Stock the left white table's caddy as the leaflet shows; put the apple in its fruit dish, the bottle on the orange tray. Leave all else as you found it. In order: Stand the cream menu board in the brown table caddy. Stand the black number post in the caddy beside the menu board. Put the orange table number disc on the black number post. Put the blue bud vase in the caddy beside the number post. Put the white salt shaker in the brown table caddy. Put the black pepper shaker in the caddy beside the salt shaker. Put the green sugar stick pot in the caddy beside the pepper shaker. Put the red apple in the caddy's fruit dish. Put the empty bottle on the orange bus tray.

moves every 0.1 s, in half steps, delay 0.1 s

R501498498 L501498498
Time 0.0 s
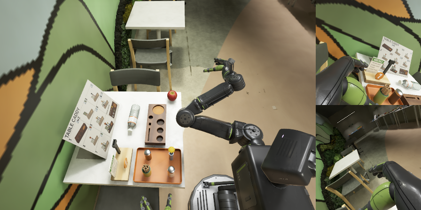C552 R569666449430538561565499576096t515488623i521606624m504606625r487607622l472604602e527686374 L490713288484540590598514511096t515512623i521394624m504394625r487393622l472396602e556763226

R501494498 L501496498
R501486498e500488500 L501488498e500490500
R501476498e500478500 L501476498e502478501
R501466498e500468500 L501466498e503466499
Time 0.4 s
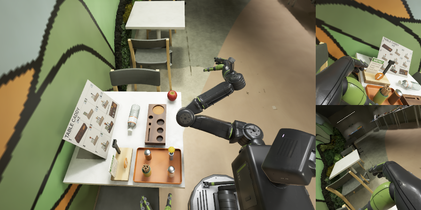C552 R568663449430538561565499576096t515488623i521606624m504606625r487607622l472604602e527683374 L490711288484540590598514511096t515512623i521394624m504394625r487393622l472396602e556760226

R503458499e500460500 L501458498e500460500
R503448499e502452501 L501450498e493454501
R502448496e502452501 L501448498e490454502
R502454496e500458500 L503454499e496458500
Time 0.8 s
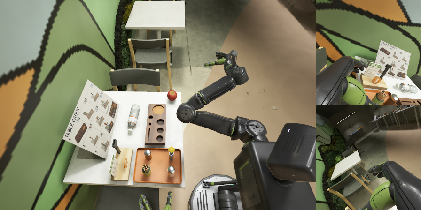C552 R569653449430538561565499576096t515488623i521606624m504606625r487607622l472604602e527673374 L490700288484540590598514511096t515512623i521394624m504394625r487393622l472396602e555751226

R501458498e500460500 L503458499e500460500
R501458498e500460500 L501458498e500460500
R501460498e500462500 L501460498e502460501
R501458498e500460500 L501460498e502460501
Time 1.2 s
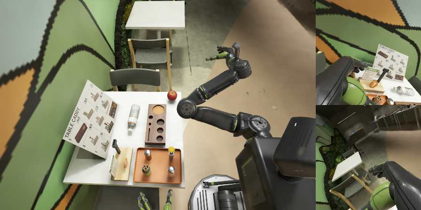C552 R568644449430538561565499576096t515488623i521606624m504606625r487607622l472604602e527664374 L490691288484541590598514511096t515512623i521394624m504394625r487393622l472396602e555742226

R503456499e500458500 L501458498e500460500
R503458499e500460500 L501458498e501460498
R504458497e500462500 L503458499e503460499
R502456496e500458500 L503456499e500458500
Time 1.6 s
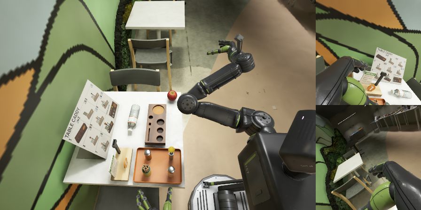C552 R568635449430538561565499576096t515488623i521606624m504606625r487607622l472604602e527655374 L490682288484540590598514511096t515512623i521394624m504394625r487393622l472396602e555733226

R501456498e500458500 L503456499e500458500
R503456499e500458500 L501456498e500458500
R504456497e500460500 L501458498e502460501
R504456497e500460500 L504458497e502460501
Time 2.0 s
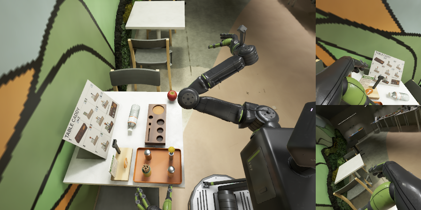C552 R568625449430538561565499576096t515488623i521606624m504606625r487607622l472604602e527646374 L489673288484541590598514511096t515512623i521394624m504394625r487393622l472396602e555723226

R504458497e500460500 L504458497e503460499
R503460499e498462499 L503460499e503460499
R503468499e498466499 L501466498e509464500
R502478496e499478497 L501478498e510474498
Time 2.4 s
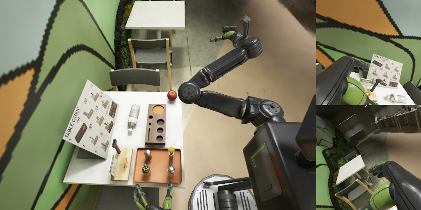C552 R568617449430538561565499576096t515488623i521606624m504606625r487607622l472604602e527637374 L490665288484541590598514511096t515512623i521394624m504394625r487393622l472396602e556715226

R502488496 Le505488498
L504496497
hold
hold
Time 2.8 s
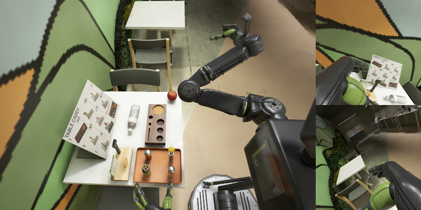C552 R568616449430538561565499576096t515488623i521606624m504606625r487607622l472604602e527636374 L490664288484541590598514511096t515512623i521394624m504394625r487393622l472396602e556713226

hold
L501498498
B498495506
B494485519
B488474534
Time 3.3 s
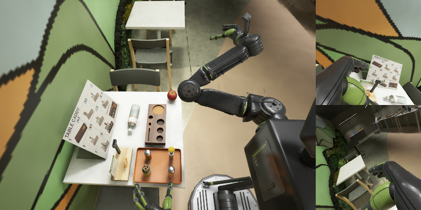C552 R566616449430538560564498577096t515488623i521606624m504606625r487607622l472604602e526636375 L490664287483540590598514512096t515512623i521394624m504394625r487393622l472396602e559713228

B484463547
B481454558
B480448566
B479445569
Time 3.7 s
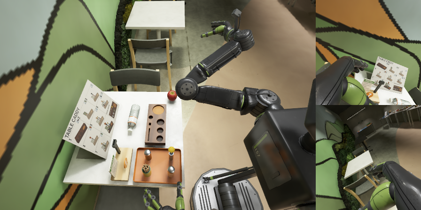C552 R552616458421538548552499586096t515488623i521606624m504606625r487607622l472604602e522636379 L501663286469540586595515527096t515512623i521394624m504394625r487393622l472396602e580713239

B479446568
B480450565
B483456558
B486464546
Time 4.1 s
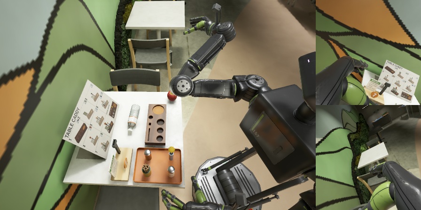C552 R529616467413538531533499594096t515488623i521606624m504606625r487607622l472604602e517636381 L515663288452541578588515546096t515512623i521394624m504394625r487393622l472396602e601713257

B489474532
B494487517
hold
hold
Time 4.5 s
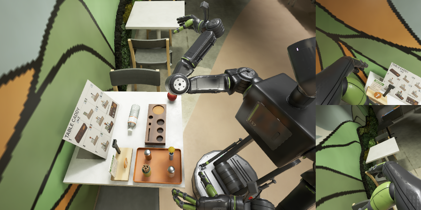C552 R519617469411538523525499597096t515488623i521606624m504606625r487607622l472604602e515636382 L520663290446541574583515553096t515512623i521394624m504394625r487393622l472396602e607713263

hold
hold
hold
hold
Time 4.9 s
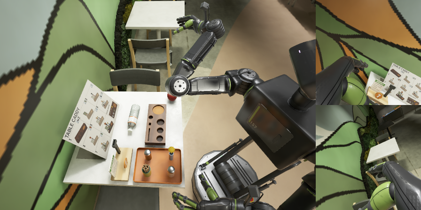C552 R519616468411538524525499597096t515488623i521606624m504606625r487607622l472604602e515636382 L520664288446540574583514553096t515512623i521394624m504394625r487393622l472396602e607713263

hold
hold
hold
hold
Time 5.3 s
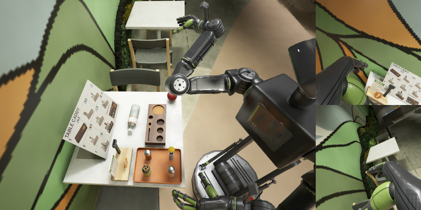C552 R519616468411538524525499597096t515488623i521606624m504606625r487607622l472604602e515636382 L520664289446540574583514553096t515512623i521394624m504394625r487393622l472396602e607713263

Ri501500500r500492501l500499501
Ri502500500m501500500r500462496l502480507
Rm502500500r502437471l505448498
Ri502500500m502500500r502448450l507438471
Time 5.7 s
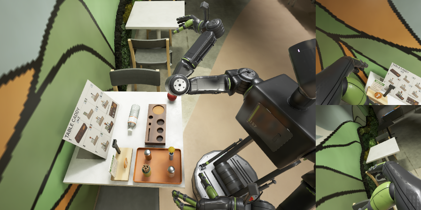C552 R519616468411538524525499597096t515488623i523605624m505606625r487579621l473591608e515636382 L520664289446540574583514553096t515512623i521394624m504394625r487393622l472396602e607713263

Rr502475452l505460452
Rr501496474l502488464
Rl500501483
hold
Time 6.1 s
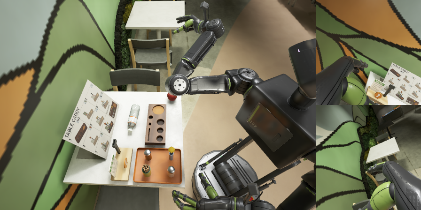C552 R519616468411538524525499597096t515488623i524605624m506606625r490540568l479538563e515636382 L520664289446540574583514553096t515512623i521394624m504394625r487393622l472396602e607713263

Rr500500499
R500494500499500502500l500500499
R495490497500500504500e501506503
R488486496499498506500e499508502
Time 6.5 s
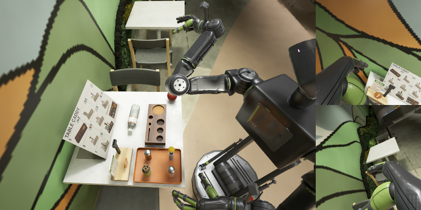C552 R518616468410538523525499597096t515488623i524605624m506606625r490540567l478539560e515636383 L520664289446540574583514553096t515512623i521394624m504394625r487393622l472396602e607713263

R482482495497498510500e499510502
R476476494495498513500e498514504
R471474492494498515500e499518506
R463472488494496517500e497524505
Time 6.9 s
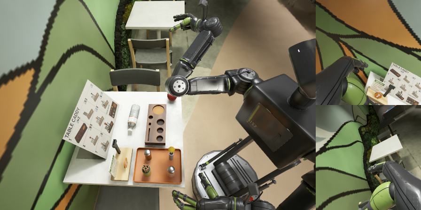C552 R513611467407531521523504597096t515488623i524605624m506606625r490540567l478539560e514639383 L520664289446540574583514553096t515512623i521394624m504394625r487393622l472396602e607713263

R456470484493494519500e498524504
R451468481490492520500e497524505
R445470476487492520500e498528508
R440474471483490520500e498530508
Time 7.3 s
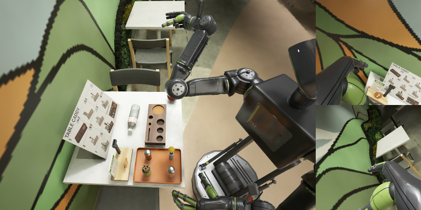C552 R502605463403519515518514597096t515488623i524605624m506606625r490540567l478539560e514645385 L520664289446540574583514553096t515512623i521394624m504394625r487393622l472396602e607713263

R433480468481490519500e500534509
R429484463478490520500e502534510
R425492459473488518500e502532510
R424502456469488516500e503534513
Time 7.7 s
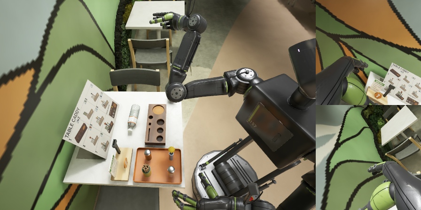C552 R486601456400506506507531595096t515488623i524605624m506606625r490540567l478539560e514652387 L520664289446540574583514553096t515512623i521394624m504394625r487393622l472396602e607713263

R423512453467488512500e503538513
R420524450463490510500e504540513
R421536448461492507500e506542514
R424548447458494503500e508540515
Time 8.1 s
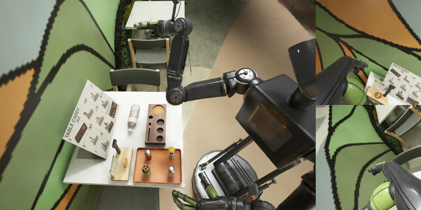C552 R468604445400498498497556583096t515488623i524605624m506606625r490540567l478539560e515661390 L520664289446540574583514553096t515512623i521394624m504394625r487393622l472396602e606713263

R426560448456498498500e509540514
R424574443456498493500e511540514
R401584395477482484500e512544511
R381576321527444478500e514542498
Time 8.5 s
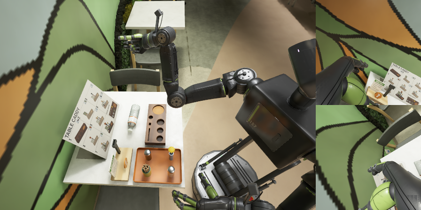C552 R449619431400500494497579562096t515488623i524605624m506606625r490540567l478539560e517670393 L520664289446540574583514553096t515512623i521394624m504394625r487393622l472396602e607713263

R388568282569416479500e511530488
R414572280581406483500e508520484
R443584297576408488500e506516488
R468596319567414492500e507516490
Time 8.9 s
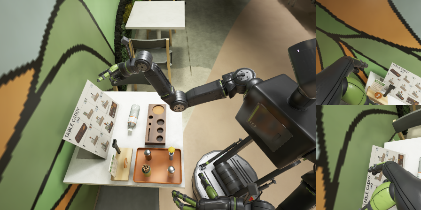C552 R427638384421530446463546581096t515488623i524605624m506606625r490540567l478539560e519675390 L519664289446540574583514553096t515512623i521394624m504394625r487393622l472396602e607713263

R484604343560420493500e506514492
R496600369554428496500e504510493
R504594396546436499500e503508495
R509588417540442501500e503506495
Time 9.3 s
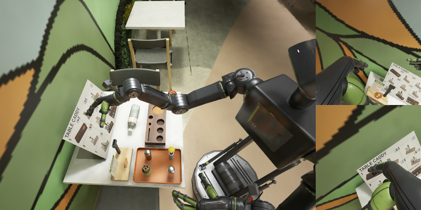C552 R424662351459561432423517561096t515488623i524605624m506606625r490540567l478539560e520678388 L520664289446540574583514553096t515512623i521394624m504394625r487393622l472396602e607713263

R511582431536448500500e503502495
R513576444530452502500e502502496
R514566455526458502500e502502496
R514560464521464502500e502502496
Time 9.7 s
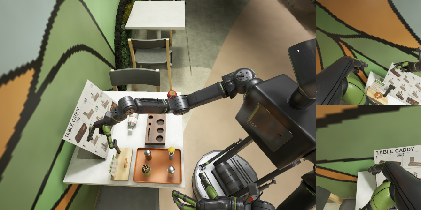C552 R427682337484578439405505531096t515488623i524605624m506606625r490540567l478539560e521679388 L520664289446540574583514553096t515512623i521394624m504394625r487393622l472396602e607713263

R513550471517470502500e502500496
R513544480514476503500
R510534485510480503500
R508526488508484502500
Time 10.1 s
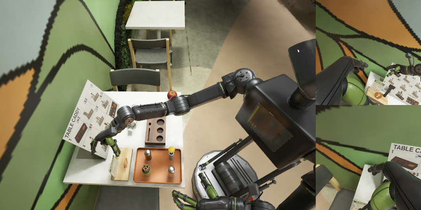C552 R430694331495585447401501511096t515488623i524605624m506606625r490540567l478539560e521680387 L520664289446540574583514553096t515512623i521394624m504394625r487393622l472396602e607713263

R508516493506490501500
R506506497
hold
R502498501
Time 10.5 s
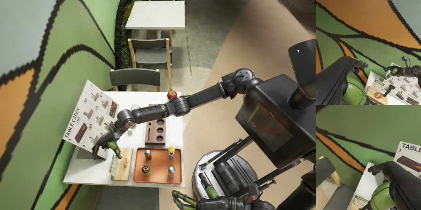C552 R431697330498587450400500505096t515488623i524605624m506606625r490540567l478539560e522680387 L520664289446540574583514553096t515512623i521394624m504394625r487393622l472396602e607713263

hold
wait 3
R504494500
hold
R504496502
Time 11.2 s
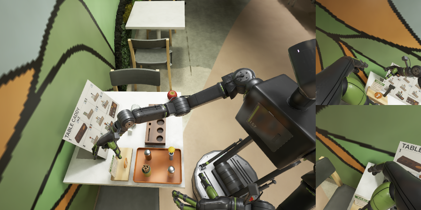C552 R431697330498587450400500505096t515488623i524605624m506606625r490540567l478539560e522680387 L520664289446540574583514553096t515512623i521394624m504394625r487393622l472396602e607713263

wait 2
R504496502t500501500i500499500m500499500
R504486513t500512501i500485501m500488500
R503480524i500485501
R501508528t500514501i500487500m500488500
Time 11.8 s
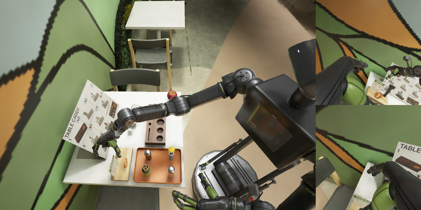C552 R431695332498587450400500505082t515497624i524593626m506597625r490540567l478539560e521680389 L520664289446540574583514553096t515512623i521394624m504394625r487393622l472396602e607713263

R501546523t500511500i500489500m500488500
R501570498t500512500i500488500m500488500
R502578474t500513500i500488500m500488500
R505566469t500512500i500488500m500488500
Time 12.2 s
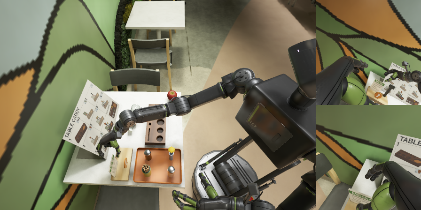C552 R431709333498587450400501505053t515512624i524578625m506582625r490540567l478539560e524685388 L520664289446540574583514553096t515512623i521394624m504394625r487393622l472396602e607713263

R506544480t500510500i500488500m500488500
R504518493t500509500i500495500m500488500
R503504499t500508500i500496500m500495500
Rt500503500m500496500
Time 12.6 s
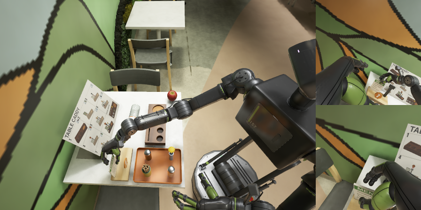C552 R431715330498587450400500505029t515524625i524569626m506568626r490540567l478539560e525687386 L520664289446540574583514553096t515512623i521394624m504394625r487393622l472396602e607713263

hold
R500500500t500504499i499496499m500495499r500501498l501500498
R492510503t500505500i500495500m500495500r500501500l501500500
R484520505497502501500
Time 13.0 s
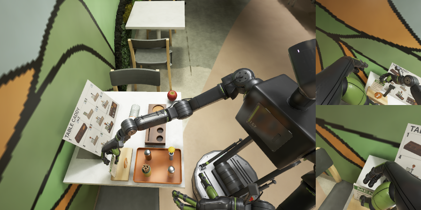C552 R430717330498587450400500505021t515528624i524564625m506564625r490540565l479539559e525686386 L520664289446540574583514553096t515512623i521394624m504394625r487393622l472396602e607713263

R486526502t500504500r500500501
R495526497t500503499i500498499m500498499l500500499
R502516496t500507498i499496499m500496498r500500497l500500498
Rt500501500i500499500m500499500r500500499l500500499
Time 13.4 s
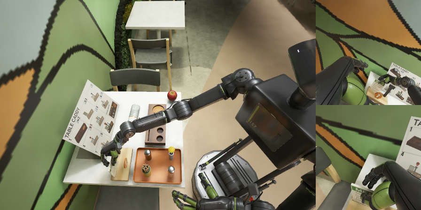C552 R428722330497586449400500506013t515533623i524560625m506561624r490540566l479539559e524684384 L520664289446540574583514553096t515512623i521394624m504394625r487393622l472396602e607713263

Rt500504500i500498500m500498500r500500498l500500499
Rt500504499i500498499m500498499r500500497l501500497
Rt500502501i500496501m500496501r500500501l500500501
Rt500501501i500497501m500497501
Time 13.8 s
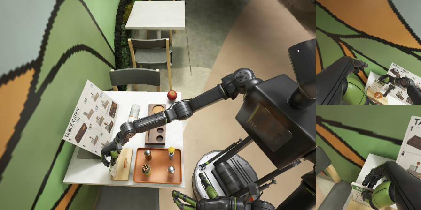C552 R428722330497586449400500506006t515537623i524558625m506558624r490540563l479539557e524685384 L520664289446540574583514553096t515512623i521394624m504394625r487393622l472396602e607713263

Rt500501501i500497500m500497501r500500503
Rt500504500i500494500m500495500
Rt500505500m500495500
Rt500502499i500499499m500499499
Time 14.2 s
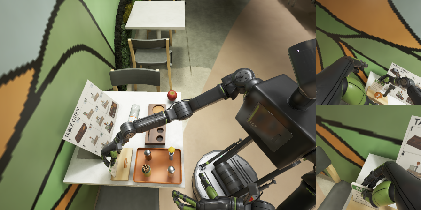C552 R428722330497586449400500506002t515537625i524554627m506554626r490540566l479539559e524685384 L520664289446540574583514553096t515512623i521394624m504394625r487393622l472396602e607713263

Rt500507497i499498498m500499498r500500499l500500499
Rt501510496i499497497m500497497r500500497l501500497
Rt501509497
Rr500500497l501501497
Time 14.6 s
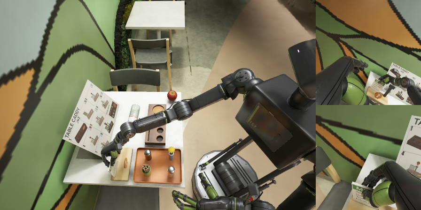C552 R428722330497586449400500506001t515539624i524555625m506555625r490540564l479539557e524685384 L520664289446540574583514553096t515512623i521394624m504394625r487393622l472396602e607713263

Rr500500497l501501497
Ri498495499r500500497
hold
R502494501r500500497l500500498
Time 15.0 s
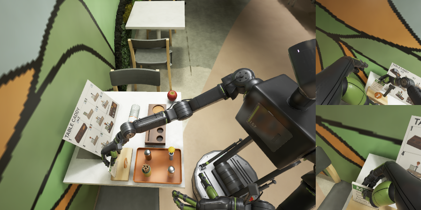C552 R428722330497586449400500506001t515538624i523555625m506555625r490540560l479540554e524685384 L520664289446540574583514553096t515512623i521394624m504394625r487393622l472396602e607713263

R502480501
R502466501
R502458501r499501498l500501499
R504454500
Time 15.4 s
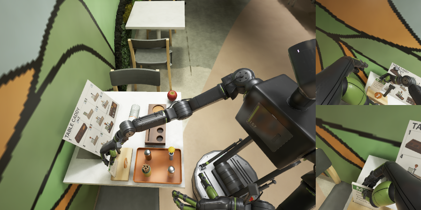C552 R428717330497586449400500506001t515538624i523554626m506555625r490540558l479540552e524684384 L520664289446540574583514553096t515512623i521394624m504394625r487393622l472396602e607713263

R512440502
R522430509r500501499l500501499e496500525
R541430526
R558438541
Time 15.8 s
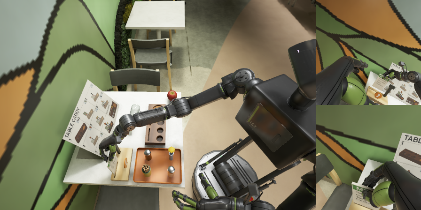C552 R432703332497586449400500506001t515538624i523554626m506555625r490541557l478542551e524685390 L520664289446540574583514553096t515512623i521394624m504394625r487393622l472396602e607713263

R569460558r500502499
R575480573502498501500
R573498581
R572508582
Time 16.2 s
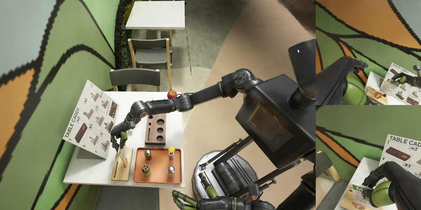C552 R447698347495587450400498506001t515538624i523554626m506555625r490543556l478542551e531695406 L520664289446540574583514553096t515512623i521394624m504394625r487393622l472396602e607713263

R570516583
R567520584
R564524585
R562528584
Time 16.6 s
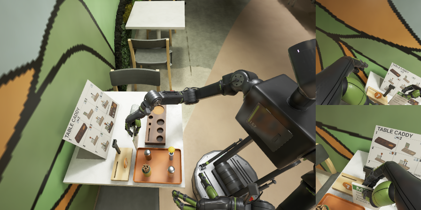C552 R462702366495587450400498506001t515538624i523554626m506555625r490543556l478542551e544701424 L520664289446540574583514553096t515512623i521394624m504394625r487393622l472396602e607713263

R562530581
R554530573
R540530554
R525528531
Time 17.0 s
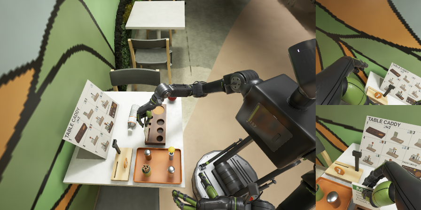C552 R473709382495587450400498506001t515538624i523554626m506555625r490543556l478542551e559704437 L520664289446540574583514553096t515512623i521394624m504394625r487393622l472396602e607713263

R511516513
hold
hold
hold
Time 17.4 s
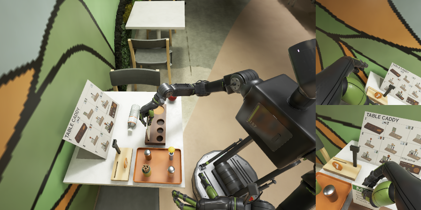C552 R474712383496587450400498505001t515538624i523554626m506555625r490543556l478542551e562704438 L519664289446540574583514553096t515512623i521394624m504394625r487393622l472396602e606713263

R502504501499504502500
R502512501
R503514499499504502500
R503512499
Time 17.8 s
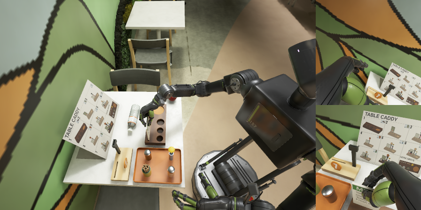C552 R474714384494586450400497508001t515538624i523554626m506555625r490543556l478542551e564706438 L520664289446540574583514553096t515512623i521394624m504394625r487393622l472396602e606713263

R503510499
R503508499
R503504499
hold
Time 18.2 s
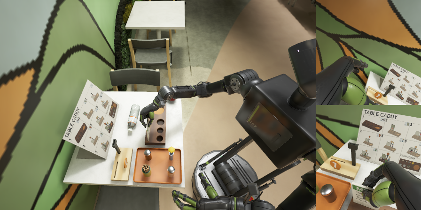C552 R474716384493586450400497508001t515538624i523554626m506555625r490543556l478542551e565707437 L520664289446540574583514553096t515512623i521394624m504394625r487393622l472396602e606713263

hold
R503508499
R503520499
R503522499
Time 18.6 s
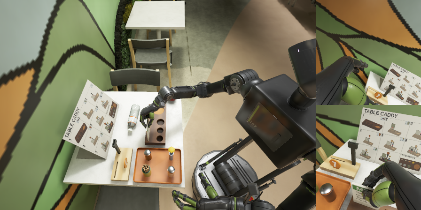C552 R474719384493586450400497508001t515538624i523554626m506555625r490543556l478542551e566707437 L520664289446540574583514553096t515512623i521394624m504394625r487393622l472396602e606713263

R501518498
R501510498
R503502499
hold
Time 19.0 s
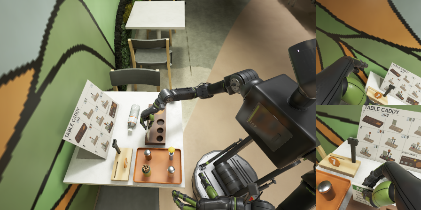C552 R473722384493586450400497508001t515538624i523554626m506555625r490543556l478542551e567708437 L520664289446540574583514553096t515512623i521394624m504394625r487393622l472396602e606713263

hold
Rt501506498i500496498m500497499
R503494499t500502500i500499500m500499500
Rt500499500i500501500m500501500
R502490501t500497500i500503500m500503500
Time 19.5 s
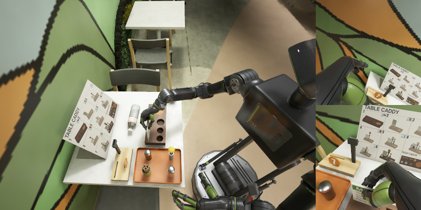C552 R474722384493586450400497508003t515537624i524555626m507555625r490543556l478542551e567708437 L520664289446540574583514553096t515512623i521394624m504394625r487393622l472396602e606713263

R503480504t500495500i500505500m500505500
R502468505t500484500i499514500m500516500r500498504l500498504
R499460506t500487500i500515500m500514500r500499504l500499503
R492458503r500498507l501498506
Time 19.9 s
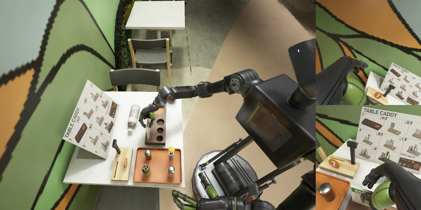C552 R473716385493586450400497508028t515525624i523567626m507569625r490542559l478540554e565706438 L520664289446540574583514553096t515512623i521394624m504394625r487393622l472396602e606713263

R473456491r500499504
R454458476i500501500r500500503l500500503
R435468464496498500500r500500502l500500502
R425478454491498500500r500500502l500500502
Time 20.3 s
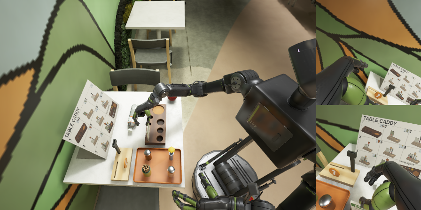C552 R463708380494586449400498508035t515522624i524572625m507572625r490541564l478540558e553702433 L520664289446541574583514553096t515512623i521394624m504394625r487393622l472396602e606713263

R421486452489498499500r500500502
R421490452488498501500r500500502
R420492454488498501500
R420494454491498500500
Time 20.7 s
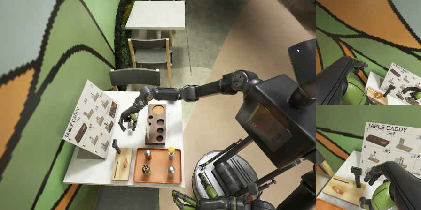C552 R445705370496581441400500506035t515522624i524572625m507572625r490541566l479539559e538698421 L520664289446540574583514553096t515512623i521394624m504394625r487393622l472396602e606713263

R425498454495500502500
R432504458
R454510467
R475514478
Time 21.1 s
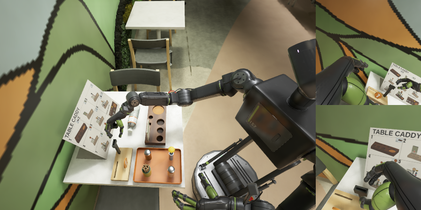C552 R431706361497579439400500505035t515522624i524572625m507572625r490541566l479539559e528690408 L519664289446540574583514553096t515512623i521394624m504394625r487393622l472396602e607713263

R490510488
hold
hold
R503518495t500504500i500495500m500495500
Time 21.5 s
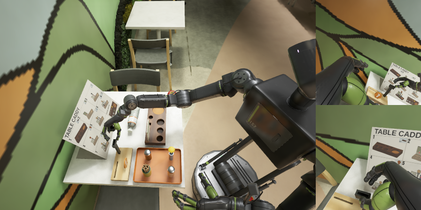C552 R429708360496579439400499505035t515522624i524572625m507572625r490541566l479539559e528690406 L520664289446540574583514553096t515512623i521394624m504394625r487393622l472396602e607713263

R503536490499502502500
R504540488t501500500i500499500m499500500
R503532490t501505499i500497499m500498499r500500499
R501516494t500502500i500499500m500499500r500499500
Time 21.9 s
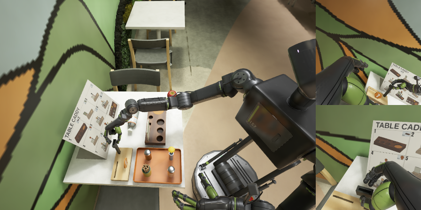C552 R429716358495579439400499506028t515525624i524568625m506569625r490541566l479539559e529692405 L520664289446540574583514553096t515512623i521394624m504394625r487393622l472396602e607713263

Rt500504499i500497499m500497499r500500499
Rt500509498i499495499m500495499r500500497l500500497
Rt500498500i500501500m500501500r499500500l501500500
Rt500501500i500500501m500500501r500500501
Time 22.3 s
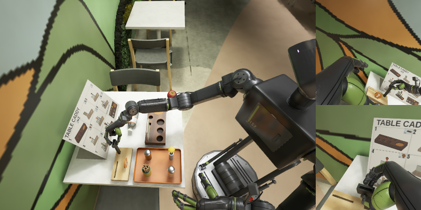C552 R429717357495579439400499506017t516532623i523564624m506564624r490540564l479539558e529692404 L520664289446540574583514553096t515512623i521394624m504394625r487393622l472396602e607713263

Rt500501502i498497500m498496501l500500502
Rt500505501i498497500m498496501
Ri499497500m498496501
Rt500502500i500497500m499496500
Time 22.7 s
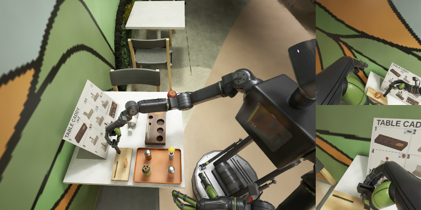C552 R429717357495579439400499506014t516533624i521562625m504562626r490541566l478539560e529692404 L520664289446540574583514553096t515512623i521394624m504394625r487393622l472396602e607713263

hold
Rt500502500i499497500m500494499
Rt500503500i499497500m500494498
Rt500505499i499497500m501494497
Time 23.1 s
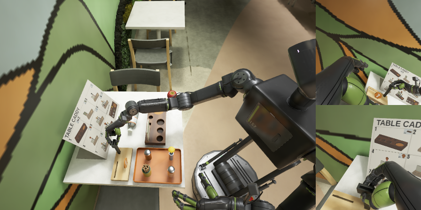C552 R429717357495579439400499506012t515532625i521560625m504558626r490541566l478539560e529692404 L520664289446540574583514553096t515512623i521394624m504394625r487393622l472396602e607713263

Rt500507498i499497500
Rt500509498i500497500
R503498499i501496500m500496498
hold
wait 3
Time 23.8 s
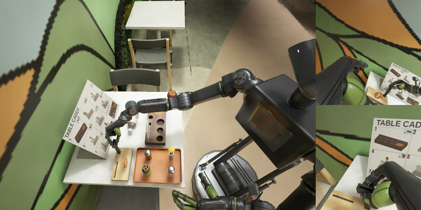C552 R429717357495579439400499506011t515532625i522559627m504558625r490541566l478539560e529692404 L520664289446540574583514553096t515512623i521394624m504394625r487393622l472396602e607713263

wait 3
R503484499
R503470499
R503462499
R504460502
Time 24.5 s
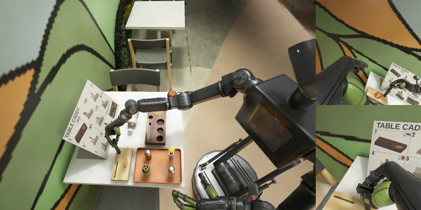C552 R429712357495579439400499506011t515532625i522559627m504558625r490541566l478539560e529692405 L520664289446540574583514553096t515512623i521394624m504394625r487393622l472396602e607713263

R514460512
R528460528
R546470546
R557480563498498499500
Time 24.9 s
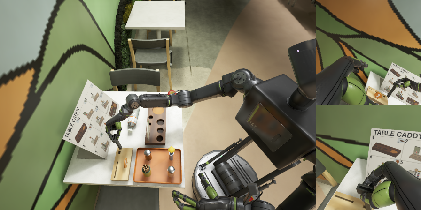C552 R434705363495579439400498507011t515532625i522559627m504558625r490541566l478539560e531693412 L520664289446540574583514553096t515512623i521394624m504394625r487393622l472396602e607713263

R563490571
R562494575500498500500
R562496575
R562496575
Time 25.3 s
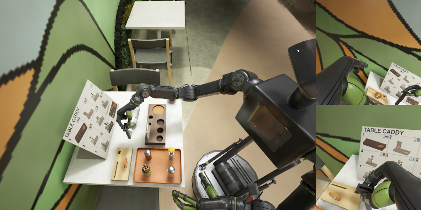C552 R448704380495579439400498506011t515532625i522559627m504558625r490541566l478539560e542698427 L520664289446540574583514553096t515512623i521394624m504394625r487393622l472396602e607713263

R562496577
R562496577
R559498573
R554500566
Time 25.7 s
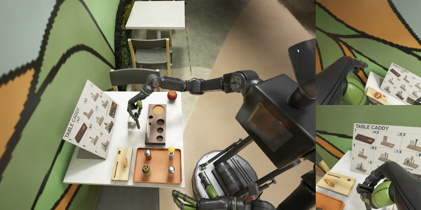C552 R461704397495579439400498506011t515532625i522559627m504558625r490541566l478539560e556699440 L520664289446540574583514553096t515512623i521394624m504394625r487393622l472396602e607713263

R541504551
R526508532
R512504515500498500500
R505500503
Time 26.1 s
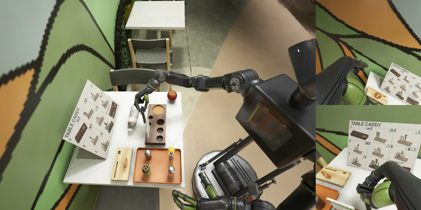C552 R467705405495579439400498505011t515532625i522559627m504558625r490541566l478539560e562700444 L520664289446540574583514553096t515512623i521394624m504394625r487393622l472396602e607713263

hold
hold
R517502502498500499500
R532508503494500499500
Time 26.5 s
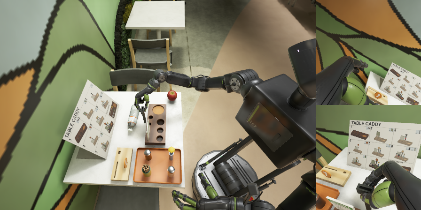C552 R468706405496579438400498505011t515532625i522559627m504558625r490541566l478539560e564700444 L519664289446540574583514553096t515512623i521394624m504394625r487393622l472396602e607713263

R537510503493498501500
R533510501495498502500
R522512500496500500500
R512514499497500501500
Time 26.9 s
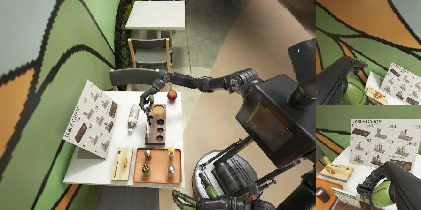C552 R474709405496576435400498505011t515532625i522559627m504558625r490541566l478539560e571704444 L520664289446540574583514553096t515512623i521394624m504394625r487393622l472396602e607713263

R504514500
R503514499
R501516498
R503520499
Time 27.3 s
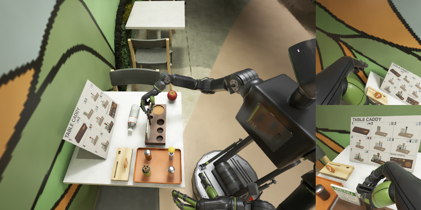C552 R474713405495576435400498504011t515532625i522559627m504558625r490541566l478539560e572705443 L520664289446540574583514553096t515512623i521394624m504394625r487393622l472396602e607713263

R503522499
R503520499
R503510499
hold
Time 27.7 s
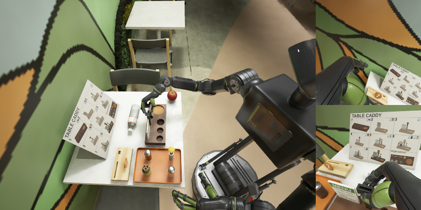C552 R475717406495575435400497504011t515532625i522559627m504558625r490541566l478539560e573706442 L520664289446540574583514553096t515512623i521394624m504394625r487393622l472396602e607713263

hold
Rt499501499i500501500m499500500
Rt500499500i500499500m500499500
R501496498t500498500i500502500m500502500
R502492501t500496500i499504500m500504500
R503478504t500491499i499513499m500511499
R501466507t500493499i501510499m501509500
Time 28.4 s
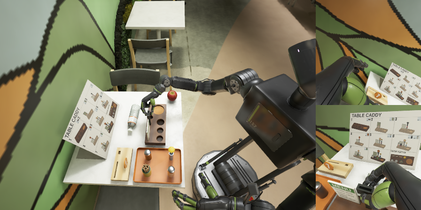C552 R475716406495576435400498504018t515529625i521562627m504562625r490541566l478539560e573706443 L520664289446540574583514553096t515512623i521394624m504394625r487393622l472396602e606713263

R497458505t500497499i502505499m502505500
R493458496
R482462475t500501500i501499500
R468470452
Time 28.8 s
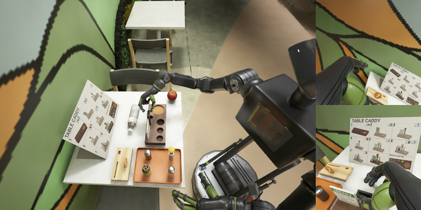C552 R473708406495576435400498504030t515524624i523570626m506569625r490541566l478539560e568703444 L520664289446540574583514553096t515512623i521394624m504394625r487393622l472396602e607713263

R461488432503500499500
R458508420
R459522414504502500500
R462528413
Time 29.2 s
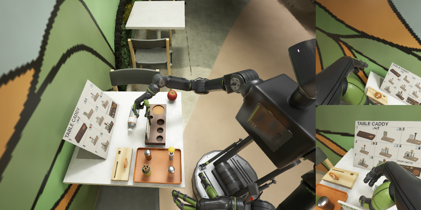C552 R464707390496577436400499504029t515524624i523569626m506569625r490541566l478539560e557703437 L520664289446541574583514553096t515512623i521394624m504394625r487393622l472396602e607713263

R464530414504502500500
R464532414506502501500
R465532412
R465530410504500500500
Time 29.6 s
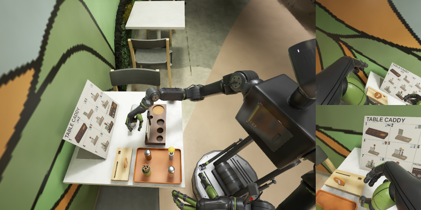C552 R455715371496579439400499505029t515524624i523569626m506569625r490541566l478539560e548705423 L520664289446541574583514553096t515512623i521394624m504394625r487393622l472396602e607713263

R467530411504500500500
R466528413504502502500
R469528416504502502500
R472526423
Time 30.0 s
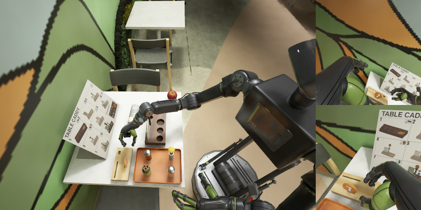C552 R447722352496581441400499505029t515524624i523569626m506569625r490541566l478539560e540704407 L520664289446540574583514553096t515512623i521394624m504394625r487393622l472396602e607713263

R479524444
R489520465
R497510485
R502502496
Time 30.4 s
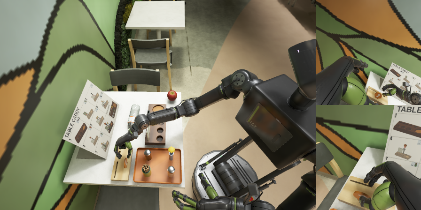C552 R442727341496581441400499505029t515524624i523569626m506569625r490541566l478539560e538703400 L520664289446540574583514553096t515512623i521394624m504394625r487393622l472396602e607713263

hold
hold
R502512496t500505500i501494500m501495500
R501526494
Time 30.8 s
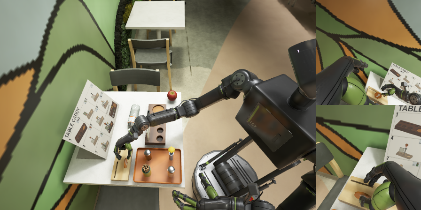C552 R442728341496581441400499506027t515525624i524568626m506568625r490541566l478539560e538703399 L520664289446540574583514553096t515512623i521394624m504394625r487393622l472396602e607713263

R501532494i500494499m500495500
R501530494t500504500m500497500
R501526494t500503499i499497499l500500499
R503520495t499502500i500499500l501500500
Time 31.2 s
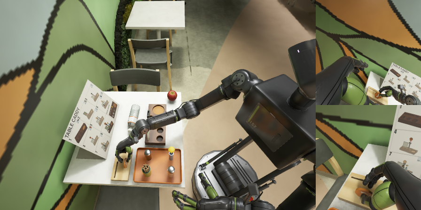C552 R442736339496581441400499506016t516531624i523562625m507562625r490541566l478539560e539704397 L520664289446540574583514553096t515512623i521394624m504394625r487393622l472396602e607713263

R502510496t500502499m500498499
Rt500500501i500501501m500499500
Rt500502500i500499500m500498500
Rt500498500i500501500m500501500
Rt500499500m500501500
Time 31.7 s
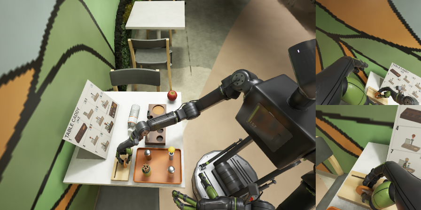C552 R442737339496581441400499506014t515532624i524561625m507561625r490541566l479539560e539704397 L520664289446540574583514553096t515512623i521394624m504394625r487393622l472396602e607713263

Rt500499500i500501500
hold
R502496501
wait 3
Rt500504500i500496500m500496500
R502498501
Rt500504500i500495500m500495500
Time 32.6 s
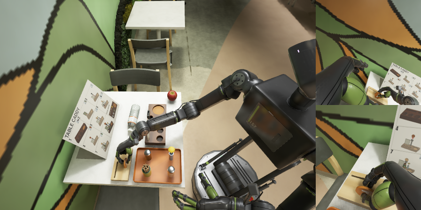C552 R442737339496581441400499506012t515533624i524560625m507560625r490541566l479539560e539704397 L520664289446540574583514553096t515512623i521394624m504394625r487393622l472396602e607713263

Rt500504500i500495500m500495500
Ri500495500m500495500
Rt500503500i500495500m500495500
Rt500501500i500499500m500499500
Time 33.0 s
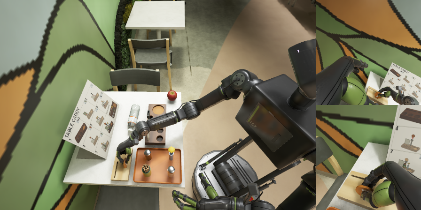C552 R442737339496581441400499506003t515536624i524555626m507554625r490541566l479539560e539704397 L520664289446540574583514553096t515512623i521394624m504394625r487393622l472396602e607713263

Rt500506498i499498499m499499499r500500499l500500499
Rt501510497i499497499m499497498r500500497l500500497
Rt501509497i499497498
Ri499495498m500495498r500500497l501500497
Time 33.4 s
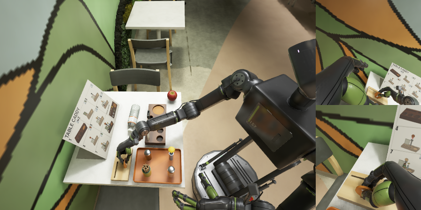C552 R442737339496581441400499506001t515538624i524554626m506554625r490540564l479539558e539704397 L520664289446540574583514553096t515512623i521394624m504394625r487393622l472396602e607713263

Rr500500497l501500498
Rl500500498
Rr500500497l500500498
hold
R502488501r500501497l500501498
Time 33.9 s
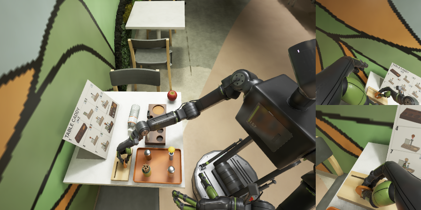C552 R442737339496581442400499506001t515537624i523554625m506554625r491540560l479539554e539704397 L520664289446540574583514553096t515512623i521394624m504394625r487393622l472396602e607713263

R502472501
R502462501
R503458499i499496499r499501498l500501498
R507454513
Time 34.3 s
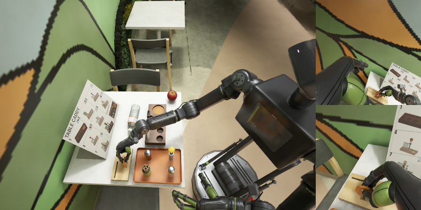C552 R442732339496581442400499506001t515537624i523554625m506554625r491541558l479540552e538703398 L520664289446540574583514553096t515512623i521394624m504394625r487393622l472396602e607713263

R517446533
R525444556
R531444575
R535444585
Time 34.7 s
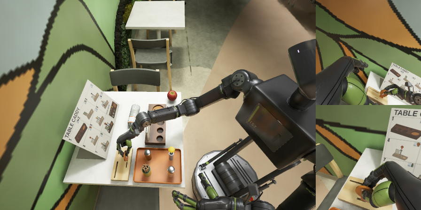C552 R446720348495581442400499506001t515538624i523554626m506553625r490542556l478541551e540704408 L520664289446540574583514553096t515512623i521394624m504394625r487393622l472396602e607713263

R537444589
R537440585500500500500
R536434579
R538434578 L503498499
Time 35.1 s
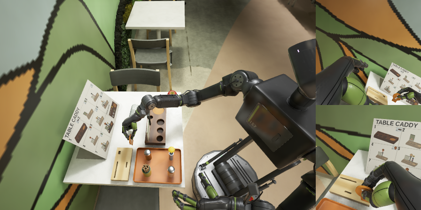C552 R453708367495581442400498506001t515538624i523554626m506553625r490542556l478541551e545703423 L520664289446540574583514553096t515512623i521394624m504394625r487393622l472396602e607713263

R542440580500500500500
R547450583
R554462587
R555474589
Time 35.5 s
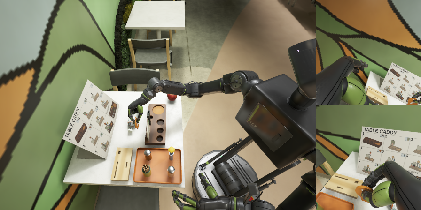C552 R463696385494581442400497507001t515538624i523554626m506553625r490542556l478541551e552699437 L520664289446540574583514553096t515512623i521394624m504394625r487393622l472396602e607713263

R553484588500500500500
R545494575e548504529
R531504552
R518508530
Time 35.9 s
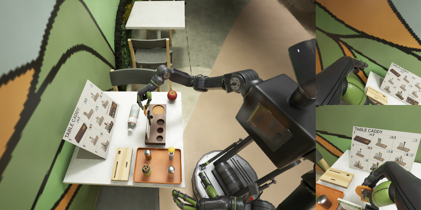C552 R473694403493581442400497507001t515538624i523554626m506553625r490542556l478541551e563700444 L520664289446540574583514553096t515512623i521394624m504394625r487393622l472396602e607713263

hold
R504498502
hold
hold
R503502499501500503500
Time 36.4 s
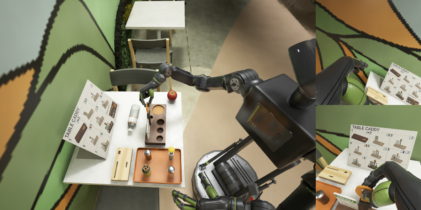C552 R475695405494581442400497507001t515538624i523554626m506553625r490542556l478541551e564700445 L520664289446540574583514553096t515512623i521394624m504394625r487393622l472396602e607713263

R504508497501500507500
R505510498501500507500
R505510498499502506500
R503510499
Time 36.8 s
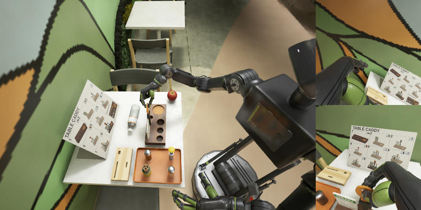C552 R475697405490581442400493507001t515538624i523554626m506553625r490542556l478541551e567703443 L520664289446540574583514553096t515512623i521394624m504394625r487393622l472396602e607713263

R501512498t500508498r500501500
R501512498
R503512499
R503514499
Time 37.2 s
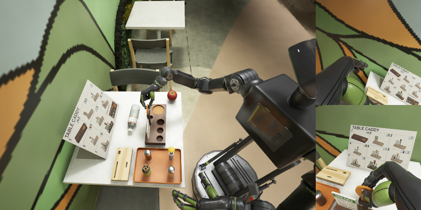C552 R475701405489581442401492508001t515537624i523554626m506554625r490542556l478541551e569704443 L520664289446540574583514553096t515512623i521394624m504394625r487393622l472396602e607713263

R503514499502500501500
R503508499
hold
hold
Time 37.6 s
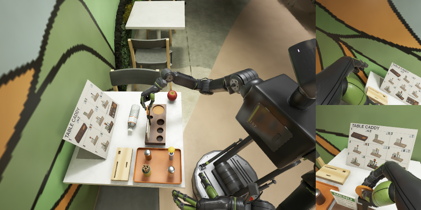C552 R475703405489581443401492508001t515538624i523554626m506554625r490542556l478541551e569705442 L520664289446540574583514553096t515512623i521394624m504394625r487393622l472396602e607713263

Rt500506498i500497499m500497498
Rt500502499i500499499m500499499
R503498499t500499500i500501500m500501500
R503492499t500497500i500503500m500503500
R503478504t500495500i500505500m500505500
R503462506t500483500i499514500m500517500r500500503l500500503
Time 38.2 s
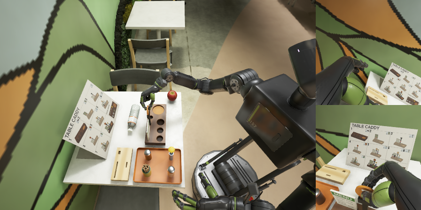C552 R475701406489581443401492508007t515534624i524557626m507557625r490542556l478541551e569704443 L520664289446540574583514553096t515512623i521394624m504394625r487393622l472396602e607713263

R506454505t500480500i499517500m500518500r500499504l500499503
R514452498498500499500t500485500i500517500m500517500r500498507l501498506
R532456478498502499500l500499503
R550468456496504500500r500500503l500500503
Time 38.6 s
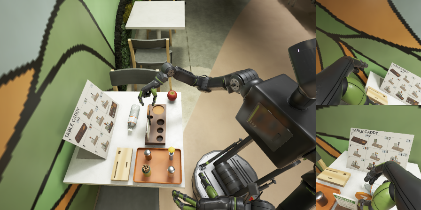C552 R478692405489581442401492508046t515516624i523577626m507577625r490541563l478539556e567702445 L520664289446540574583514553096t515512623i521394624m504394625r487393622l472396602e607713263

R564494436494506499500r500500502l500500502
R568520425494508499500r500500502
R564540425492508498500
R557550428492508498500r500500501l501500501
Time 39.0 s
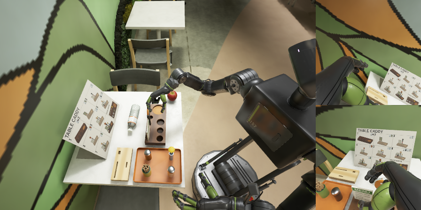C552 R491696390486578439401494515048t515515624i524578626m507578625r490541565l478539558e577710439 L520664289446540574583514553096t515512623i521394624m504394625r487393622l472396602e607713263

R555560429492508498500
R553564433490510497500
R552566435492510498500
R551568436492508498500
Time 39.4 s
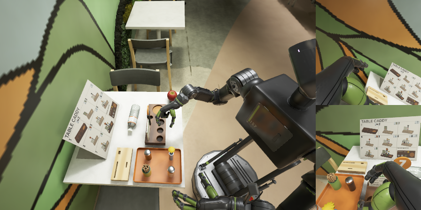C552 R502710375483574435403497522048t515515624i524578626m507578625r490541566l479539559e594718427 L520664289446540574583514553096t515512623i521394624m504394625r487393622l472396602e606713263

R546568436494506499500e582512450
R537562441496506500500e561498482
R522550453496504498500e529494501
R506534467e509500496
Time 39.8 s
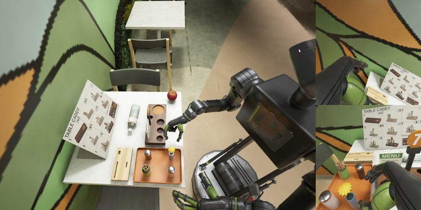C552 R510724362481572433404499527048t515515624i524578626m507578625r490541566l479539559e607719421 L520664289446540574583514553096t515512623i521394624m504394625r487393622l472396602e607713263

R500516482e502502492
hold
hold
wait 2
R500500500
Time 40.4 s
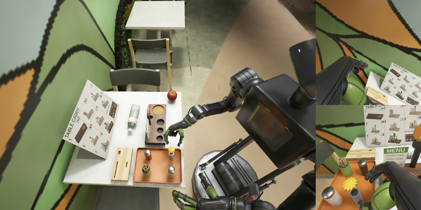C552 R510726360481572433404499527048t515515624i524578626m507578625r490541566l479539559e607719420 L520664289446540574583514553096t515512623i521394624m504394625r487393622l472396602e607713263

R497500501
hold
hold
hold
R497516487t500505500i500495500m500495500e498500504
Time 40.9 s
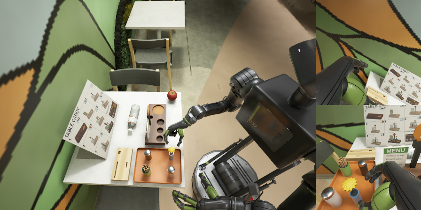C552 R510726360481572433404499526048t515515624i524578626m507578625r490541566l479539559e607719420 L520664289446540574583514553096t515512623i521394624m504394625r487393622l472396602e607713263

R495534475e492502503
R492540467t500501500i500499500m500499500e492504494
R492538467t500506499i500497499m500498499e489506490
R493532469t499500500i500499500m500499500e487504495
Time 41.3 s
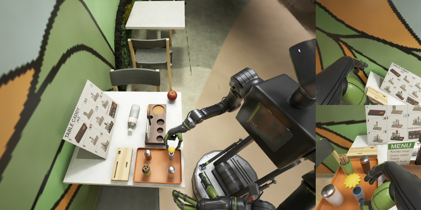C552 R508734354481572433404499526041t515519625i524574626m507575625r490541566l479539559e604720419 L520664289446540574583514553096t515512623i521394624m504394625r487393622l472396602e607713263

R495526475t500505499i500496499m499497499e490504493
R498514486501500503500t501509498i500495499m499495499r500500497l500500498e495504493
R500504496t500500501i500501500m500500501r500500501l500500501e499502497
R502498501500500500500t500497501m500501501e501500498
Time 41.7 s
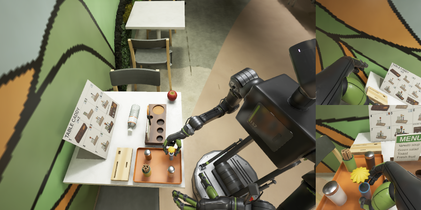C552 R507739350480572433404498526029t516526623i524569624m506570624r490541564l479540558e603721418 L520664289446540574583514553096t515512623i521394624m504394625r487393622l472396602e607713263

Rr500500502e501498498
Rt500498500m500501500
hold
Rt501509500i498497500m498496500
Rm498496501
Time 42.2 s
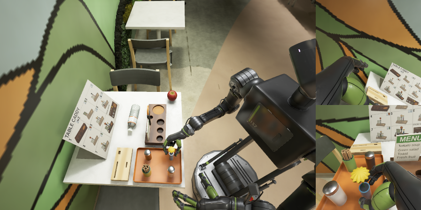C552 R507739350481572433404498527036t515521624i523573625m506573625r490541566l479539560e603721418 L520664289446540574583514553096t515512623i521394624m504394625r487393622l472396602e607713263

Rt501508500i498497501
Rt500505500i499497500m499496500
Ri500497500m500495499
Rt500504499i500497500m500495499
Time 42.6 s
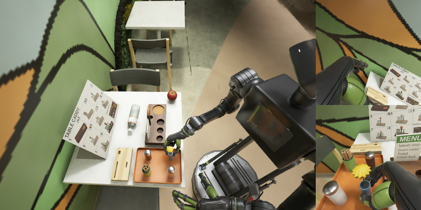C552 R507739350481572433404499527023t516530625i521570626m504567626r490541566l479539560e603721418 L520664289446540574583514553096t515512623i521394624m504394625r487393622l472396602e607713263

Rt500505498i500497500m500495499
Rm500495499
Rt499506498
Rt499509498m501495499
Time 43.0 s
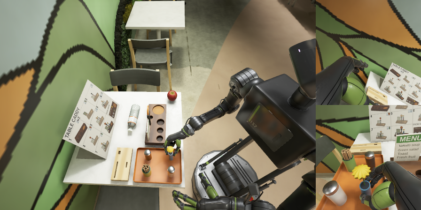C552 R507739350481572433404498527022t516530624i521568626m504565626r490541566l479539560e603721418 L520664289446540574583514553096t515512623i521394624m504394625r487393622l472396602e607713263

Rt499511498i500498500m501494499
hold
hold
R497480501
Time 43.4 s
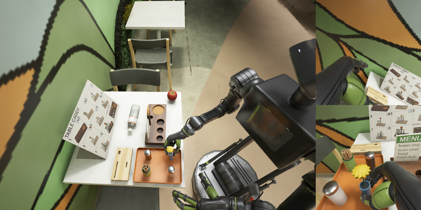C552 R507739350480572433404498527021t516531625i522569626m504566627r490541566l479539560e603721418 L520664289446540574583514553096t515512623i521394624m504394625r487393622l472396602e607713263

R492458507
R483446529
R477444553
R478452574
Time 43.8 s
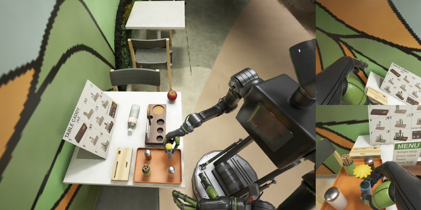C552 R504730354480572433404499527021t515531625i522569626m504566627r490541566l479539560e598720423 L520664289446540574583514553096t515512623i521394624m504394625r487393622l472396602e607713263

R479462588500504500500
R481472594500512500500
R485478594501518503500
R487484595502522505500e529480531
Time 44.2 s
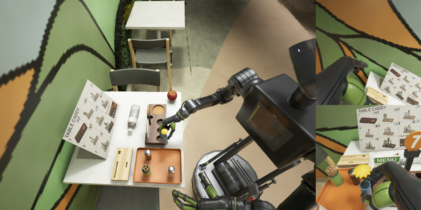C552 R499722374476572435405498532021t515531625i522569626m504566627r490541566l479539560e598714435 L520664289446540574583514553096t515512623i521394624m504394625r487393622l472396602e607713263

R487490595503526504500e532484521
R485494594501528503500e530490507
R483496595500528504500e527496500
R481500594503526504500e517496502
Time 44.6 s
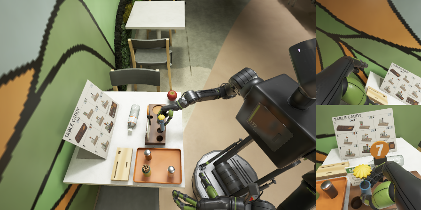C552 R496720395462571441414496550021t515531625i522569626m504566627r490541566l479539560e605711438 L520664289446540574583514553096t515512623i521394624m504394625r487393622l472396602e607713263

R477504592503524504500e508494506
R468506587501518503500
R459508580502510501500
R451510560
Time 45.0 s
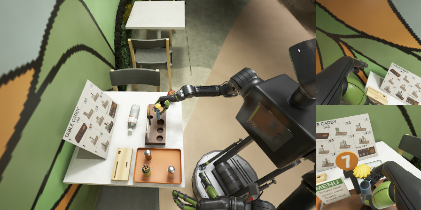C552 R489722416452571448422494563021t515531625i522569626m504566627r490541566l479539560e603709442 L520664289446540574583514553096t515512623i521394624m504394625r487393622l472396602e607713263

R449512534
R457516509
R472516492
R488508492
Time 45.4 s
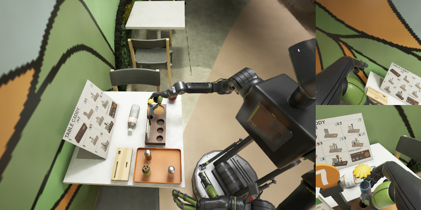C552 R478725423452571449423493563021t515531625i522569626m504566627r490541566l479539560e595709443 L520664289446541574583514553096t515512623i521394624m504394625r487393622l472396602e607713263

hold
hold
hold
hold
R502496496
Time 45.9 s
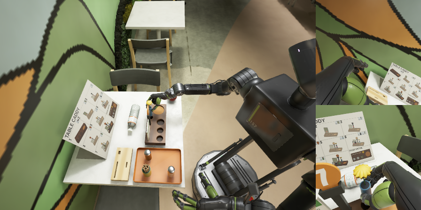C552 R477726422452571449423493563021t515531625i522569626m504566627r490541566l479539560e595709442 L520664289446541574583514553096t515512623i521394624m504394625r487393622l472396602e607713263

R503496495
hold
hold
hold
R503504490503502499500
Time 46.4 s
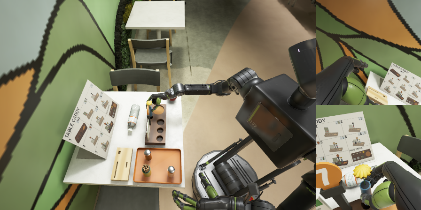C552 R478726421452571449423493563021t515531625i522569626m504566627r490541566l479539560e595709442 L520664289446540574583514553096t515512623i521394624m504394625r487393622l472396602e607713263

R502510483506502501500
R501512485504498500500
R500510491503494499500
R501510498500486500500
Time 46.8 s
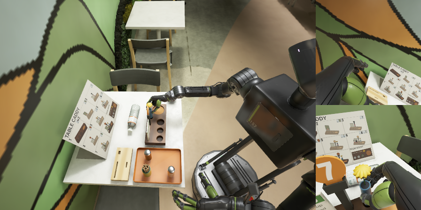C552 R478729419452573451423492563021t515531625i522569626m504566627r490541566l479539560e595711440 L520664289446540574583514553096t515512623i521394624m504394625r487393622l472396602e607713263

R501510503500478500500
R500508504500476500500
R502508501500478500500e488454550
R503512499500488500500e491470531
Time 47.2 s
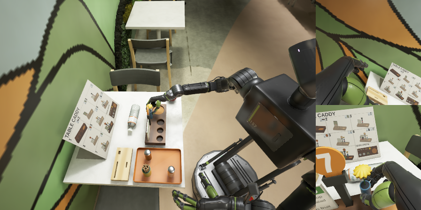C552 R477732419460573444414492550021t515531625i522569626m504566627r490541566l479539560e593702451 L520664289446541574583514553096t515512623i521394624m504394625r487393622l472396602e607713263

R503516499500496500500e497490510
R501518498
R501518498
R503512499
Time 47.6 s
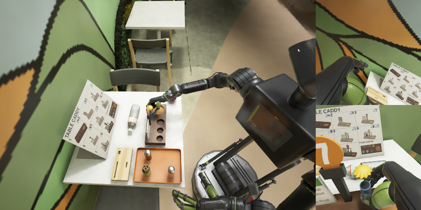C552 R477736419463573443412491546021t515531625i522569626m504566627r490541566l479539560e592701451 L520664289446540574583514553096t515512623i521394624m504394625r487393622l472396602e607713263

R503502499
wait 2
Rt499500500i500499500m500496499
R502500501t499500500i499500500m500500501
R504498502t500498500i500502500m500502500
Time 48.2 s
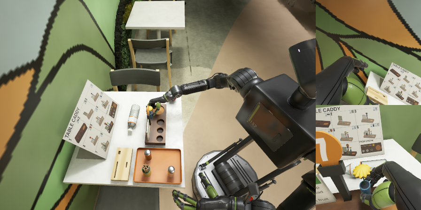C552 R477736419462573443412491547022t516530625i522569627m504566627r490541566l479539560e592701451 L520664289446540574583514553096t515512623i521394624m504394625r487393622l472396602e607713263

R505496503t500497500i500504500m500505500
R508484511t500489499i500509499m500510498
R510470519t500479499i501517499m501518498
R516464526t500483499i502512499m501514498
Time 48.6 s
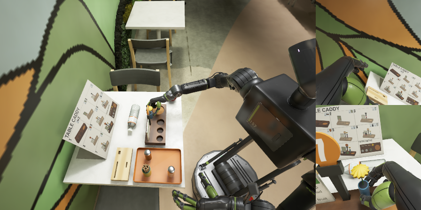C552 R478735421463573443412491547037t515523625i521576626m504574627r490541566l479539560e594699454 L520664289446540574583514553096t515512623i521394624m504394625r487393622l472396602e607713263

R519464528t500490500i502505499m501508499
R527472521
R537482510m501500500
R557490489
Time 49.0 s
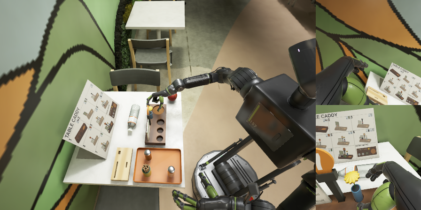C552 R483728427463573443412491547061t515509624i523585625m506585625r490541566l479539560e600693458 L520664289446540574583514553096t515512623i521394624m504394625r487393622l472396602e607713263

R574494466500498500500
R568498438500494500500
R553500415498490499500
R535500401496486498500
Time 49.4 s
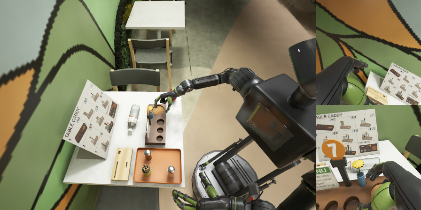C552 R498728417464573442411491544061t515509624i523585625m506585625r490541566l479539560e612697452 L520663289446540574583515553096t515512623i521394624m504394625r487393622l472396602e607713263

R524500397497484496500
R516500396499482497500
R510498393499482497500
R509496392497482496500e463532472
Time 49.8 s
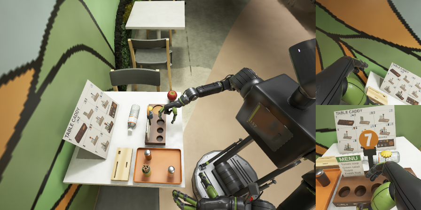C552 R503729394473573437406494533061t515509624i523585625m506585625r490541566l479539560e609705444 L520664289446540574583514553096t515512623i521394624m504394625r487393622l472396602e607713263

R508496394496482498500e457532471
R505496395496482498500e456536464
R505496395497484496500e454536454
R506494393499484497500
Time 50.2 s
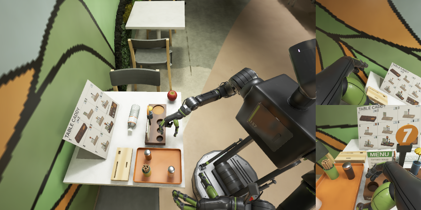C552 R504728370483572433402496520061t515509624i523585625m506585625r490541566l479539560e599713436 L520664289446540574583514553096t515512623i521394624m504394625r487393622l472396602e607713263

R508496394499486497500
R510496397498488499500
R510498406498492499500
R508502428
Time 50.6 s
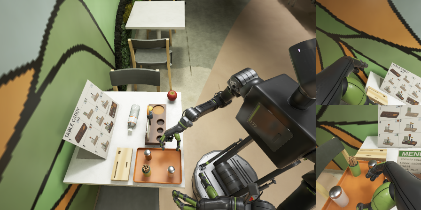C552 R506728347491572431401498511061t515509624i523585625m506585625r490541566l479539560e592720421 L520664289446540574583514553096t515512623i521394624m504394625r487393622l472396602e607713263

R507506452500498500500
R504504475
hold
hold
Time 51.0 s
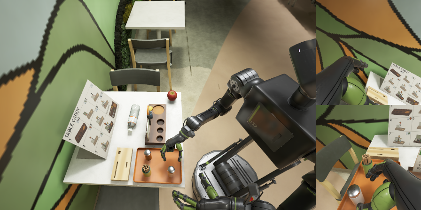C552 R507729337492572431400499509061t515509624i523585625m506585625r490541566l479539560e591722415 L520664289446540574583514553096t515512623i521394624m504394625r487393622l472396602e607713263

hold
hold
hold
R501500503
hold
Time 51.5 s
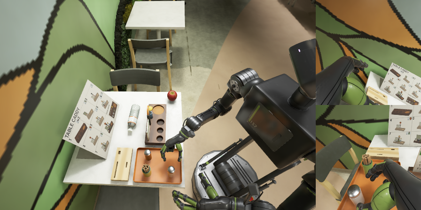C552 R507729338493572431400499509061t515509624i523585625m506585625r490541566l479539560e591722415 L520664289446540574583514553096t515512623i521394624m504394625r487393622l472396602e607713263

hold
hold
R498514486t500505500i500495500m500495500
R495528470
R494532463t500501500i500499500m500499500
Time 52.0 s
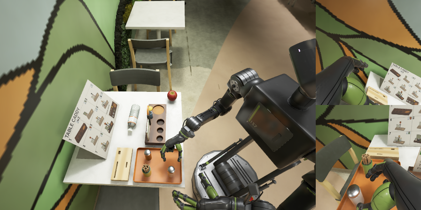C552 R506732336493572431400499509056t515511625i523582625m506583625r490541566l479539560e591723413 L520664289446540574583514553096t515512623i521394624m504394625r487393622l472396602e607713263

R496532464t500505499i500497500m500498499r500500499l500500499e490504484
R498530470t500499500i500500501m500499500l500499500e484502496
R499526475t500505500i500497500m500497500l500500499e489502494
R499512484t499499500i501500500m500499500l501500500e497502492
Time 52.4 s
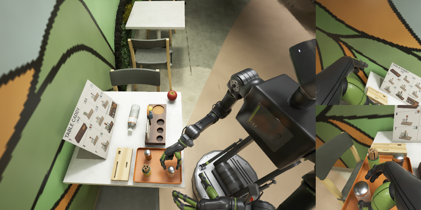C552 R505739328493572431400499509051t515514624i523580626m506580625r490541566l479539560e589723410 L520664289446540574583514553096t515512623i521394624m504394625r487393622l472396602e607713263

R500502496i501500500r500500501e500500496
Ri500501500e502500501
hold
Rt501507500i497495500m498496500
Rt502511500i497496500m498496501
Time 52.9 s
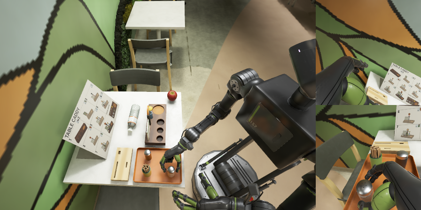C552 R505740327493572431400499509050t515514624i524579625m506579625r490540566l479539559e589723409 L520664289446540574583514553096t515512623i521394624m504394625r487393622l472396602e607713263

Ri498495500m498496501
Rt501508500i499495500m499495500
R502498501i500495500m500495499
Rt500507500i500495500
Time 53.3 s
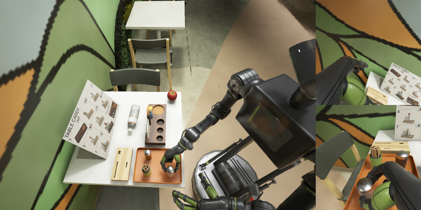C552 R505740327493572431400499509035t516523625i521574626m504573626r490540566l479539559e589723409 L520664289446540574583514553096t515512623i521394624m504394625r487393622l472396602e607713263

Rt501508499i500495500m500495500
Rt501509499i500494500
Rt500508499i500493499m500495500
Rt500507499i500492499m500494499
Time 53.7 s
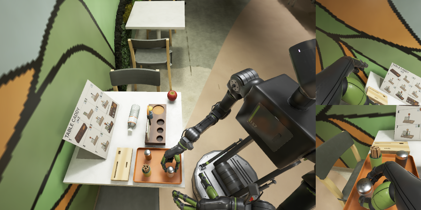C552 R505740327492572431400499509034t516523625i521572626m504572626r490540566l479539559e589723409 L520664289446540574583514553096t515512623i521394624m504394625r487393622l472396602e607713263

Rt499506499m501493498
hold
hold
R501480503500502500500
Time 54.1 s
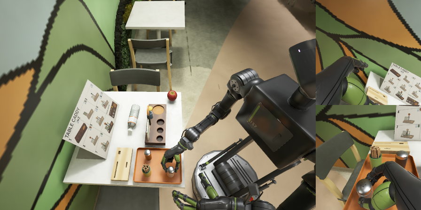C552 R505740327493572431400499509034t516521626i522570626m505570626r490540566l479539559e589723409 L520664289446540574583514553096t515512623i521394624m504394625r487393622l472396602e607713263

R499460511500504500500
R494450533500510500500
R489452560500516500500
R486460579499522502500
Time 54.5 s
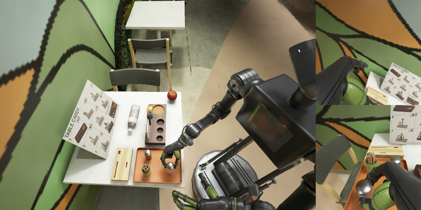C552 R503731334488572432401499517034t515521626i522570626m505569626r490540566l479539559e590723411 L520664288446540574583514553096t515512623i521394624m504394625r487393622l472396602e607713263

R484468588499526502500e520494526
R480476591500530500500e519494524
R476482591500530500500
R476492591500528500500
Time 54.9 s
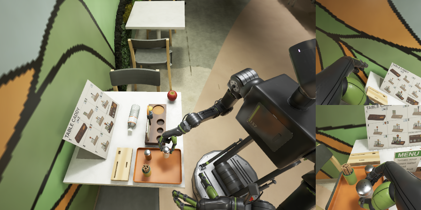C552 R498726355473571435407499537034t515521626i522570626m505569626r490540566l479539559e594722416 L520664289446540574583514553096t515512623i521394624m504394625r487393622l472396602e607713263

R477498592500526500500
R477502587500520500500
R479506579500512500500
R485510560e505486539
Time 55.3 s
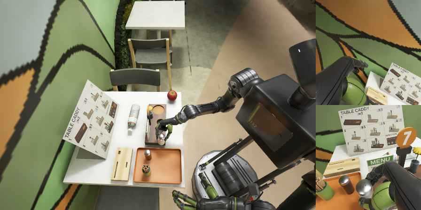C552 R493727374464571440414499551034t515521626i522570626m505569626r490540566l479539559e597720422 L520664289446540574583514553096t515512623i521394624m504394625r487393622l472396602e607713263

R492510537e503488529
R498506517e502494514
R500500504e500498504
hold
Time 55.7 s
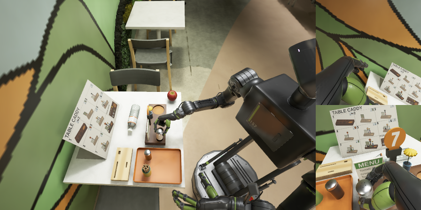C552 R492729379464571440414499551034t515521626i522570626m505569626r490540566l479539559e598718426 L520664289446540574583514553096t515512623i521394624m504394625r487393622l472396602e607713263

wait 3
R501496498
R502496496
hold
hold
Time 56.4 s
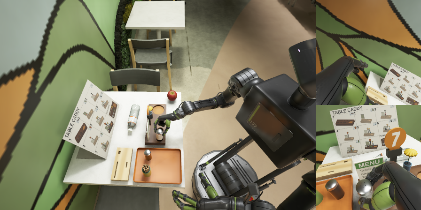C552 R492728379464571440414499551034t515521626i522570626m505569626r490540566l479539559e598718426 L520664289446540574583514553096t515512623i521394624m504394625r487393622l472396602e607713263

hold
R498508504500502500500
R497516505499502497500
R498514504499496497500
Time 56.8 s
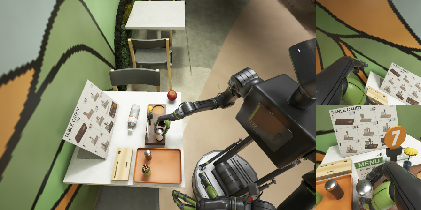C552 R491731379464571440415500552034t515521626i522570626m505569626r490540566l479539559e598718425 L520664289446540574583514553096t515512623i521394624m504394625r487393622l472396602e607713263

R499510502500490500500
R501508503500484500500
R502510501500478500500
R500510500500478500500
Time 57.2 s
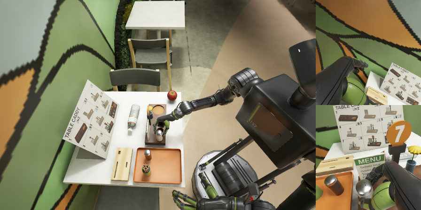C552 R491733379471572436409500541034t516521626i522570626m505569626r490540566l479539559e596715433 L520664289446540574583514553096t515512623i521394624m504394625r487393622l472396602e607713263

R499508502500482500500
R499510502500488500500
R503518499
R503520499
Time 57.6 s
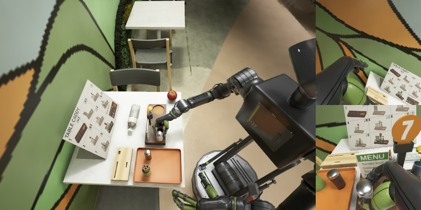C552 R491736380477572434405500533034t515521626i522570626m505569626r490540566l479539559e593712438 L520664289446540574583514553096t515512623i521394624m504394625r487393622l472396602e607713263

R503518499
R503510499
hold
hold
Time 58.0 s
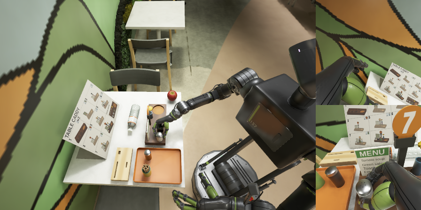C552 R491739379477571434405500533034t516520626i522570626m505569626r490540566l479539559e594712438 L520664289446540574583514553096t515512623i521394624m504394625r487393622l472396602e607713263

Rt499502500i499500500m500501500
R502500501t499500500i499500500m500499500
R504500502t500498500i500502500m500502500
R504496505t500496500i500504500m500504500
R507484513t500491499i501510499m500511500
R509472522t500489499i501514499m501513500
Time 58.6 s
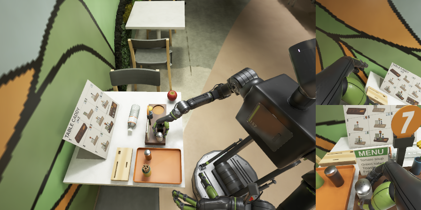C552 R491738381477572434406500533044t516516626i521575626m505575626r490540566l479539559e595711439 L520664289446540574583514553096t515512623i521394624m504394625r487393622l472396602e607713263

R509464530t499492499i502510500
R511458531500502500500t499497500i502504500
R506452514503506499500
R502448492506514497500t500501500e484512487
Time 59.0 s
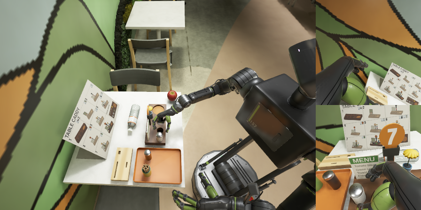C552 R493729387476572435406500535061t515508625i524585626m506584626r490540566l479539559e596708444 L520664289446540574583514553096t515512623i521394624m504394625r487393622l472396602e607713263

R496452464509522496500m501500500
R494464443510528494500
R490474432510534494500
R489484429511536492500
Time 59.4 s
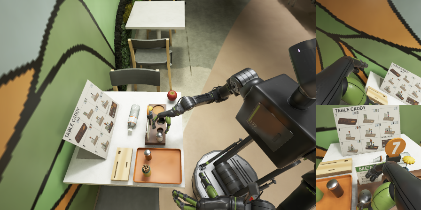C552 R491722377467577446416502554060t515509625i524585626m507584626r490540566l479539559e587717428 L520664289446540574583514553096t515512623i521394624m504394625r487393622l472396602e607713263

R485492429513536493500
R479500431513534493500
R471508433511534492500e438504403
R463514440510530494500e428490431
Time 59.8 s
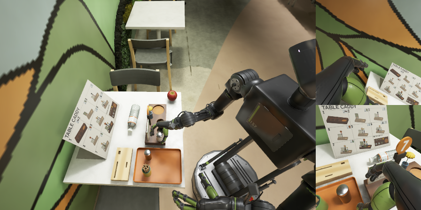C552 R486722362460584463433501574060t515509625i524585626m507584626r490540566l479539559e574722403 L520664289446540574583514553096t515512623i521394624m504394625r487393622l472396602e607713263

R463520458508520497500e438484468
R473524479505512498500e455486495
R485514494e478492504
hold
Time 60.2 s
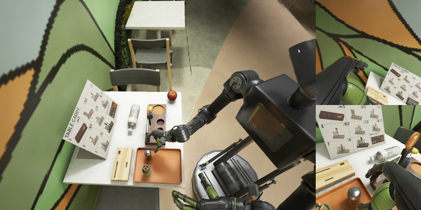C552 R480727356458586471442499581060t515509625i524585626m507584626r490540566l479539559e564719399 L520664289446540574583514553096t515512623i521394624m504394625r487393622l472396602e607713263

hold
hold
R495518493t500504500i500496500m500495500
R488536485499498497500
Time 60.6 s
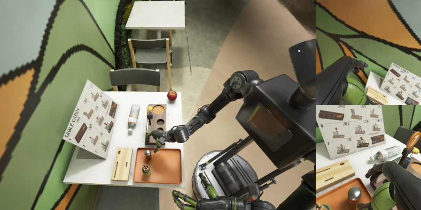C552 R479728355458586471442499581059t515510625i524584626m507583626r490540566l479539559e564719399 L520664289446540574583514553096t515512623i521394624m504394625r487393622l472396602e607713263

R483542480i500496500
R481542484i500499500r500500499e487494500
R484538487t500507499i500496500m500496499r500500498l500500499e478490511
R487530491t500501500i500499500m500499500r500500499l499500500e484492505
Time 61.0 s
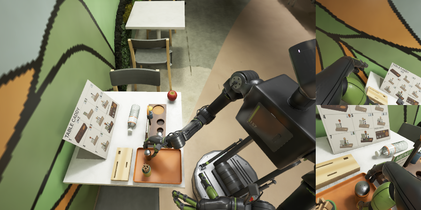C552 R475738351459586470441500581050t515514625i524580626m507579625r490540566l479539559e562718399 L520664289446540574583514553096t515512623i521394624m504394625r487393622l472396602e607713263

R494516495m500501500r500500501
Rr500500501l500500501
Rt500499500
R502498501
Rt501509500i497494500m498495500
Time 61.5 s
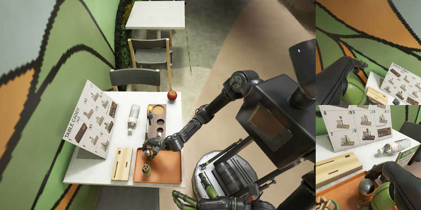C552 R474740351459586470441500581050t515514625i524579626m507579625r490540566l479539560e561718399 L520664289446540574583514553096t515512623i521394624m504394625r487393622l472396602e607713263

Rt501511500i497495500
Ri498495500m498495500
Rt501506500i500495500m499495500
Rt501505499m499495500
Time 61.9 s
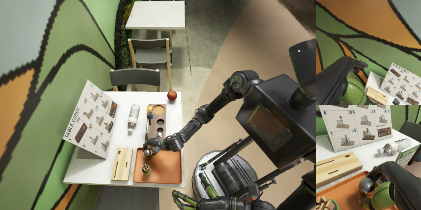C552 R474741351459586470441500581035t516523625i521574626m504574626r490540566l479539560e561718399 L520664289446540574583514553096t515512623i521394624m504394625r487393622l472396602e607713263

Rt500504499i500494499
Rt500503499i499492499m500494499
Rt500504499m501493498
Rt500506499i499493498m501493498
Rt500508499i500495499
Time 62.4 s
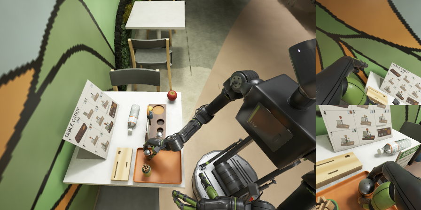C552 R474741351459586470441500581033t516521625i521570626m504569625r490540566l479539560e561718399 L520664289446540574583514553096t515512623i521394624m504394625r487393622l472396602e607713263

Rt500511499i500496499m501496499
hold
hold
hold
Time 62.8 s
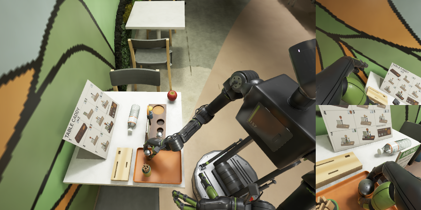C552 R474740351459586470441500581033t516521625i521570625m505569625r490540566l479539560e561718399 L520664289446540574583514553096t515512623i521394624m504394625r487393622l472396602e607713263

hold
hold
R501498503
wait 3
R504480502
R510462503
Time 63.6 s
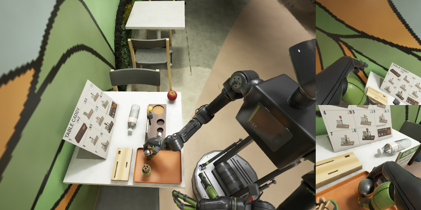C552 R474739351459586470441500581033t516521625i521570625m505569626r490540566l479539560e561718399 L520664289446540574583514553096t515512623i521394624m504394625r487393622l472396602e607713263

R522442505
R535430511
R543426527500494500500e500498527
R545430544500488500500e502496548
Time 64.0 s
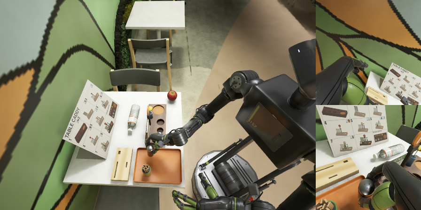C552 R481725354459586469440500580033t516521625i521570625m505569626r490540566l479539560e561718402 L520664289446540574583514553096t515512623i521394624m504394625r487393622l472396602e607713263

R545438561500486500500
R541446573500484500500
R534460583501482498500
R527472591501480498500
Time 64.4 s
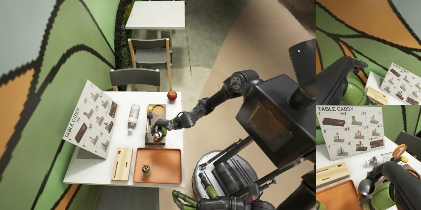C552 R489714369463586465430500572033t516521625i521570625m505569626r490540566l479539560e565717417 L520664289446540574583514553096t515512623i521394624m504394625r487393622l472396602e607713263

R521486594500480500500e551472605
R515498593500482500500e562466602
R507516578500486500500e562470580
R502532557501488503500
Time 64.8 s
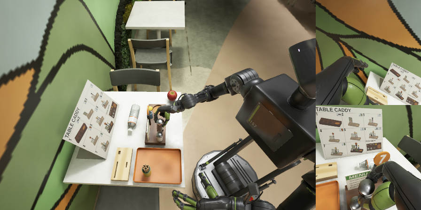C552 R493714389469586460421500562033t516521625i521570625m505569626r490540566l479539560e578710438 L520664289446540574583514553096t515512623i521394624m504394625r487393622l472396602e607713263

R498550535502490501500
R496562516500492500500
R498556504
R503540499
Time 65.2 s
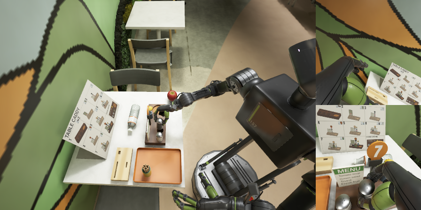C552 R492726394471586458418500557033t516521625i521570625m505569626r490540566l479539560e587709442 L520664289446540574583514553096t515512623i521394624m504394625r487393622l472396602e607713263

R504518497
hold
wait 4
R501496498
hold
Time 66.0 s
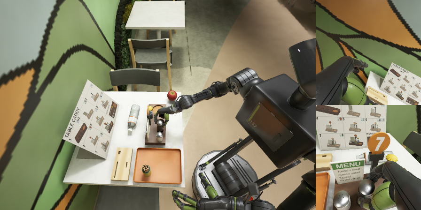C552 R492729393470586458418499557033t516521625i521570625m505569626r490540566l479539560e588710441 L520664289446540574583514553096t515512623i521394624m504394625r487393622l472396602e607713263

hold
R502504496502498496500
R501510494503498495500
R498510495504496497500
R499510497503492499500
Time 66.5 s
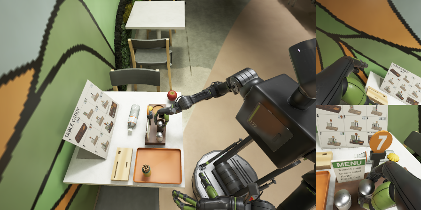C552 R492731393473587459417501556033t516521625i521570625m505569626r490540566l479539560e587710441 L520664289446540574583514553096t515512623i521394624m504394625r487393622l472396602e607713263

R500508500501486498500
R502508501500480500500
R502508501500476500500
R502510501500480500500
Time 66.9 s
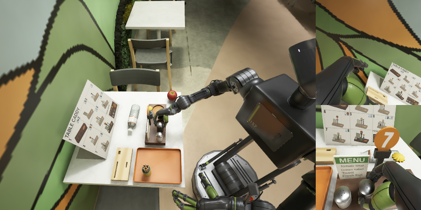C552 R492733392479588457411501545033t516521625i521570625m505569626r490540566l479539560e587706446 L520664289446540574583514553096t515512623i521394624m504394625r487393622l472396602e607713263

R500512500500488500500
R501516498
R503518499
R503518499
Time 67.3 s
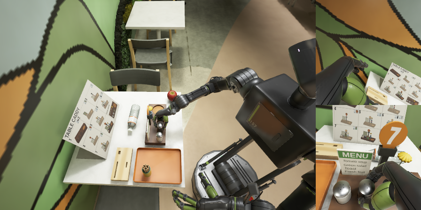C552 R491737393483588456407501538033t516521625i521570625m505569626r490540566l479539560e587705447 L520664289446540574583514553096t515512623i521394624m504394625r487393622l472396602e607713263

R501510498
hold
R503500499500500500500
hold
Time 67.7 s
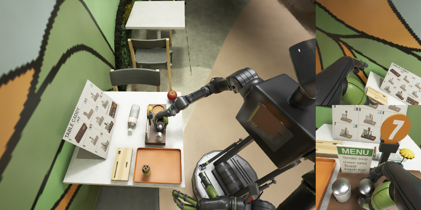C552 R491739393482588455407501538033t516521625i521570625m505570626r490540566l479539560e588706446 L520664289446540574583514553096t515512623i521394624m504394625r487393622l472396602e607713263

Rt499503499i500501500m499500500
Rt500501500i499500500m499500500
Rt500499500i500501500m500501500
R502498501t500497500i500502500m501503500
R503494504t500495500i500504500m501505500
R504480509t500485499i501516500m501515500e498486517
R506468514t499486499i502515500m501515500
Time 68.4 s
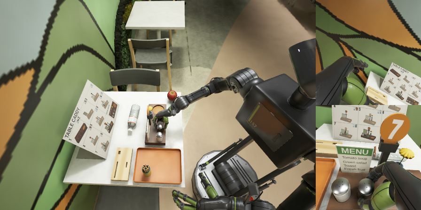C552 R492738393482588455407501538043t516517625i521574626m505575626r490540566l479539560e588704448 L520664289446540574583514553096t515512623i521394624m504394625r487393622l472396602e607713263

R509460518t499491499
R510456519
R510458512i501501500
R506460497i501500500
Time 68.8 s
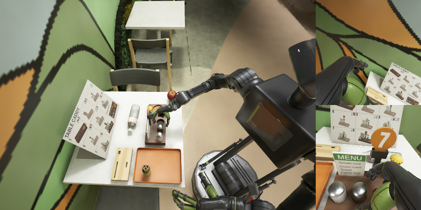C552 R493730397482588456407500538067t515505624i523588626m506588626r490540566l479539560e588700453 L520664289446540574583514553096t515512623i521394624m504394625r487393622l472396602e607713263

R502460465
R497460436
R495466414e434524462
R493472404497498501500e432528449
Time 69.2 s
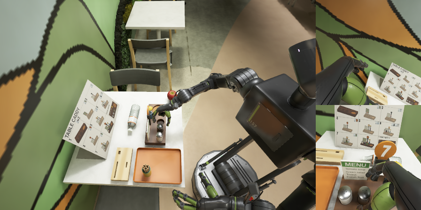C552 R493722388482588455407501538068t515505624i524588626m506588626r490540566l479539560e579703448 L520664289446540574583514553096t515512623i521394624m504394625r487393622l472396602e607713263

R491478401495496502500e439532439
R488484401492494503500
R485492402488492505500
R481500402487492507500
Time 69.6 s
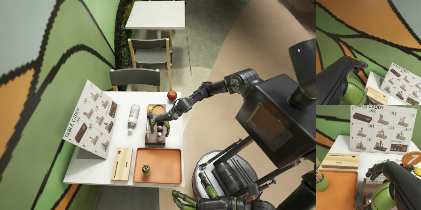C552 R490718366483585451406501535068t515505624i524588626m506588626r490540566l479539560e567710433 L520664289446540574583514553096t515512623i521394624m504394625r487393622l472396602e607713263

R472510407488490505500
R461522414488490505500
R452534432488492505500
R449540447491494504500e480506460
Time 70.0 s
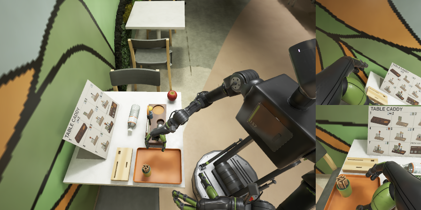C552 R483722346483580442404500528068t515505624i524588626m506588626r490540566l479539560e561714419 L520664289446540574583514553096t515512623i521394624m504394625r487393622l472396602e607713263

R461534462494498503500e484502469
R479526476
R492514489499500502500
hold
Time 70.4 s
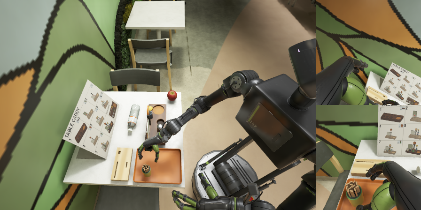C552 R475729338483578439403500526068t515505624i524588626m506588626r490540566l479539560e559715414 L520664289446540574583514553096t515512623i521394624m504394625r487393622l472396602e607713263

hold
hold
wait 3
R501498503
hold
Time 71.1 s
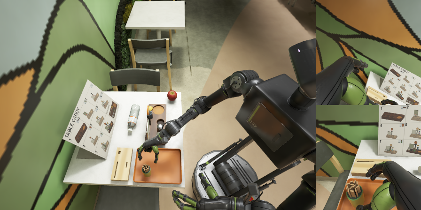C552 R475729338483578439403499526068t515505624i524588626m506588626r490540566l479539560e559715414 L520664289446540574583514553096t515512623i521394624m504394625r487393622l472396602e607713263

hold
hold
R498514486t500505500i500496500m500495500
R493528474
R491534469t500501500i500501500m500500499
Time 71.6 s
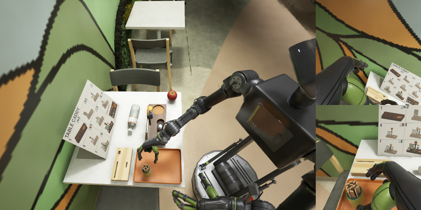C552 R474731336483578439403500526063t515508624i524586626m506586626r490540566l479539560e559715411 L520664289446540574583514553096t515512623i521394624m504394625r487393622l472396602e607713263

R491534469500502500500t500506500i500498500m500498499r500500499l500500499
R494530472t500501500i500501500m500499500r500499500l501500500
R496524478t500505500i500497500m500496500r500500499l500500499
R499514488t500499500m501500500r500500501l500500501
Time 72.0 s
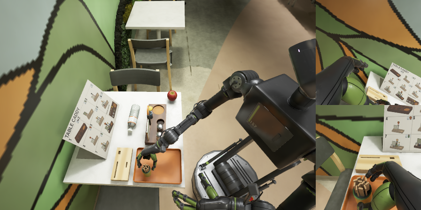C552 R472739330483578440404500527058t515511624i524585626m506583625r490540566l479539559e559717405 L520664289446540574583514553096t515512623i521394624m504394625r487393622l472396602e607713263

hold
Rm500501500
hold
Rt501507500i497493500m497495500
Rt501509500l500500499
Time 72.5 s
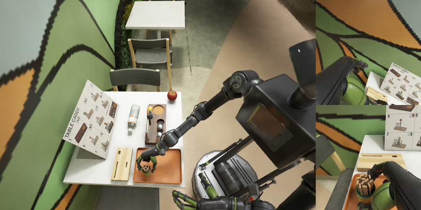C552 R472740329483578439404500527057t515511624i524583626m506583625r490540567l479539560e559717404 L520664289446540574583514553096t515512623i521394624m504394625r487393622l472396602e607713263

Ri498493500m498495500
Rt501505500i500496500m500495500
Rt501506500i500494499m500495500
Rt501507500i500493499
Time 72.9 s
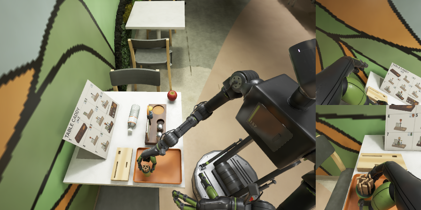C552 R472740329483578439404500527044t516517625i521576626m504576625r490540567l478539559e559717404 L520664289446540574583514553096t515512623i521394624m504394625r487393622l472396602e607713263

Ri500492499m500497500
Rm501496500
Rm501495500
Rt501507499i499493499
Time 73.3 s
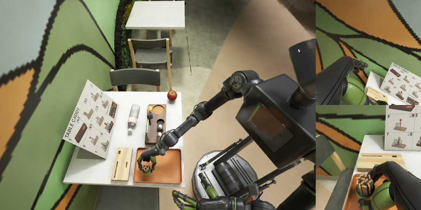C552 R472740329483578439404500527042t516517625i522575626m504574626r490540567l478539559e559717404 L520664289446540574583514553096t515512623i521394624m504394625r487393622l472396602e607713263

hold
hold
R504476502
R508454506
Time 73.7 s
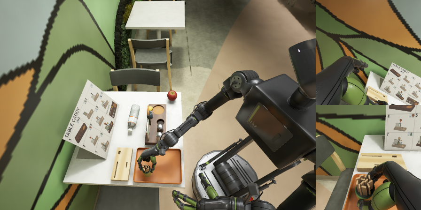C552 R472740329483578440404500527042t516516625i521574626m504573626r490540567l478539559e559717405 L520664289446540574583514553096t515512623i521394624m504394625r487393622l472396602e607713263

R521438524499502502500e500496527
R535436545499506502500e511498544
R542442567500510500500
R543448583500516500500
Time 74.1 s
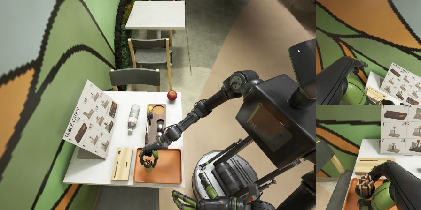C552 R477727336480577440405499530042t516516625i521574626m504573626r490540567l478539559e562716413 L520664289446540574583514553096t515512623i521394624m504394625r487393622l472396602e607713263

R539454590500520500500
R534456592498522499500
R530460594500522500500
R527462595501524498500
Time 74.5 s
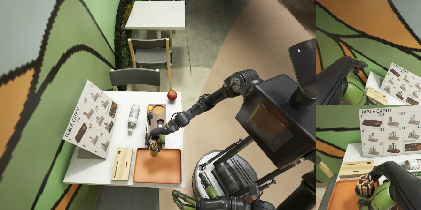C552 R485718356471577443410499544042t516516625i521574626m504573626r490540567l478539559e570716424 L520664289446540574583514553096t515512623i521394624m504394625r487393622l472396602e607713263

R525462596501526498500e529488549
R521464599500526500500
R518468600500526500500
R517474601500526500500
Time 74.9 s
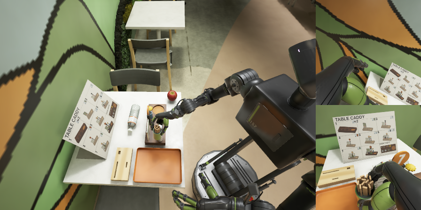C552 R490710378461577450420500560042t516516625i521574626m504573626r490540567l478539559e577713434 L520664289446540574583514553096t515512623i521394624m504394625r487393622l472396602e607713263

R516484603500524500500
R513498601502524501500e553484537
R510522586502520501500
R506544566500516500500
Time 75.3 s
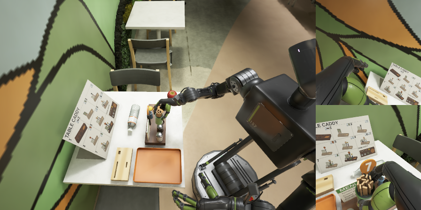C552 R492709400453577457432499574042t516516625i521574626m504573626r490540567l478539559e589710441 L520664289446540574583514553096t515512623i521394624m504394625r487393622l472396602e607713263

R505568543500514500500
R506580523502512501500
R504568509e537508481
R504546502500502500500e520502492
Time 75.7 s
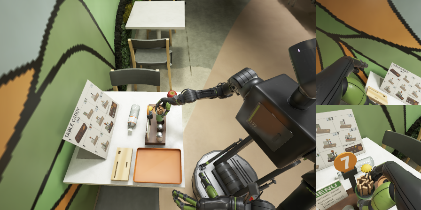C552 R493725409449577462439500579042t516516625i521574626m504573626r490540567l478539559e600712437 L520664289446540574583514553096t515512623i521394624m504394625r487393622l472396602e607713263

R503524499
hold
hold
hold
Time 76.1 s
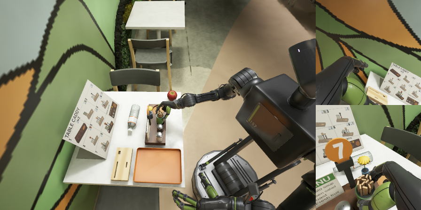C552 R493729409449577462440500580042t516516625i521574626m504573626r490540567l478539559e602712437 L520664289446540574583514553096t515512623i521394624m504394625r487393622l472396602e607713263

hold
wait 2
R501494498
hold
hold
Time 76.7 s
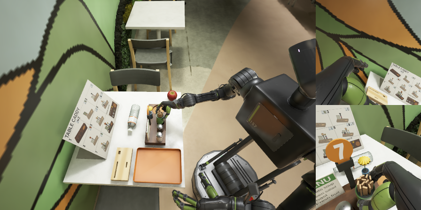C552 R493729409449577462440500580042t516516625i521574626m504573626r490540567l478539559e601712437 L520664289446540574583514553096t515512623i521394624m504394625r487393622l472396602e607713263

hold
R503502499504500497500
R502508501505500494500
R502512501505500494500
R503512499505496496500
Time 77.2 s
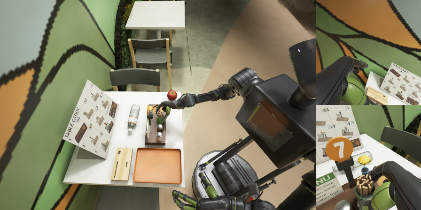C552 R493731409451580464440499580042t516516625i521574626m504573626r490540567l478539559e600712437 L520664289446540574583514553096t515512623i521394624m504394625r487393622l472396602e607713263

R503510499503488499500
R500510500500480500500
R499510502500478500500
R501508503500478500500
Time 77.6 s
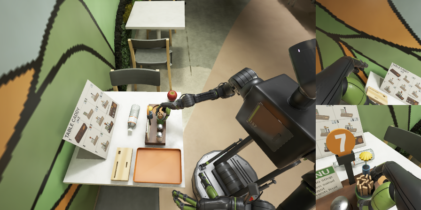C552 R493734409456581460431499573042t516516625i521574626m504573626r490540567l478539559e601709442 L520664289446540574583514553096t515512623i521394624m504394625r487393622l472396602e607713263

R502512501500484500500
R501516498500492500500
R501520498
R503520499
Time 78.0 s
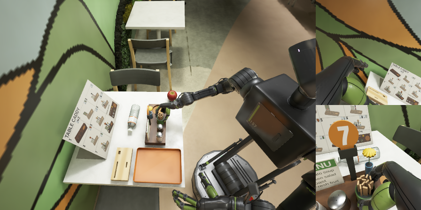C552 R493737409461581456425499566042t516516625i521574626m504573626r490540567l478539559e601707444 L520664289446540574583514553096t515512623i521394624m504394625r487393622l472396602e607713263

R503512499
Re500496504
hold
hold
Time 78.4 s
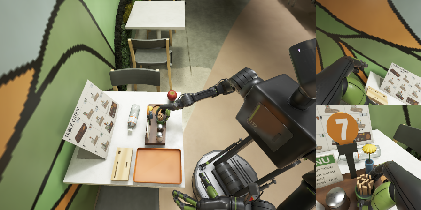C552 R493739409460581456425498566042t517516625i521574626m504573626r490540567l478539559e602706445 L520663289446540574583514553096t515512623i521394624m504394625r487393622l472396602e607713263

Rt500506500i500500499m500501500
R502500501t500502500i500500499
Rt500499500i500501500
R504496502t500496500i500502501m500502500
R509484509t500495500i499504501m500505500
R515472515t499485499i501515500m500517499
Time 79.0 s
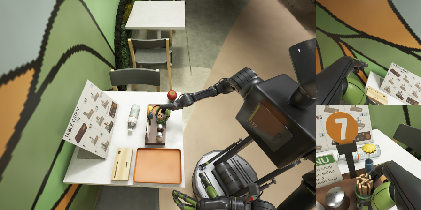C552 R493739410461581456425499566047t517513625i521577626m504575626r490540567l478539559e602705446 L520664289446540574583514553096t515512623i521394624m504394625r487393622l472396602e607713263

R519464519t499478499i502525500m501526500
R522460523t498481498i502519499m501523499
R525460531m501513499
R530462542i501503499m501504499
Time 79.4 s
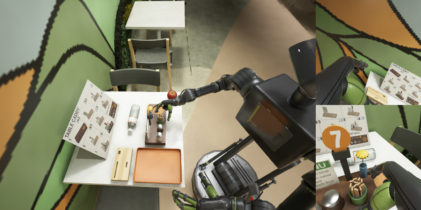C552 R497731415460581456425499566095t516491624i522599626m505602626r490540567l478539559e607700451 L520664289446540574583514553096t515512623i521394624m504394625r487393622l472396602e607713263

R538468562499502502500
R544474577497508501500
R549482584495516504500
R552492583496524507500
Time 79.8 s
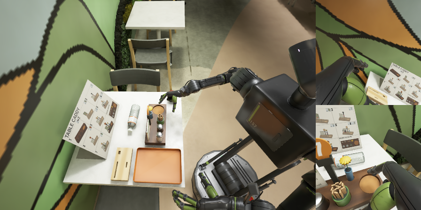C552 R506725430458580457428499569096t515490623i523601626m506604625r490540567l478539559e621690454 L520664289446540574583514553096t515512623i521394624m504394625r487393622l472396602e607713263

R552504583494530508500e575510446
R547512583493532510500e564518441
R544518584494532508500e551510450
R544520584495530506500e539506459
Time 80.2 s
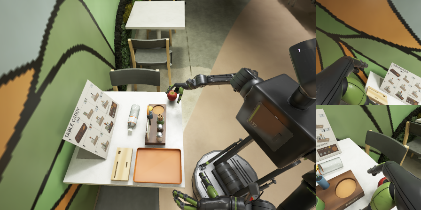C552 R517726449444575464445499583096t515490623i523602626m506604625r490540567l478539559e636692443 L520664289446540574583514553096t515512623i521394624m504394625r487393622l472396602e607713263

R539524581495524506500e526512462
R534526574497516505500e516506477
R522522554499508502500e506496497
R509518534e498492508
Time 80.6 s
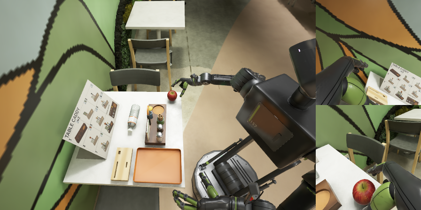C552 R525732467436571471458500591096t515490623i523602626m506604625r490540567l478539559e640692439 L520663289446540574583515553096t515512623i521394624m504394625r487393622l472396602e607713263

R502510514e497496505
Re499500502
hold
hold
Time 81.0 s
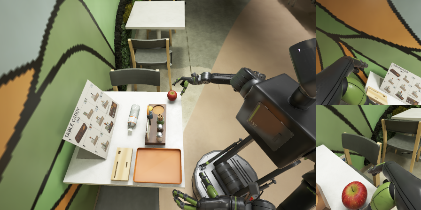C552 R525734470436571471459500591096t515490623i523602626m506604625r490540567l478539559e640691440 L520664289446540574583515553096t515512623i521394624m504394625r487393622l472396602e607713263

hold
hold
R499498497
R497498496
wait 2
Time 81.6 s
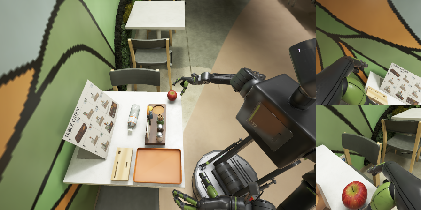C552 R525734470436571471459500591096t515490623i523602626m506604625r490540567l478539559e639692439 L520663289446540574583515553096t515512623i521394624m504394625r487393622l472396602e607713263

hold
R486514493t500503501i501501499m500497500
R472530488502500501500
R467534485
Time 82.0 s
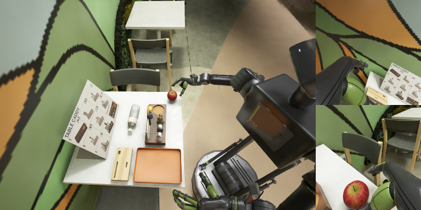C552 R522737469436571471459499591094t515492624i524600626m506601625r490540567l478539559e636695438 L520663289446540574583515553096t515512623i521394624m504394625r487393622l472396602e607713263

R468534483
R472530485
R477524488
R488512494
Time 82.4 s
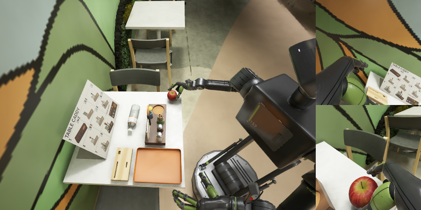C552 R516744466436571471459499591092t515493624i524599626m506601625r490540567l478539559e630703435 L520664289446540574583514553096t515512623i521394624m504394625r487393622l472396602e607713263

hold
R499498497
hold
R501498498t501507500i497504499m498493500
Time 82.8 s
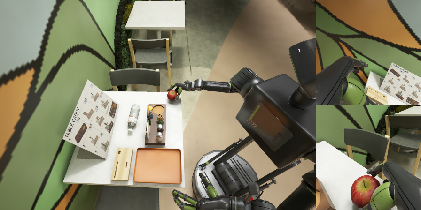C552 R515745466436571472459499591092t515493624i524599626m506601625r490540567l478539559e629703435 L520663289446540574583515553096t515512623i521394624m504394625r487393622l472396602e607713263

Rt501508501i498504499m498491501
Rt501509500m498491500
Rt501509500i500504499m499492500
Rt501509500m500493500
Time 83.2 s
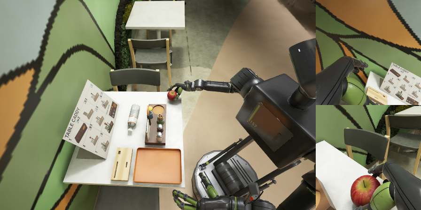C552 R515745466436571472459499591078t517503625i522603625m504590625r490540567l478539559e630703435 L520663289446540574583515553096t515512623i521394624m504394625r487393622l472396602e607713263

Rt502510499
Rt502510499i500502499m501495500
Rm501493499
Rt500509499i500503499m501491499
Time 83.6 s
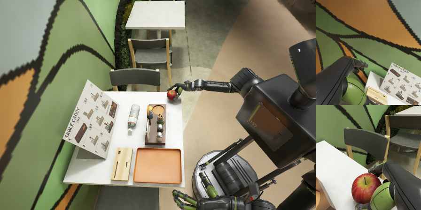C552 R515745466436571472459499591072t519508624i522602625m504589626r490540567l478539559e630703435 L520663289446540574583515553096t515512623i521394624m504394625r487393622l472396602e607713263

Rt499508500
Rt498508501
Ri500501500m500491499
hold
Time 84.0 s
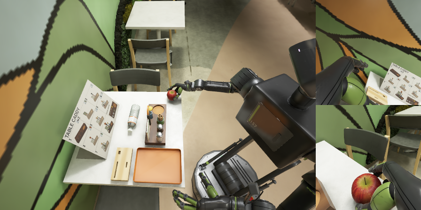C552 R515745466436571472459499591075t518507625i522606624m504588626r490540567l478539559e630703435 L520663289446540574583515553096t515512623i521394624m504394625r487393622l472396602e607713263

R499494497
R497480496
R493462492
R477452475500502500500e488510498
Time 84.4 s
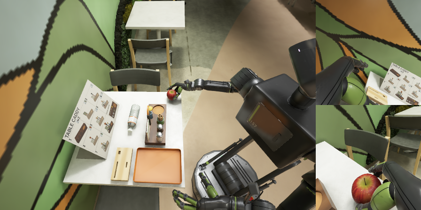C552 R515741465436571472459499591074t517507625i522605624m504588626r490540567l478539559e630703435 L520663289446540574583515553096t515512623i521394624m504394625r487393622l472396602e607713263

R459448454500504500500e469528486
R448452439500504500500e452542475
R444458430500506500500e442546468
R442468425
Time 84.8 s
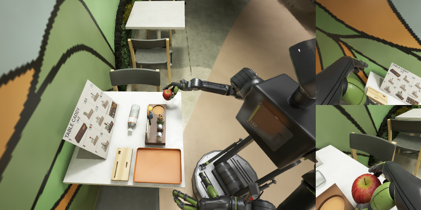C552 R504732453435571474462500593074t517507625i522605624m504588626r490540567l478539559e620711430 L520664289446541574583514553096t515512623i521394624m504394625r487393622l472396602e607713263

R445478424502504501500
R448492426
R454502433e450522474
R467512451e470506500
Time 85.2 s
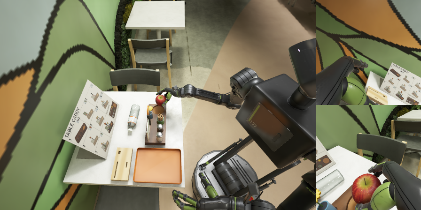C552 R492730437434571475464499593074t517507625i522605624m504588626r490540567l478539559e607719422 L520664289446540574583514553096t515512623i521394624m504394625r487393622l472396602e607713263

R481516472e485502503
R493510487e495502497
Re501500498
hold
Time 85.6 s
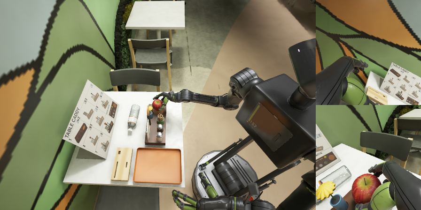C552 R489733434434571475464499593074t517507625i522605624m504588626r490540567l478539559e605719422 L520664289446540574583514553096t515512623i521394624m504394625r487393622l472396602e607713263

hold
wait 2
R504496500
R504496502
hold
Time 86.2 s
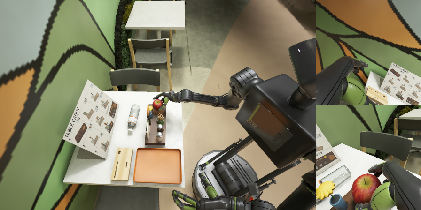C552 R490733434434571475464499593074t517507625i522605624m504588626r490540567l478539559e605719422 L520664289446540574583514553096t515512623i521394624m504394625r487393622l472396602e607713263

hold
hold
R503510499
R504522497
R504528497e507500499
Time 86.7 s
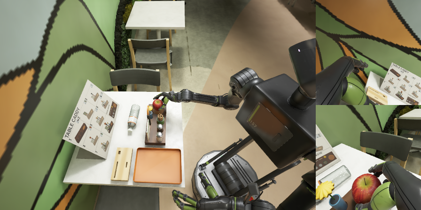C552 R490735434435571475464500593074t517507625i522605624m504588626r490540567l478539559e606719421 L520664289446540574583514553096t515512623i521394624m504394625r487393622l472396602e607713263

R504524497e505498507
R503512499e503498506
Re501498503
R501500498498502499500
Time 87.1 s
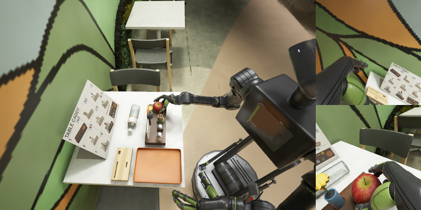C552 R490739434434571475464499593074t517507625i522605624m504588626r490540567l478539559e607719422 L520664289446540574583514553096t515512623i521394624m504394625r487393622l472396602e607713263

hold
R501500498500500500500
hold
hold
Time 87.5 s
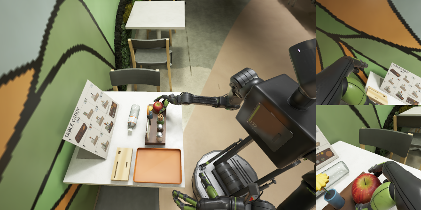C552 R490739434434571475465500594074t517507625i522605624m504588626r490540567l478539559e607719422 L520664289446540574583514553096t515512623i521394624m504394625r487393622l472396602e607713263

Rt499500500i500498501m500498500
R502498501i500499500m500499500
R502496501t500499500i500501499m500501500
R504492502t500498500i500505498m500503500
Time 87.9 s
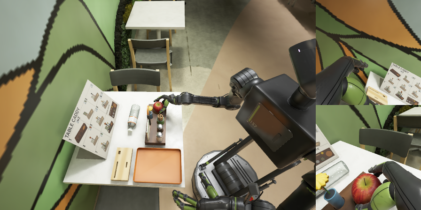C552 R490739434434571475464500593075t517506625i522602625m504589626r490540567l478539559e607719422 L520664289446540574583514553096t515512623i521394624m504394625r487393622l472396602e607713263

R513484505t500496500m500505500
R522474509t499488500i501505499m501511500
R530466511t499488500i502501500m502508500
R530462511t499493499i502497501
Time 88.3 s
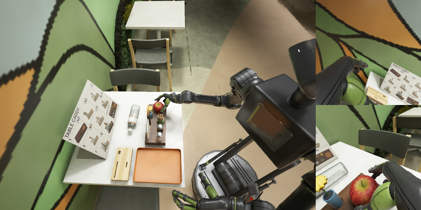C552 R494735435434571475465500593090t516497625i522606624m504598626r490540567l478539559e611717424 L520664289446540574583514553096t515512623i521394624m504394625r487393622l472396602e607713263

R519456512501496498500t499499500i501494502
R503454511504488497500e497476553
R477454513507480495500i500497500e473466574
R454458515508474493500t500501500e448460583
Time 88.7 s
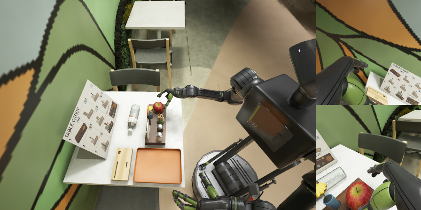C552 R496726438437573473459499591092t515493625i523601626m506600626r490540567l478539559e610712434 L520664289446540574583514553096t515512623i521394624m504394625r487393622l472396602e607713263

R441468514509470491500
R437484513511466492500
R437492508511466492500
R440498503511468492500
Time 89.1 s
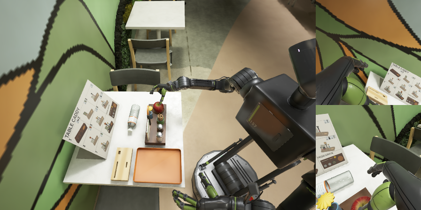C552 R483721441449579465438495578091t515494625i524600625m506600626r490540567l478539559e596702450 L520664289446541574583514553096t515512623i521394624m504394625r487393622l472396602e607713263

R443500497511468492500
R445504494511468492500
R446506488511468492500e433444533
R447508484511468492500
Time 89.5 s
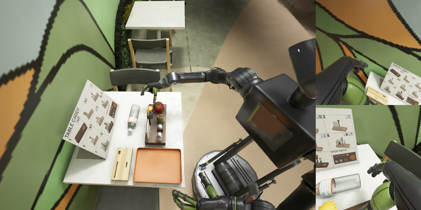C552 R470722440464584461420494560091t515494625i524600625m506600626r490540567l478539559e581691459 L520664289446540574583514553096t515512623i521394624m504394625r487393622l472396602e607713263

R448506480513466493500
R448508475511466492500
R448508471511468492500
R446510465511468492500
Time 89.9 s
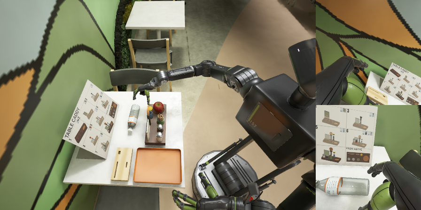C552 R459724435480590461407495538091t515494625i524600625m506600626r490540567l478539559e564680460 L520664289446541574583514553096t515512623i521394624m504394625r487393622l472396602e607713263

R448514457511470492500
R453516451510472494500
R467520456506478497500
R482520470504488500500
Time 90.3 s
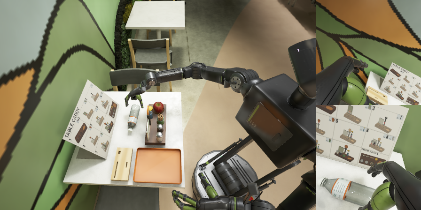C552 R448728426493593465401499516091t515494625i524600625m506600626r490540567l478539559e550683450 L519664289446541574583514553096t515512623i521394624m504394625r487393622l472396602e607713263

R494512486
R500502496
R502498496500500500500
hold
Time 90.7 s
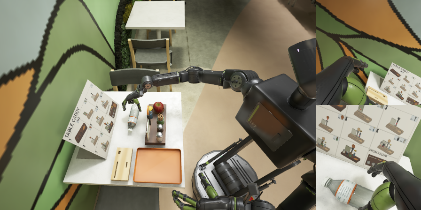C552 R446730424494594466401499513091t515494625i524600625m506600626r490540567l478539559e549684448 L520664289446540574583514553096t515512623i521394624m504394625r487393622l472396602e607713263

hold
R503496499
Rt500499500i500501500m500501500
Rt500497500i499503500m500502500r500498511l501498505
Rt500496499i498504500m499504500r498508537l501500526
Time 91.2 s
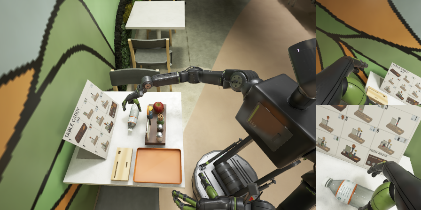C552 R446730423495594466401499513092t515493625i524601625m506600626r490540567l478539559e549684448 L520664289446540574583514553096t515512623i521394624m504394625r487393622l472396602e607713263

Rt500496499i498504499m498505500r497539553l497524546
Rt500497499m498505500r495565540l492560538
Rr498557516l490561515
Rr501524501l496536497
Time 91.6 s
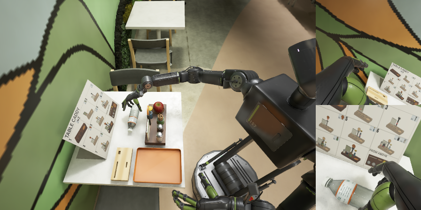C552 R446730423495594466401499513096t515489623i521604625m504606626r486588624l473579610e549684448 L520664289446540574583514553096t515512623i521394624m504394625r487393622l472396602e607713263

Rt500499500r502510498l500514494
R501500498t500510502i500495501m500494500r501497499l502494502
R500514496t500516502i500488501m500488500r500491499l501491504
R498530490t500514501l501493503
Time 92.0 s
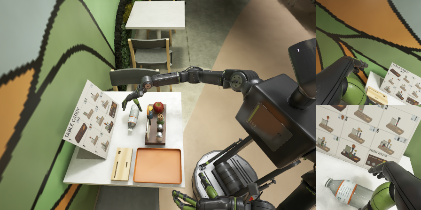C552 R446731423495594466401499513094t515492624i521600626m504603626r488601622l472597606e548685448 L520664289446540574583514553096t515512623i521394624m504394625r487393622l472396602e607713263

R497538489i500493499m500490500r500496500l500497501
R497538489i500500499m500496500r500496500
R498538490i500498499m500496499
R501538494t500493499i500500499m500499500
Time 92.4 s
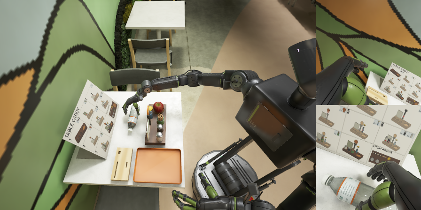C552 R445740421495594465401499513072t515505626i521592626m504592626r487593622l472592608e547689443 L520664289446541574583514553096t515512623i521394624m504394625r487393622l472396602e607713263

R500532496t500499500i500496500m500497500
R501526494t500501499i500499500m500499500
R502514496t500504500i500497501
Rt500508500i500495500m500498499
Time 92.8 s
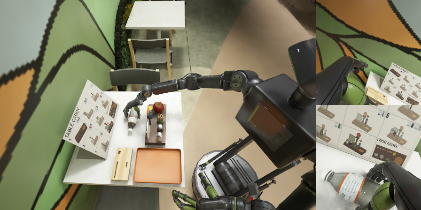C552 R444748420495594466401499513071t515503625i521589625m504589625r487591622l472592608e546691440 L520664289446540574583514553096t515512623i521394624m504394625r487393622l472396602e607713263

Rt500500499i500501500m500501500
Rt500498499m500501500
hold
hold
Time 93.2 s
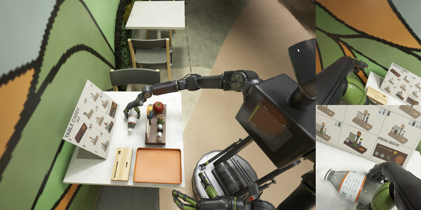C552 R444748420495594466401499513070t515504624i521589625m504590625r487591622l472592608e547691440 L520664289446540574583514553096t515512623i521394624m504394625r487393622l472396602e607713263

R503494499
hold
hold
hold
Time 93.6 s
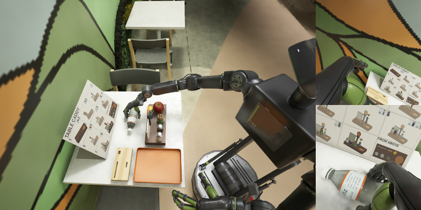C552 R444747420495594466401499513071t515504624i521589625m504590625r487591622l472592608e547691440 L520664289446540574583514553096t515512623i521394624m504394625r487393622l472396602e607713263

hold
Rt500507500i500495500m500495500r500495500l500491501
hold
Ri500495500m500495500r500495500l500493501
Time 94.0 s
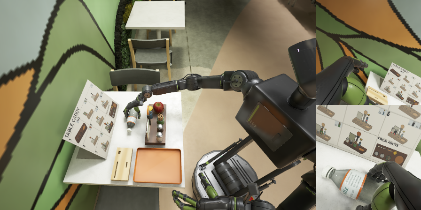C552 R444747420495594466401499513065t515507624i521587625m504587625r487588622l472586609e547691440 L520664289446540574583514553096t515512623i521394624m504394625r487393622l472396602e607713263

Rt500505500i500495500m500495500r500495500l500494500
Rt500505500i500495500m500495500r500495500
Rt499500500i500495500m500495500r500495500l501500500
Rt499500500i500501500m500495500r500495500
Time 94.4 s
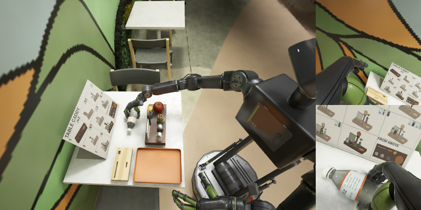C552 R444747420495594466401499513057t516510624i521582625m504581625r487582622l472579609e547691440 L520664289446540574583514553096t515512623i521394624m504394625r487393622l472396602e607713263

Rt500506500i500498500m501500500r500495500l501499500
Rt501514500i500495500m500500499l500499500
Rt501518498i500493499m500499499r500498500
Rt500516498m500497499l500499500
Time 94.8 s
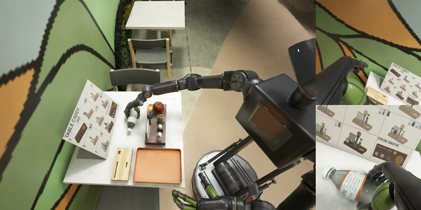C552 R444747420495594466401499513055t516511625i521581626m504581625r487579622l473580609e547691440 L520664289446540574583514553096t515512623i521394624m504394625r487393622l472396602e607713263

Rt500515498i500491499m500495500l500499500
hold
hold
Rr500497499
R501484498
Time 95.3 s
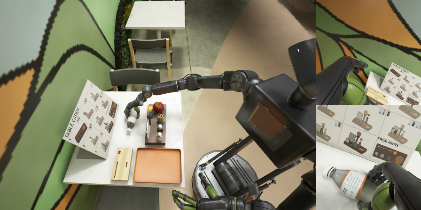C552 R444747420495594466401499513052t516513624i521580625m504580625r487579622l472579609e547691440 L520664289446540574583514553096t515512623i521394624m504394625r487393622l472396602e607713263

R500464496
R493444483
R482432461
R473432439500504500500
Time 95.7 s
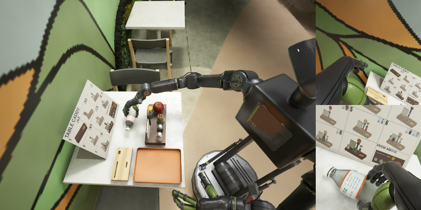C552 R442737416495594466401499513052t516513624i521580625m504580625r487579621l472579609e545689441 L520664289446540574583514553096t515512623i521394624m504394625r487393622l472396602e607713263

R472442418500508500500
R478456408500512500500
R483464401501514503500
R494472398501518503500
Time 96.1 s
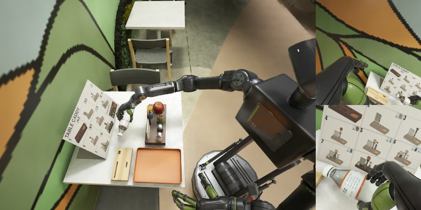C552 R437727397492594466402499521052t516513624i521580625m504580625r487579621l472579609e538689432 L520664289446540574583514553096t515512623i521394624m504394625r487393622l472396602e607713263

R504478396500520500500
R513484396500522500500
R522490397499522502500
R533496398499522502500e493522440
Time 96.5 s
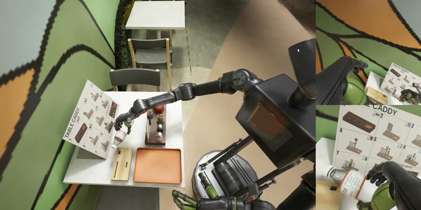C552 R439724374486594468407499537052t516513624i521580625m504580625r487579621l473579609e535694419 L520664289446540574583514553096t515512623i521394624m504394625r487393622l472396602e607713263

R543498403500524500500t499514498r501498500e497520440
R554502409500524500500e503524438
R562506415500524500500
R572512422500524500500
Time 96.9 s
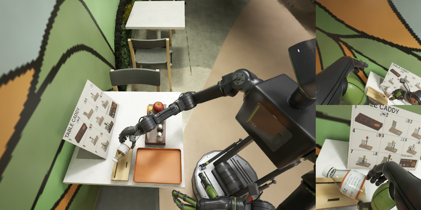C552 R449726354481594471416499554052t515513624i521580625m504580625r488579622l473579609e536700406 L520664289446540574583514553096t515512623i521394624m504394625r487393622l472396602e607713263

R579514430500522500500
R588518439500520500500
R595520452500520500500e534532466
R596524466498518499500e539532477
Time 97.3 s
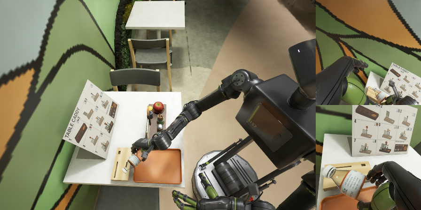C552 R468730340476594474426499567052t515513624i521580625m504580625r488579622l473579609e542707396 L520664289446540574583514553096t515512623i521394624m504394625r487393622l472396602e607713263

R592530478498514499500e543532486
R575532489501510498500
R550532499501506498500
R527524500
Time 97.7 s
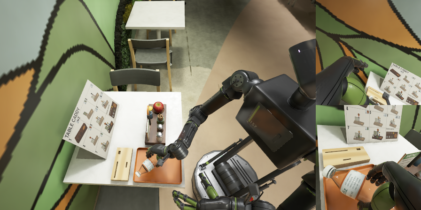C552 R484737337474594476432500573052t515513624i521580625m504580625r488579622l473579609e551713394 L520664289446540574583514553096t515512623i521394624m504394625r487393622l472396602e607713263

R511510501
hold
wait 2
R501498503
R501500503
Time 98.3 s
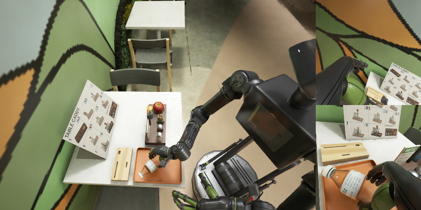C552 R485738337474594476432500573052t515513624i521580625m504580625r488579622l473579609e552714395 L520664289446540574583514553096t515512623i521394624m504394625r487393622l472396602e607713263

R501500503
hold
hold
hold
R502510501
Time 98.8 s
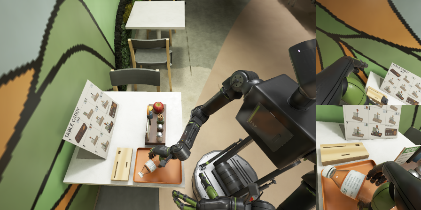C552 R485739338474594476432500573052t515513624i521580625m504580625r488579622l473579609e552714395 L520664289446540574583514553096t515512623i521394624m504394625r487393622l472396602e607713263

R502520501
R502526501
R500526500
R501522498
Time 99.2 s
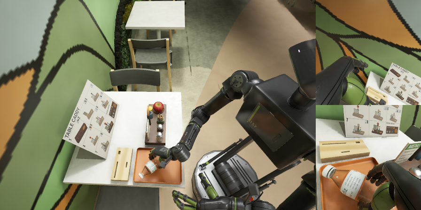C552 R485744338474594476432500573052t515513624i521580625m504580625r488579622l473579609e554715395 L520664289446540574583514553096t515512623i521394624m504394625r487393622l472396602e607713263

R502520501
R502512501
hold
hold
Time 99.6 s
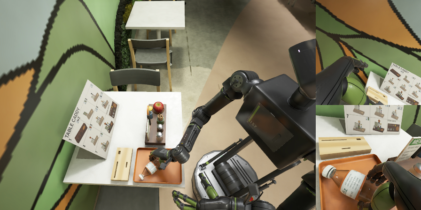C552 R485747337474594476432500573052t515513624i521580625m504580625r488579622l473579609e555715395 L520664289446540574583514553096t515512623i521394624m504394625r487393622l472396602e607713263

R502496501t500511499i499494499m500497499r500498500
Rt500504500i500498500m500499500r500499500
R502494501t500499500i500501500m500501500r500501500l500501500
R501490503500502500500t500497500i500503500m500503500r500503500l500504500
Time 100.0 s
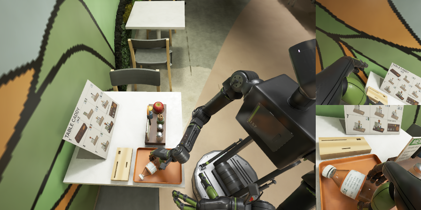C552 R485747337474594476432500573054t516511624i521581625m504580625r488579622l473579609e555715395 L520664289446540574583514553096t515512623i521394624m504394625r487393622l472396602e607713263

R503480504t500496500i500505500m500505500r500506500
R504468505t500485500i500514500m500515500r500516500l500516497e488494505
R504458505t500487500i500513500
R506452505t500492500i500508500
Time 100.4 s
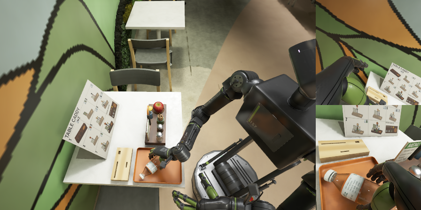C552 R485741338474594477433500574080t515499625i521594625m504594625r488594622l472594607e553714396 L520664289446540574583514553096t515512623i521394624m504394625r487393622l472396602e607713263

R506452505m500502500
R507458504499500502500
R510464503495500506500
R512466502490500511500
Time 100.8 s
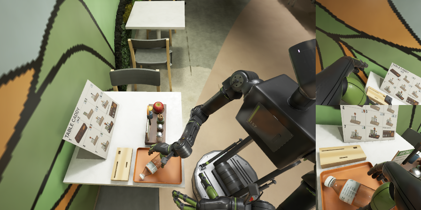C552 R487732339472593475433500574083t515497625i521596625m504596625r488596622l472596606e552714396 L520664289446540574583514553096t515512623i521394624m504394625r487393622l472396602e607713263

R516464499485500517500
R517462498480500521500
R517460498476500524500e518508530
R514460498476500524500
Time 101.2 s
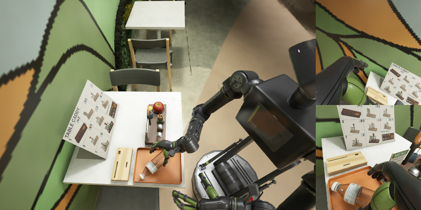C552 R490723338459583462433500574083t515497625i521596625m504596625r488596622l472596606e556716401 L520664289446540574583514553096t515512623i521394624m504394625r487393622l472396602e607713263

R512464499480500521500
R510466498484500519500
R507468499489500512500
R505474503495500506500
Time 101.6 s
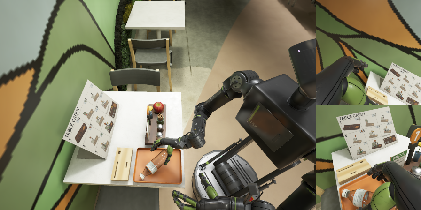C552 R491715337448571453433500574083t515497625i521596625m504596625r488596622l472596606e559717405 L520664289446540574583514553096t515512623i521394624m504394625r487393622l472396602e607713263

R502484501
R502494501
hold
hold
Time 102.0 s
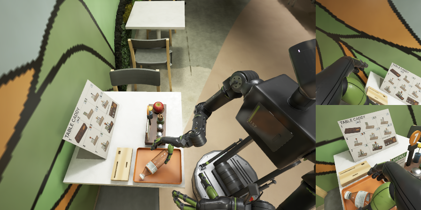C552 R491714338448571452433500574083t515497625i521596625m504596625r488596622l472596606e559717405 L520664289446540574583514553096t515512623i521394624m504394625r487393622l472396602e607713263

hold
hold
hold
hold
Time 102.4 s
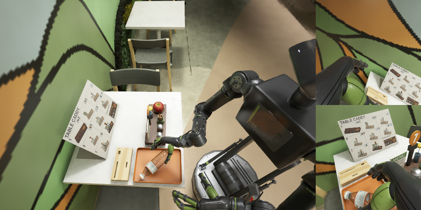C552 R491714338448571452433500574083t515497625i521596625m504596625r488596622l472596606e559717405 L520664289446540574583514553096t515512623i521394624m504394625r487393622l472396602e607713263

hold
hold
hold
hold
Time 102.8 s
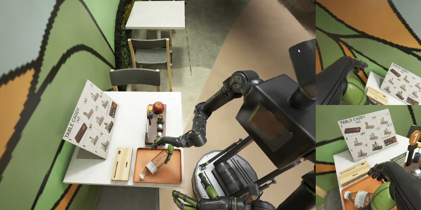C552 R491714338448571452433500574083t515497625i521596625m504596625r488596622l472596606e559717405 L520664289446540574583514553096t515512623i521394624m504394625r487393622l472396602e607713263

done
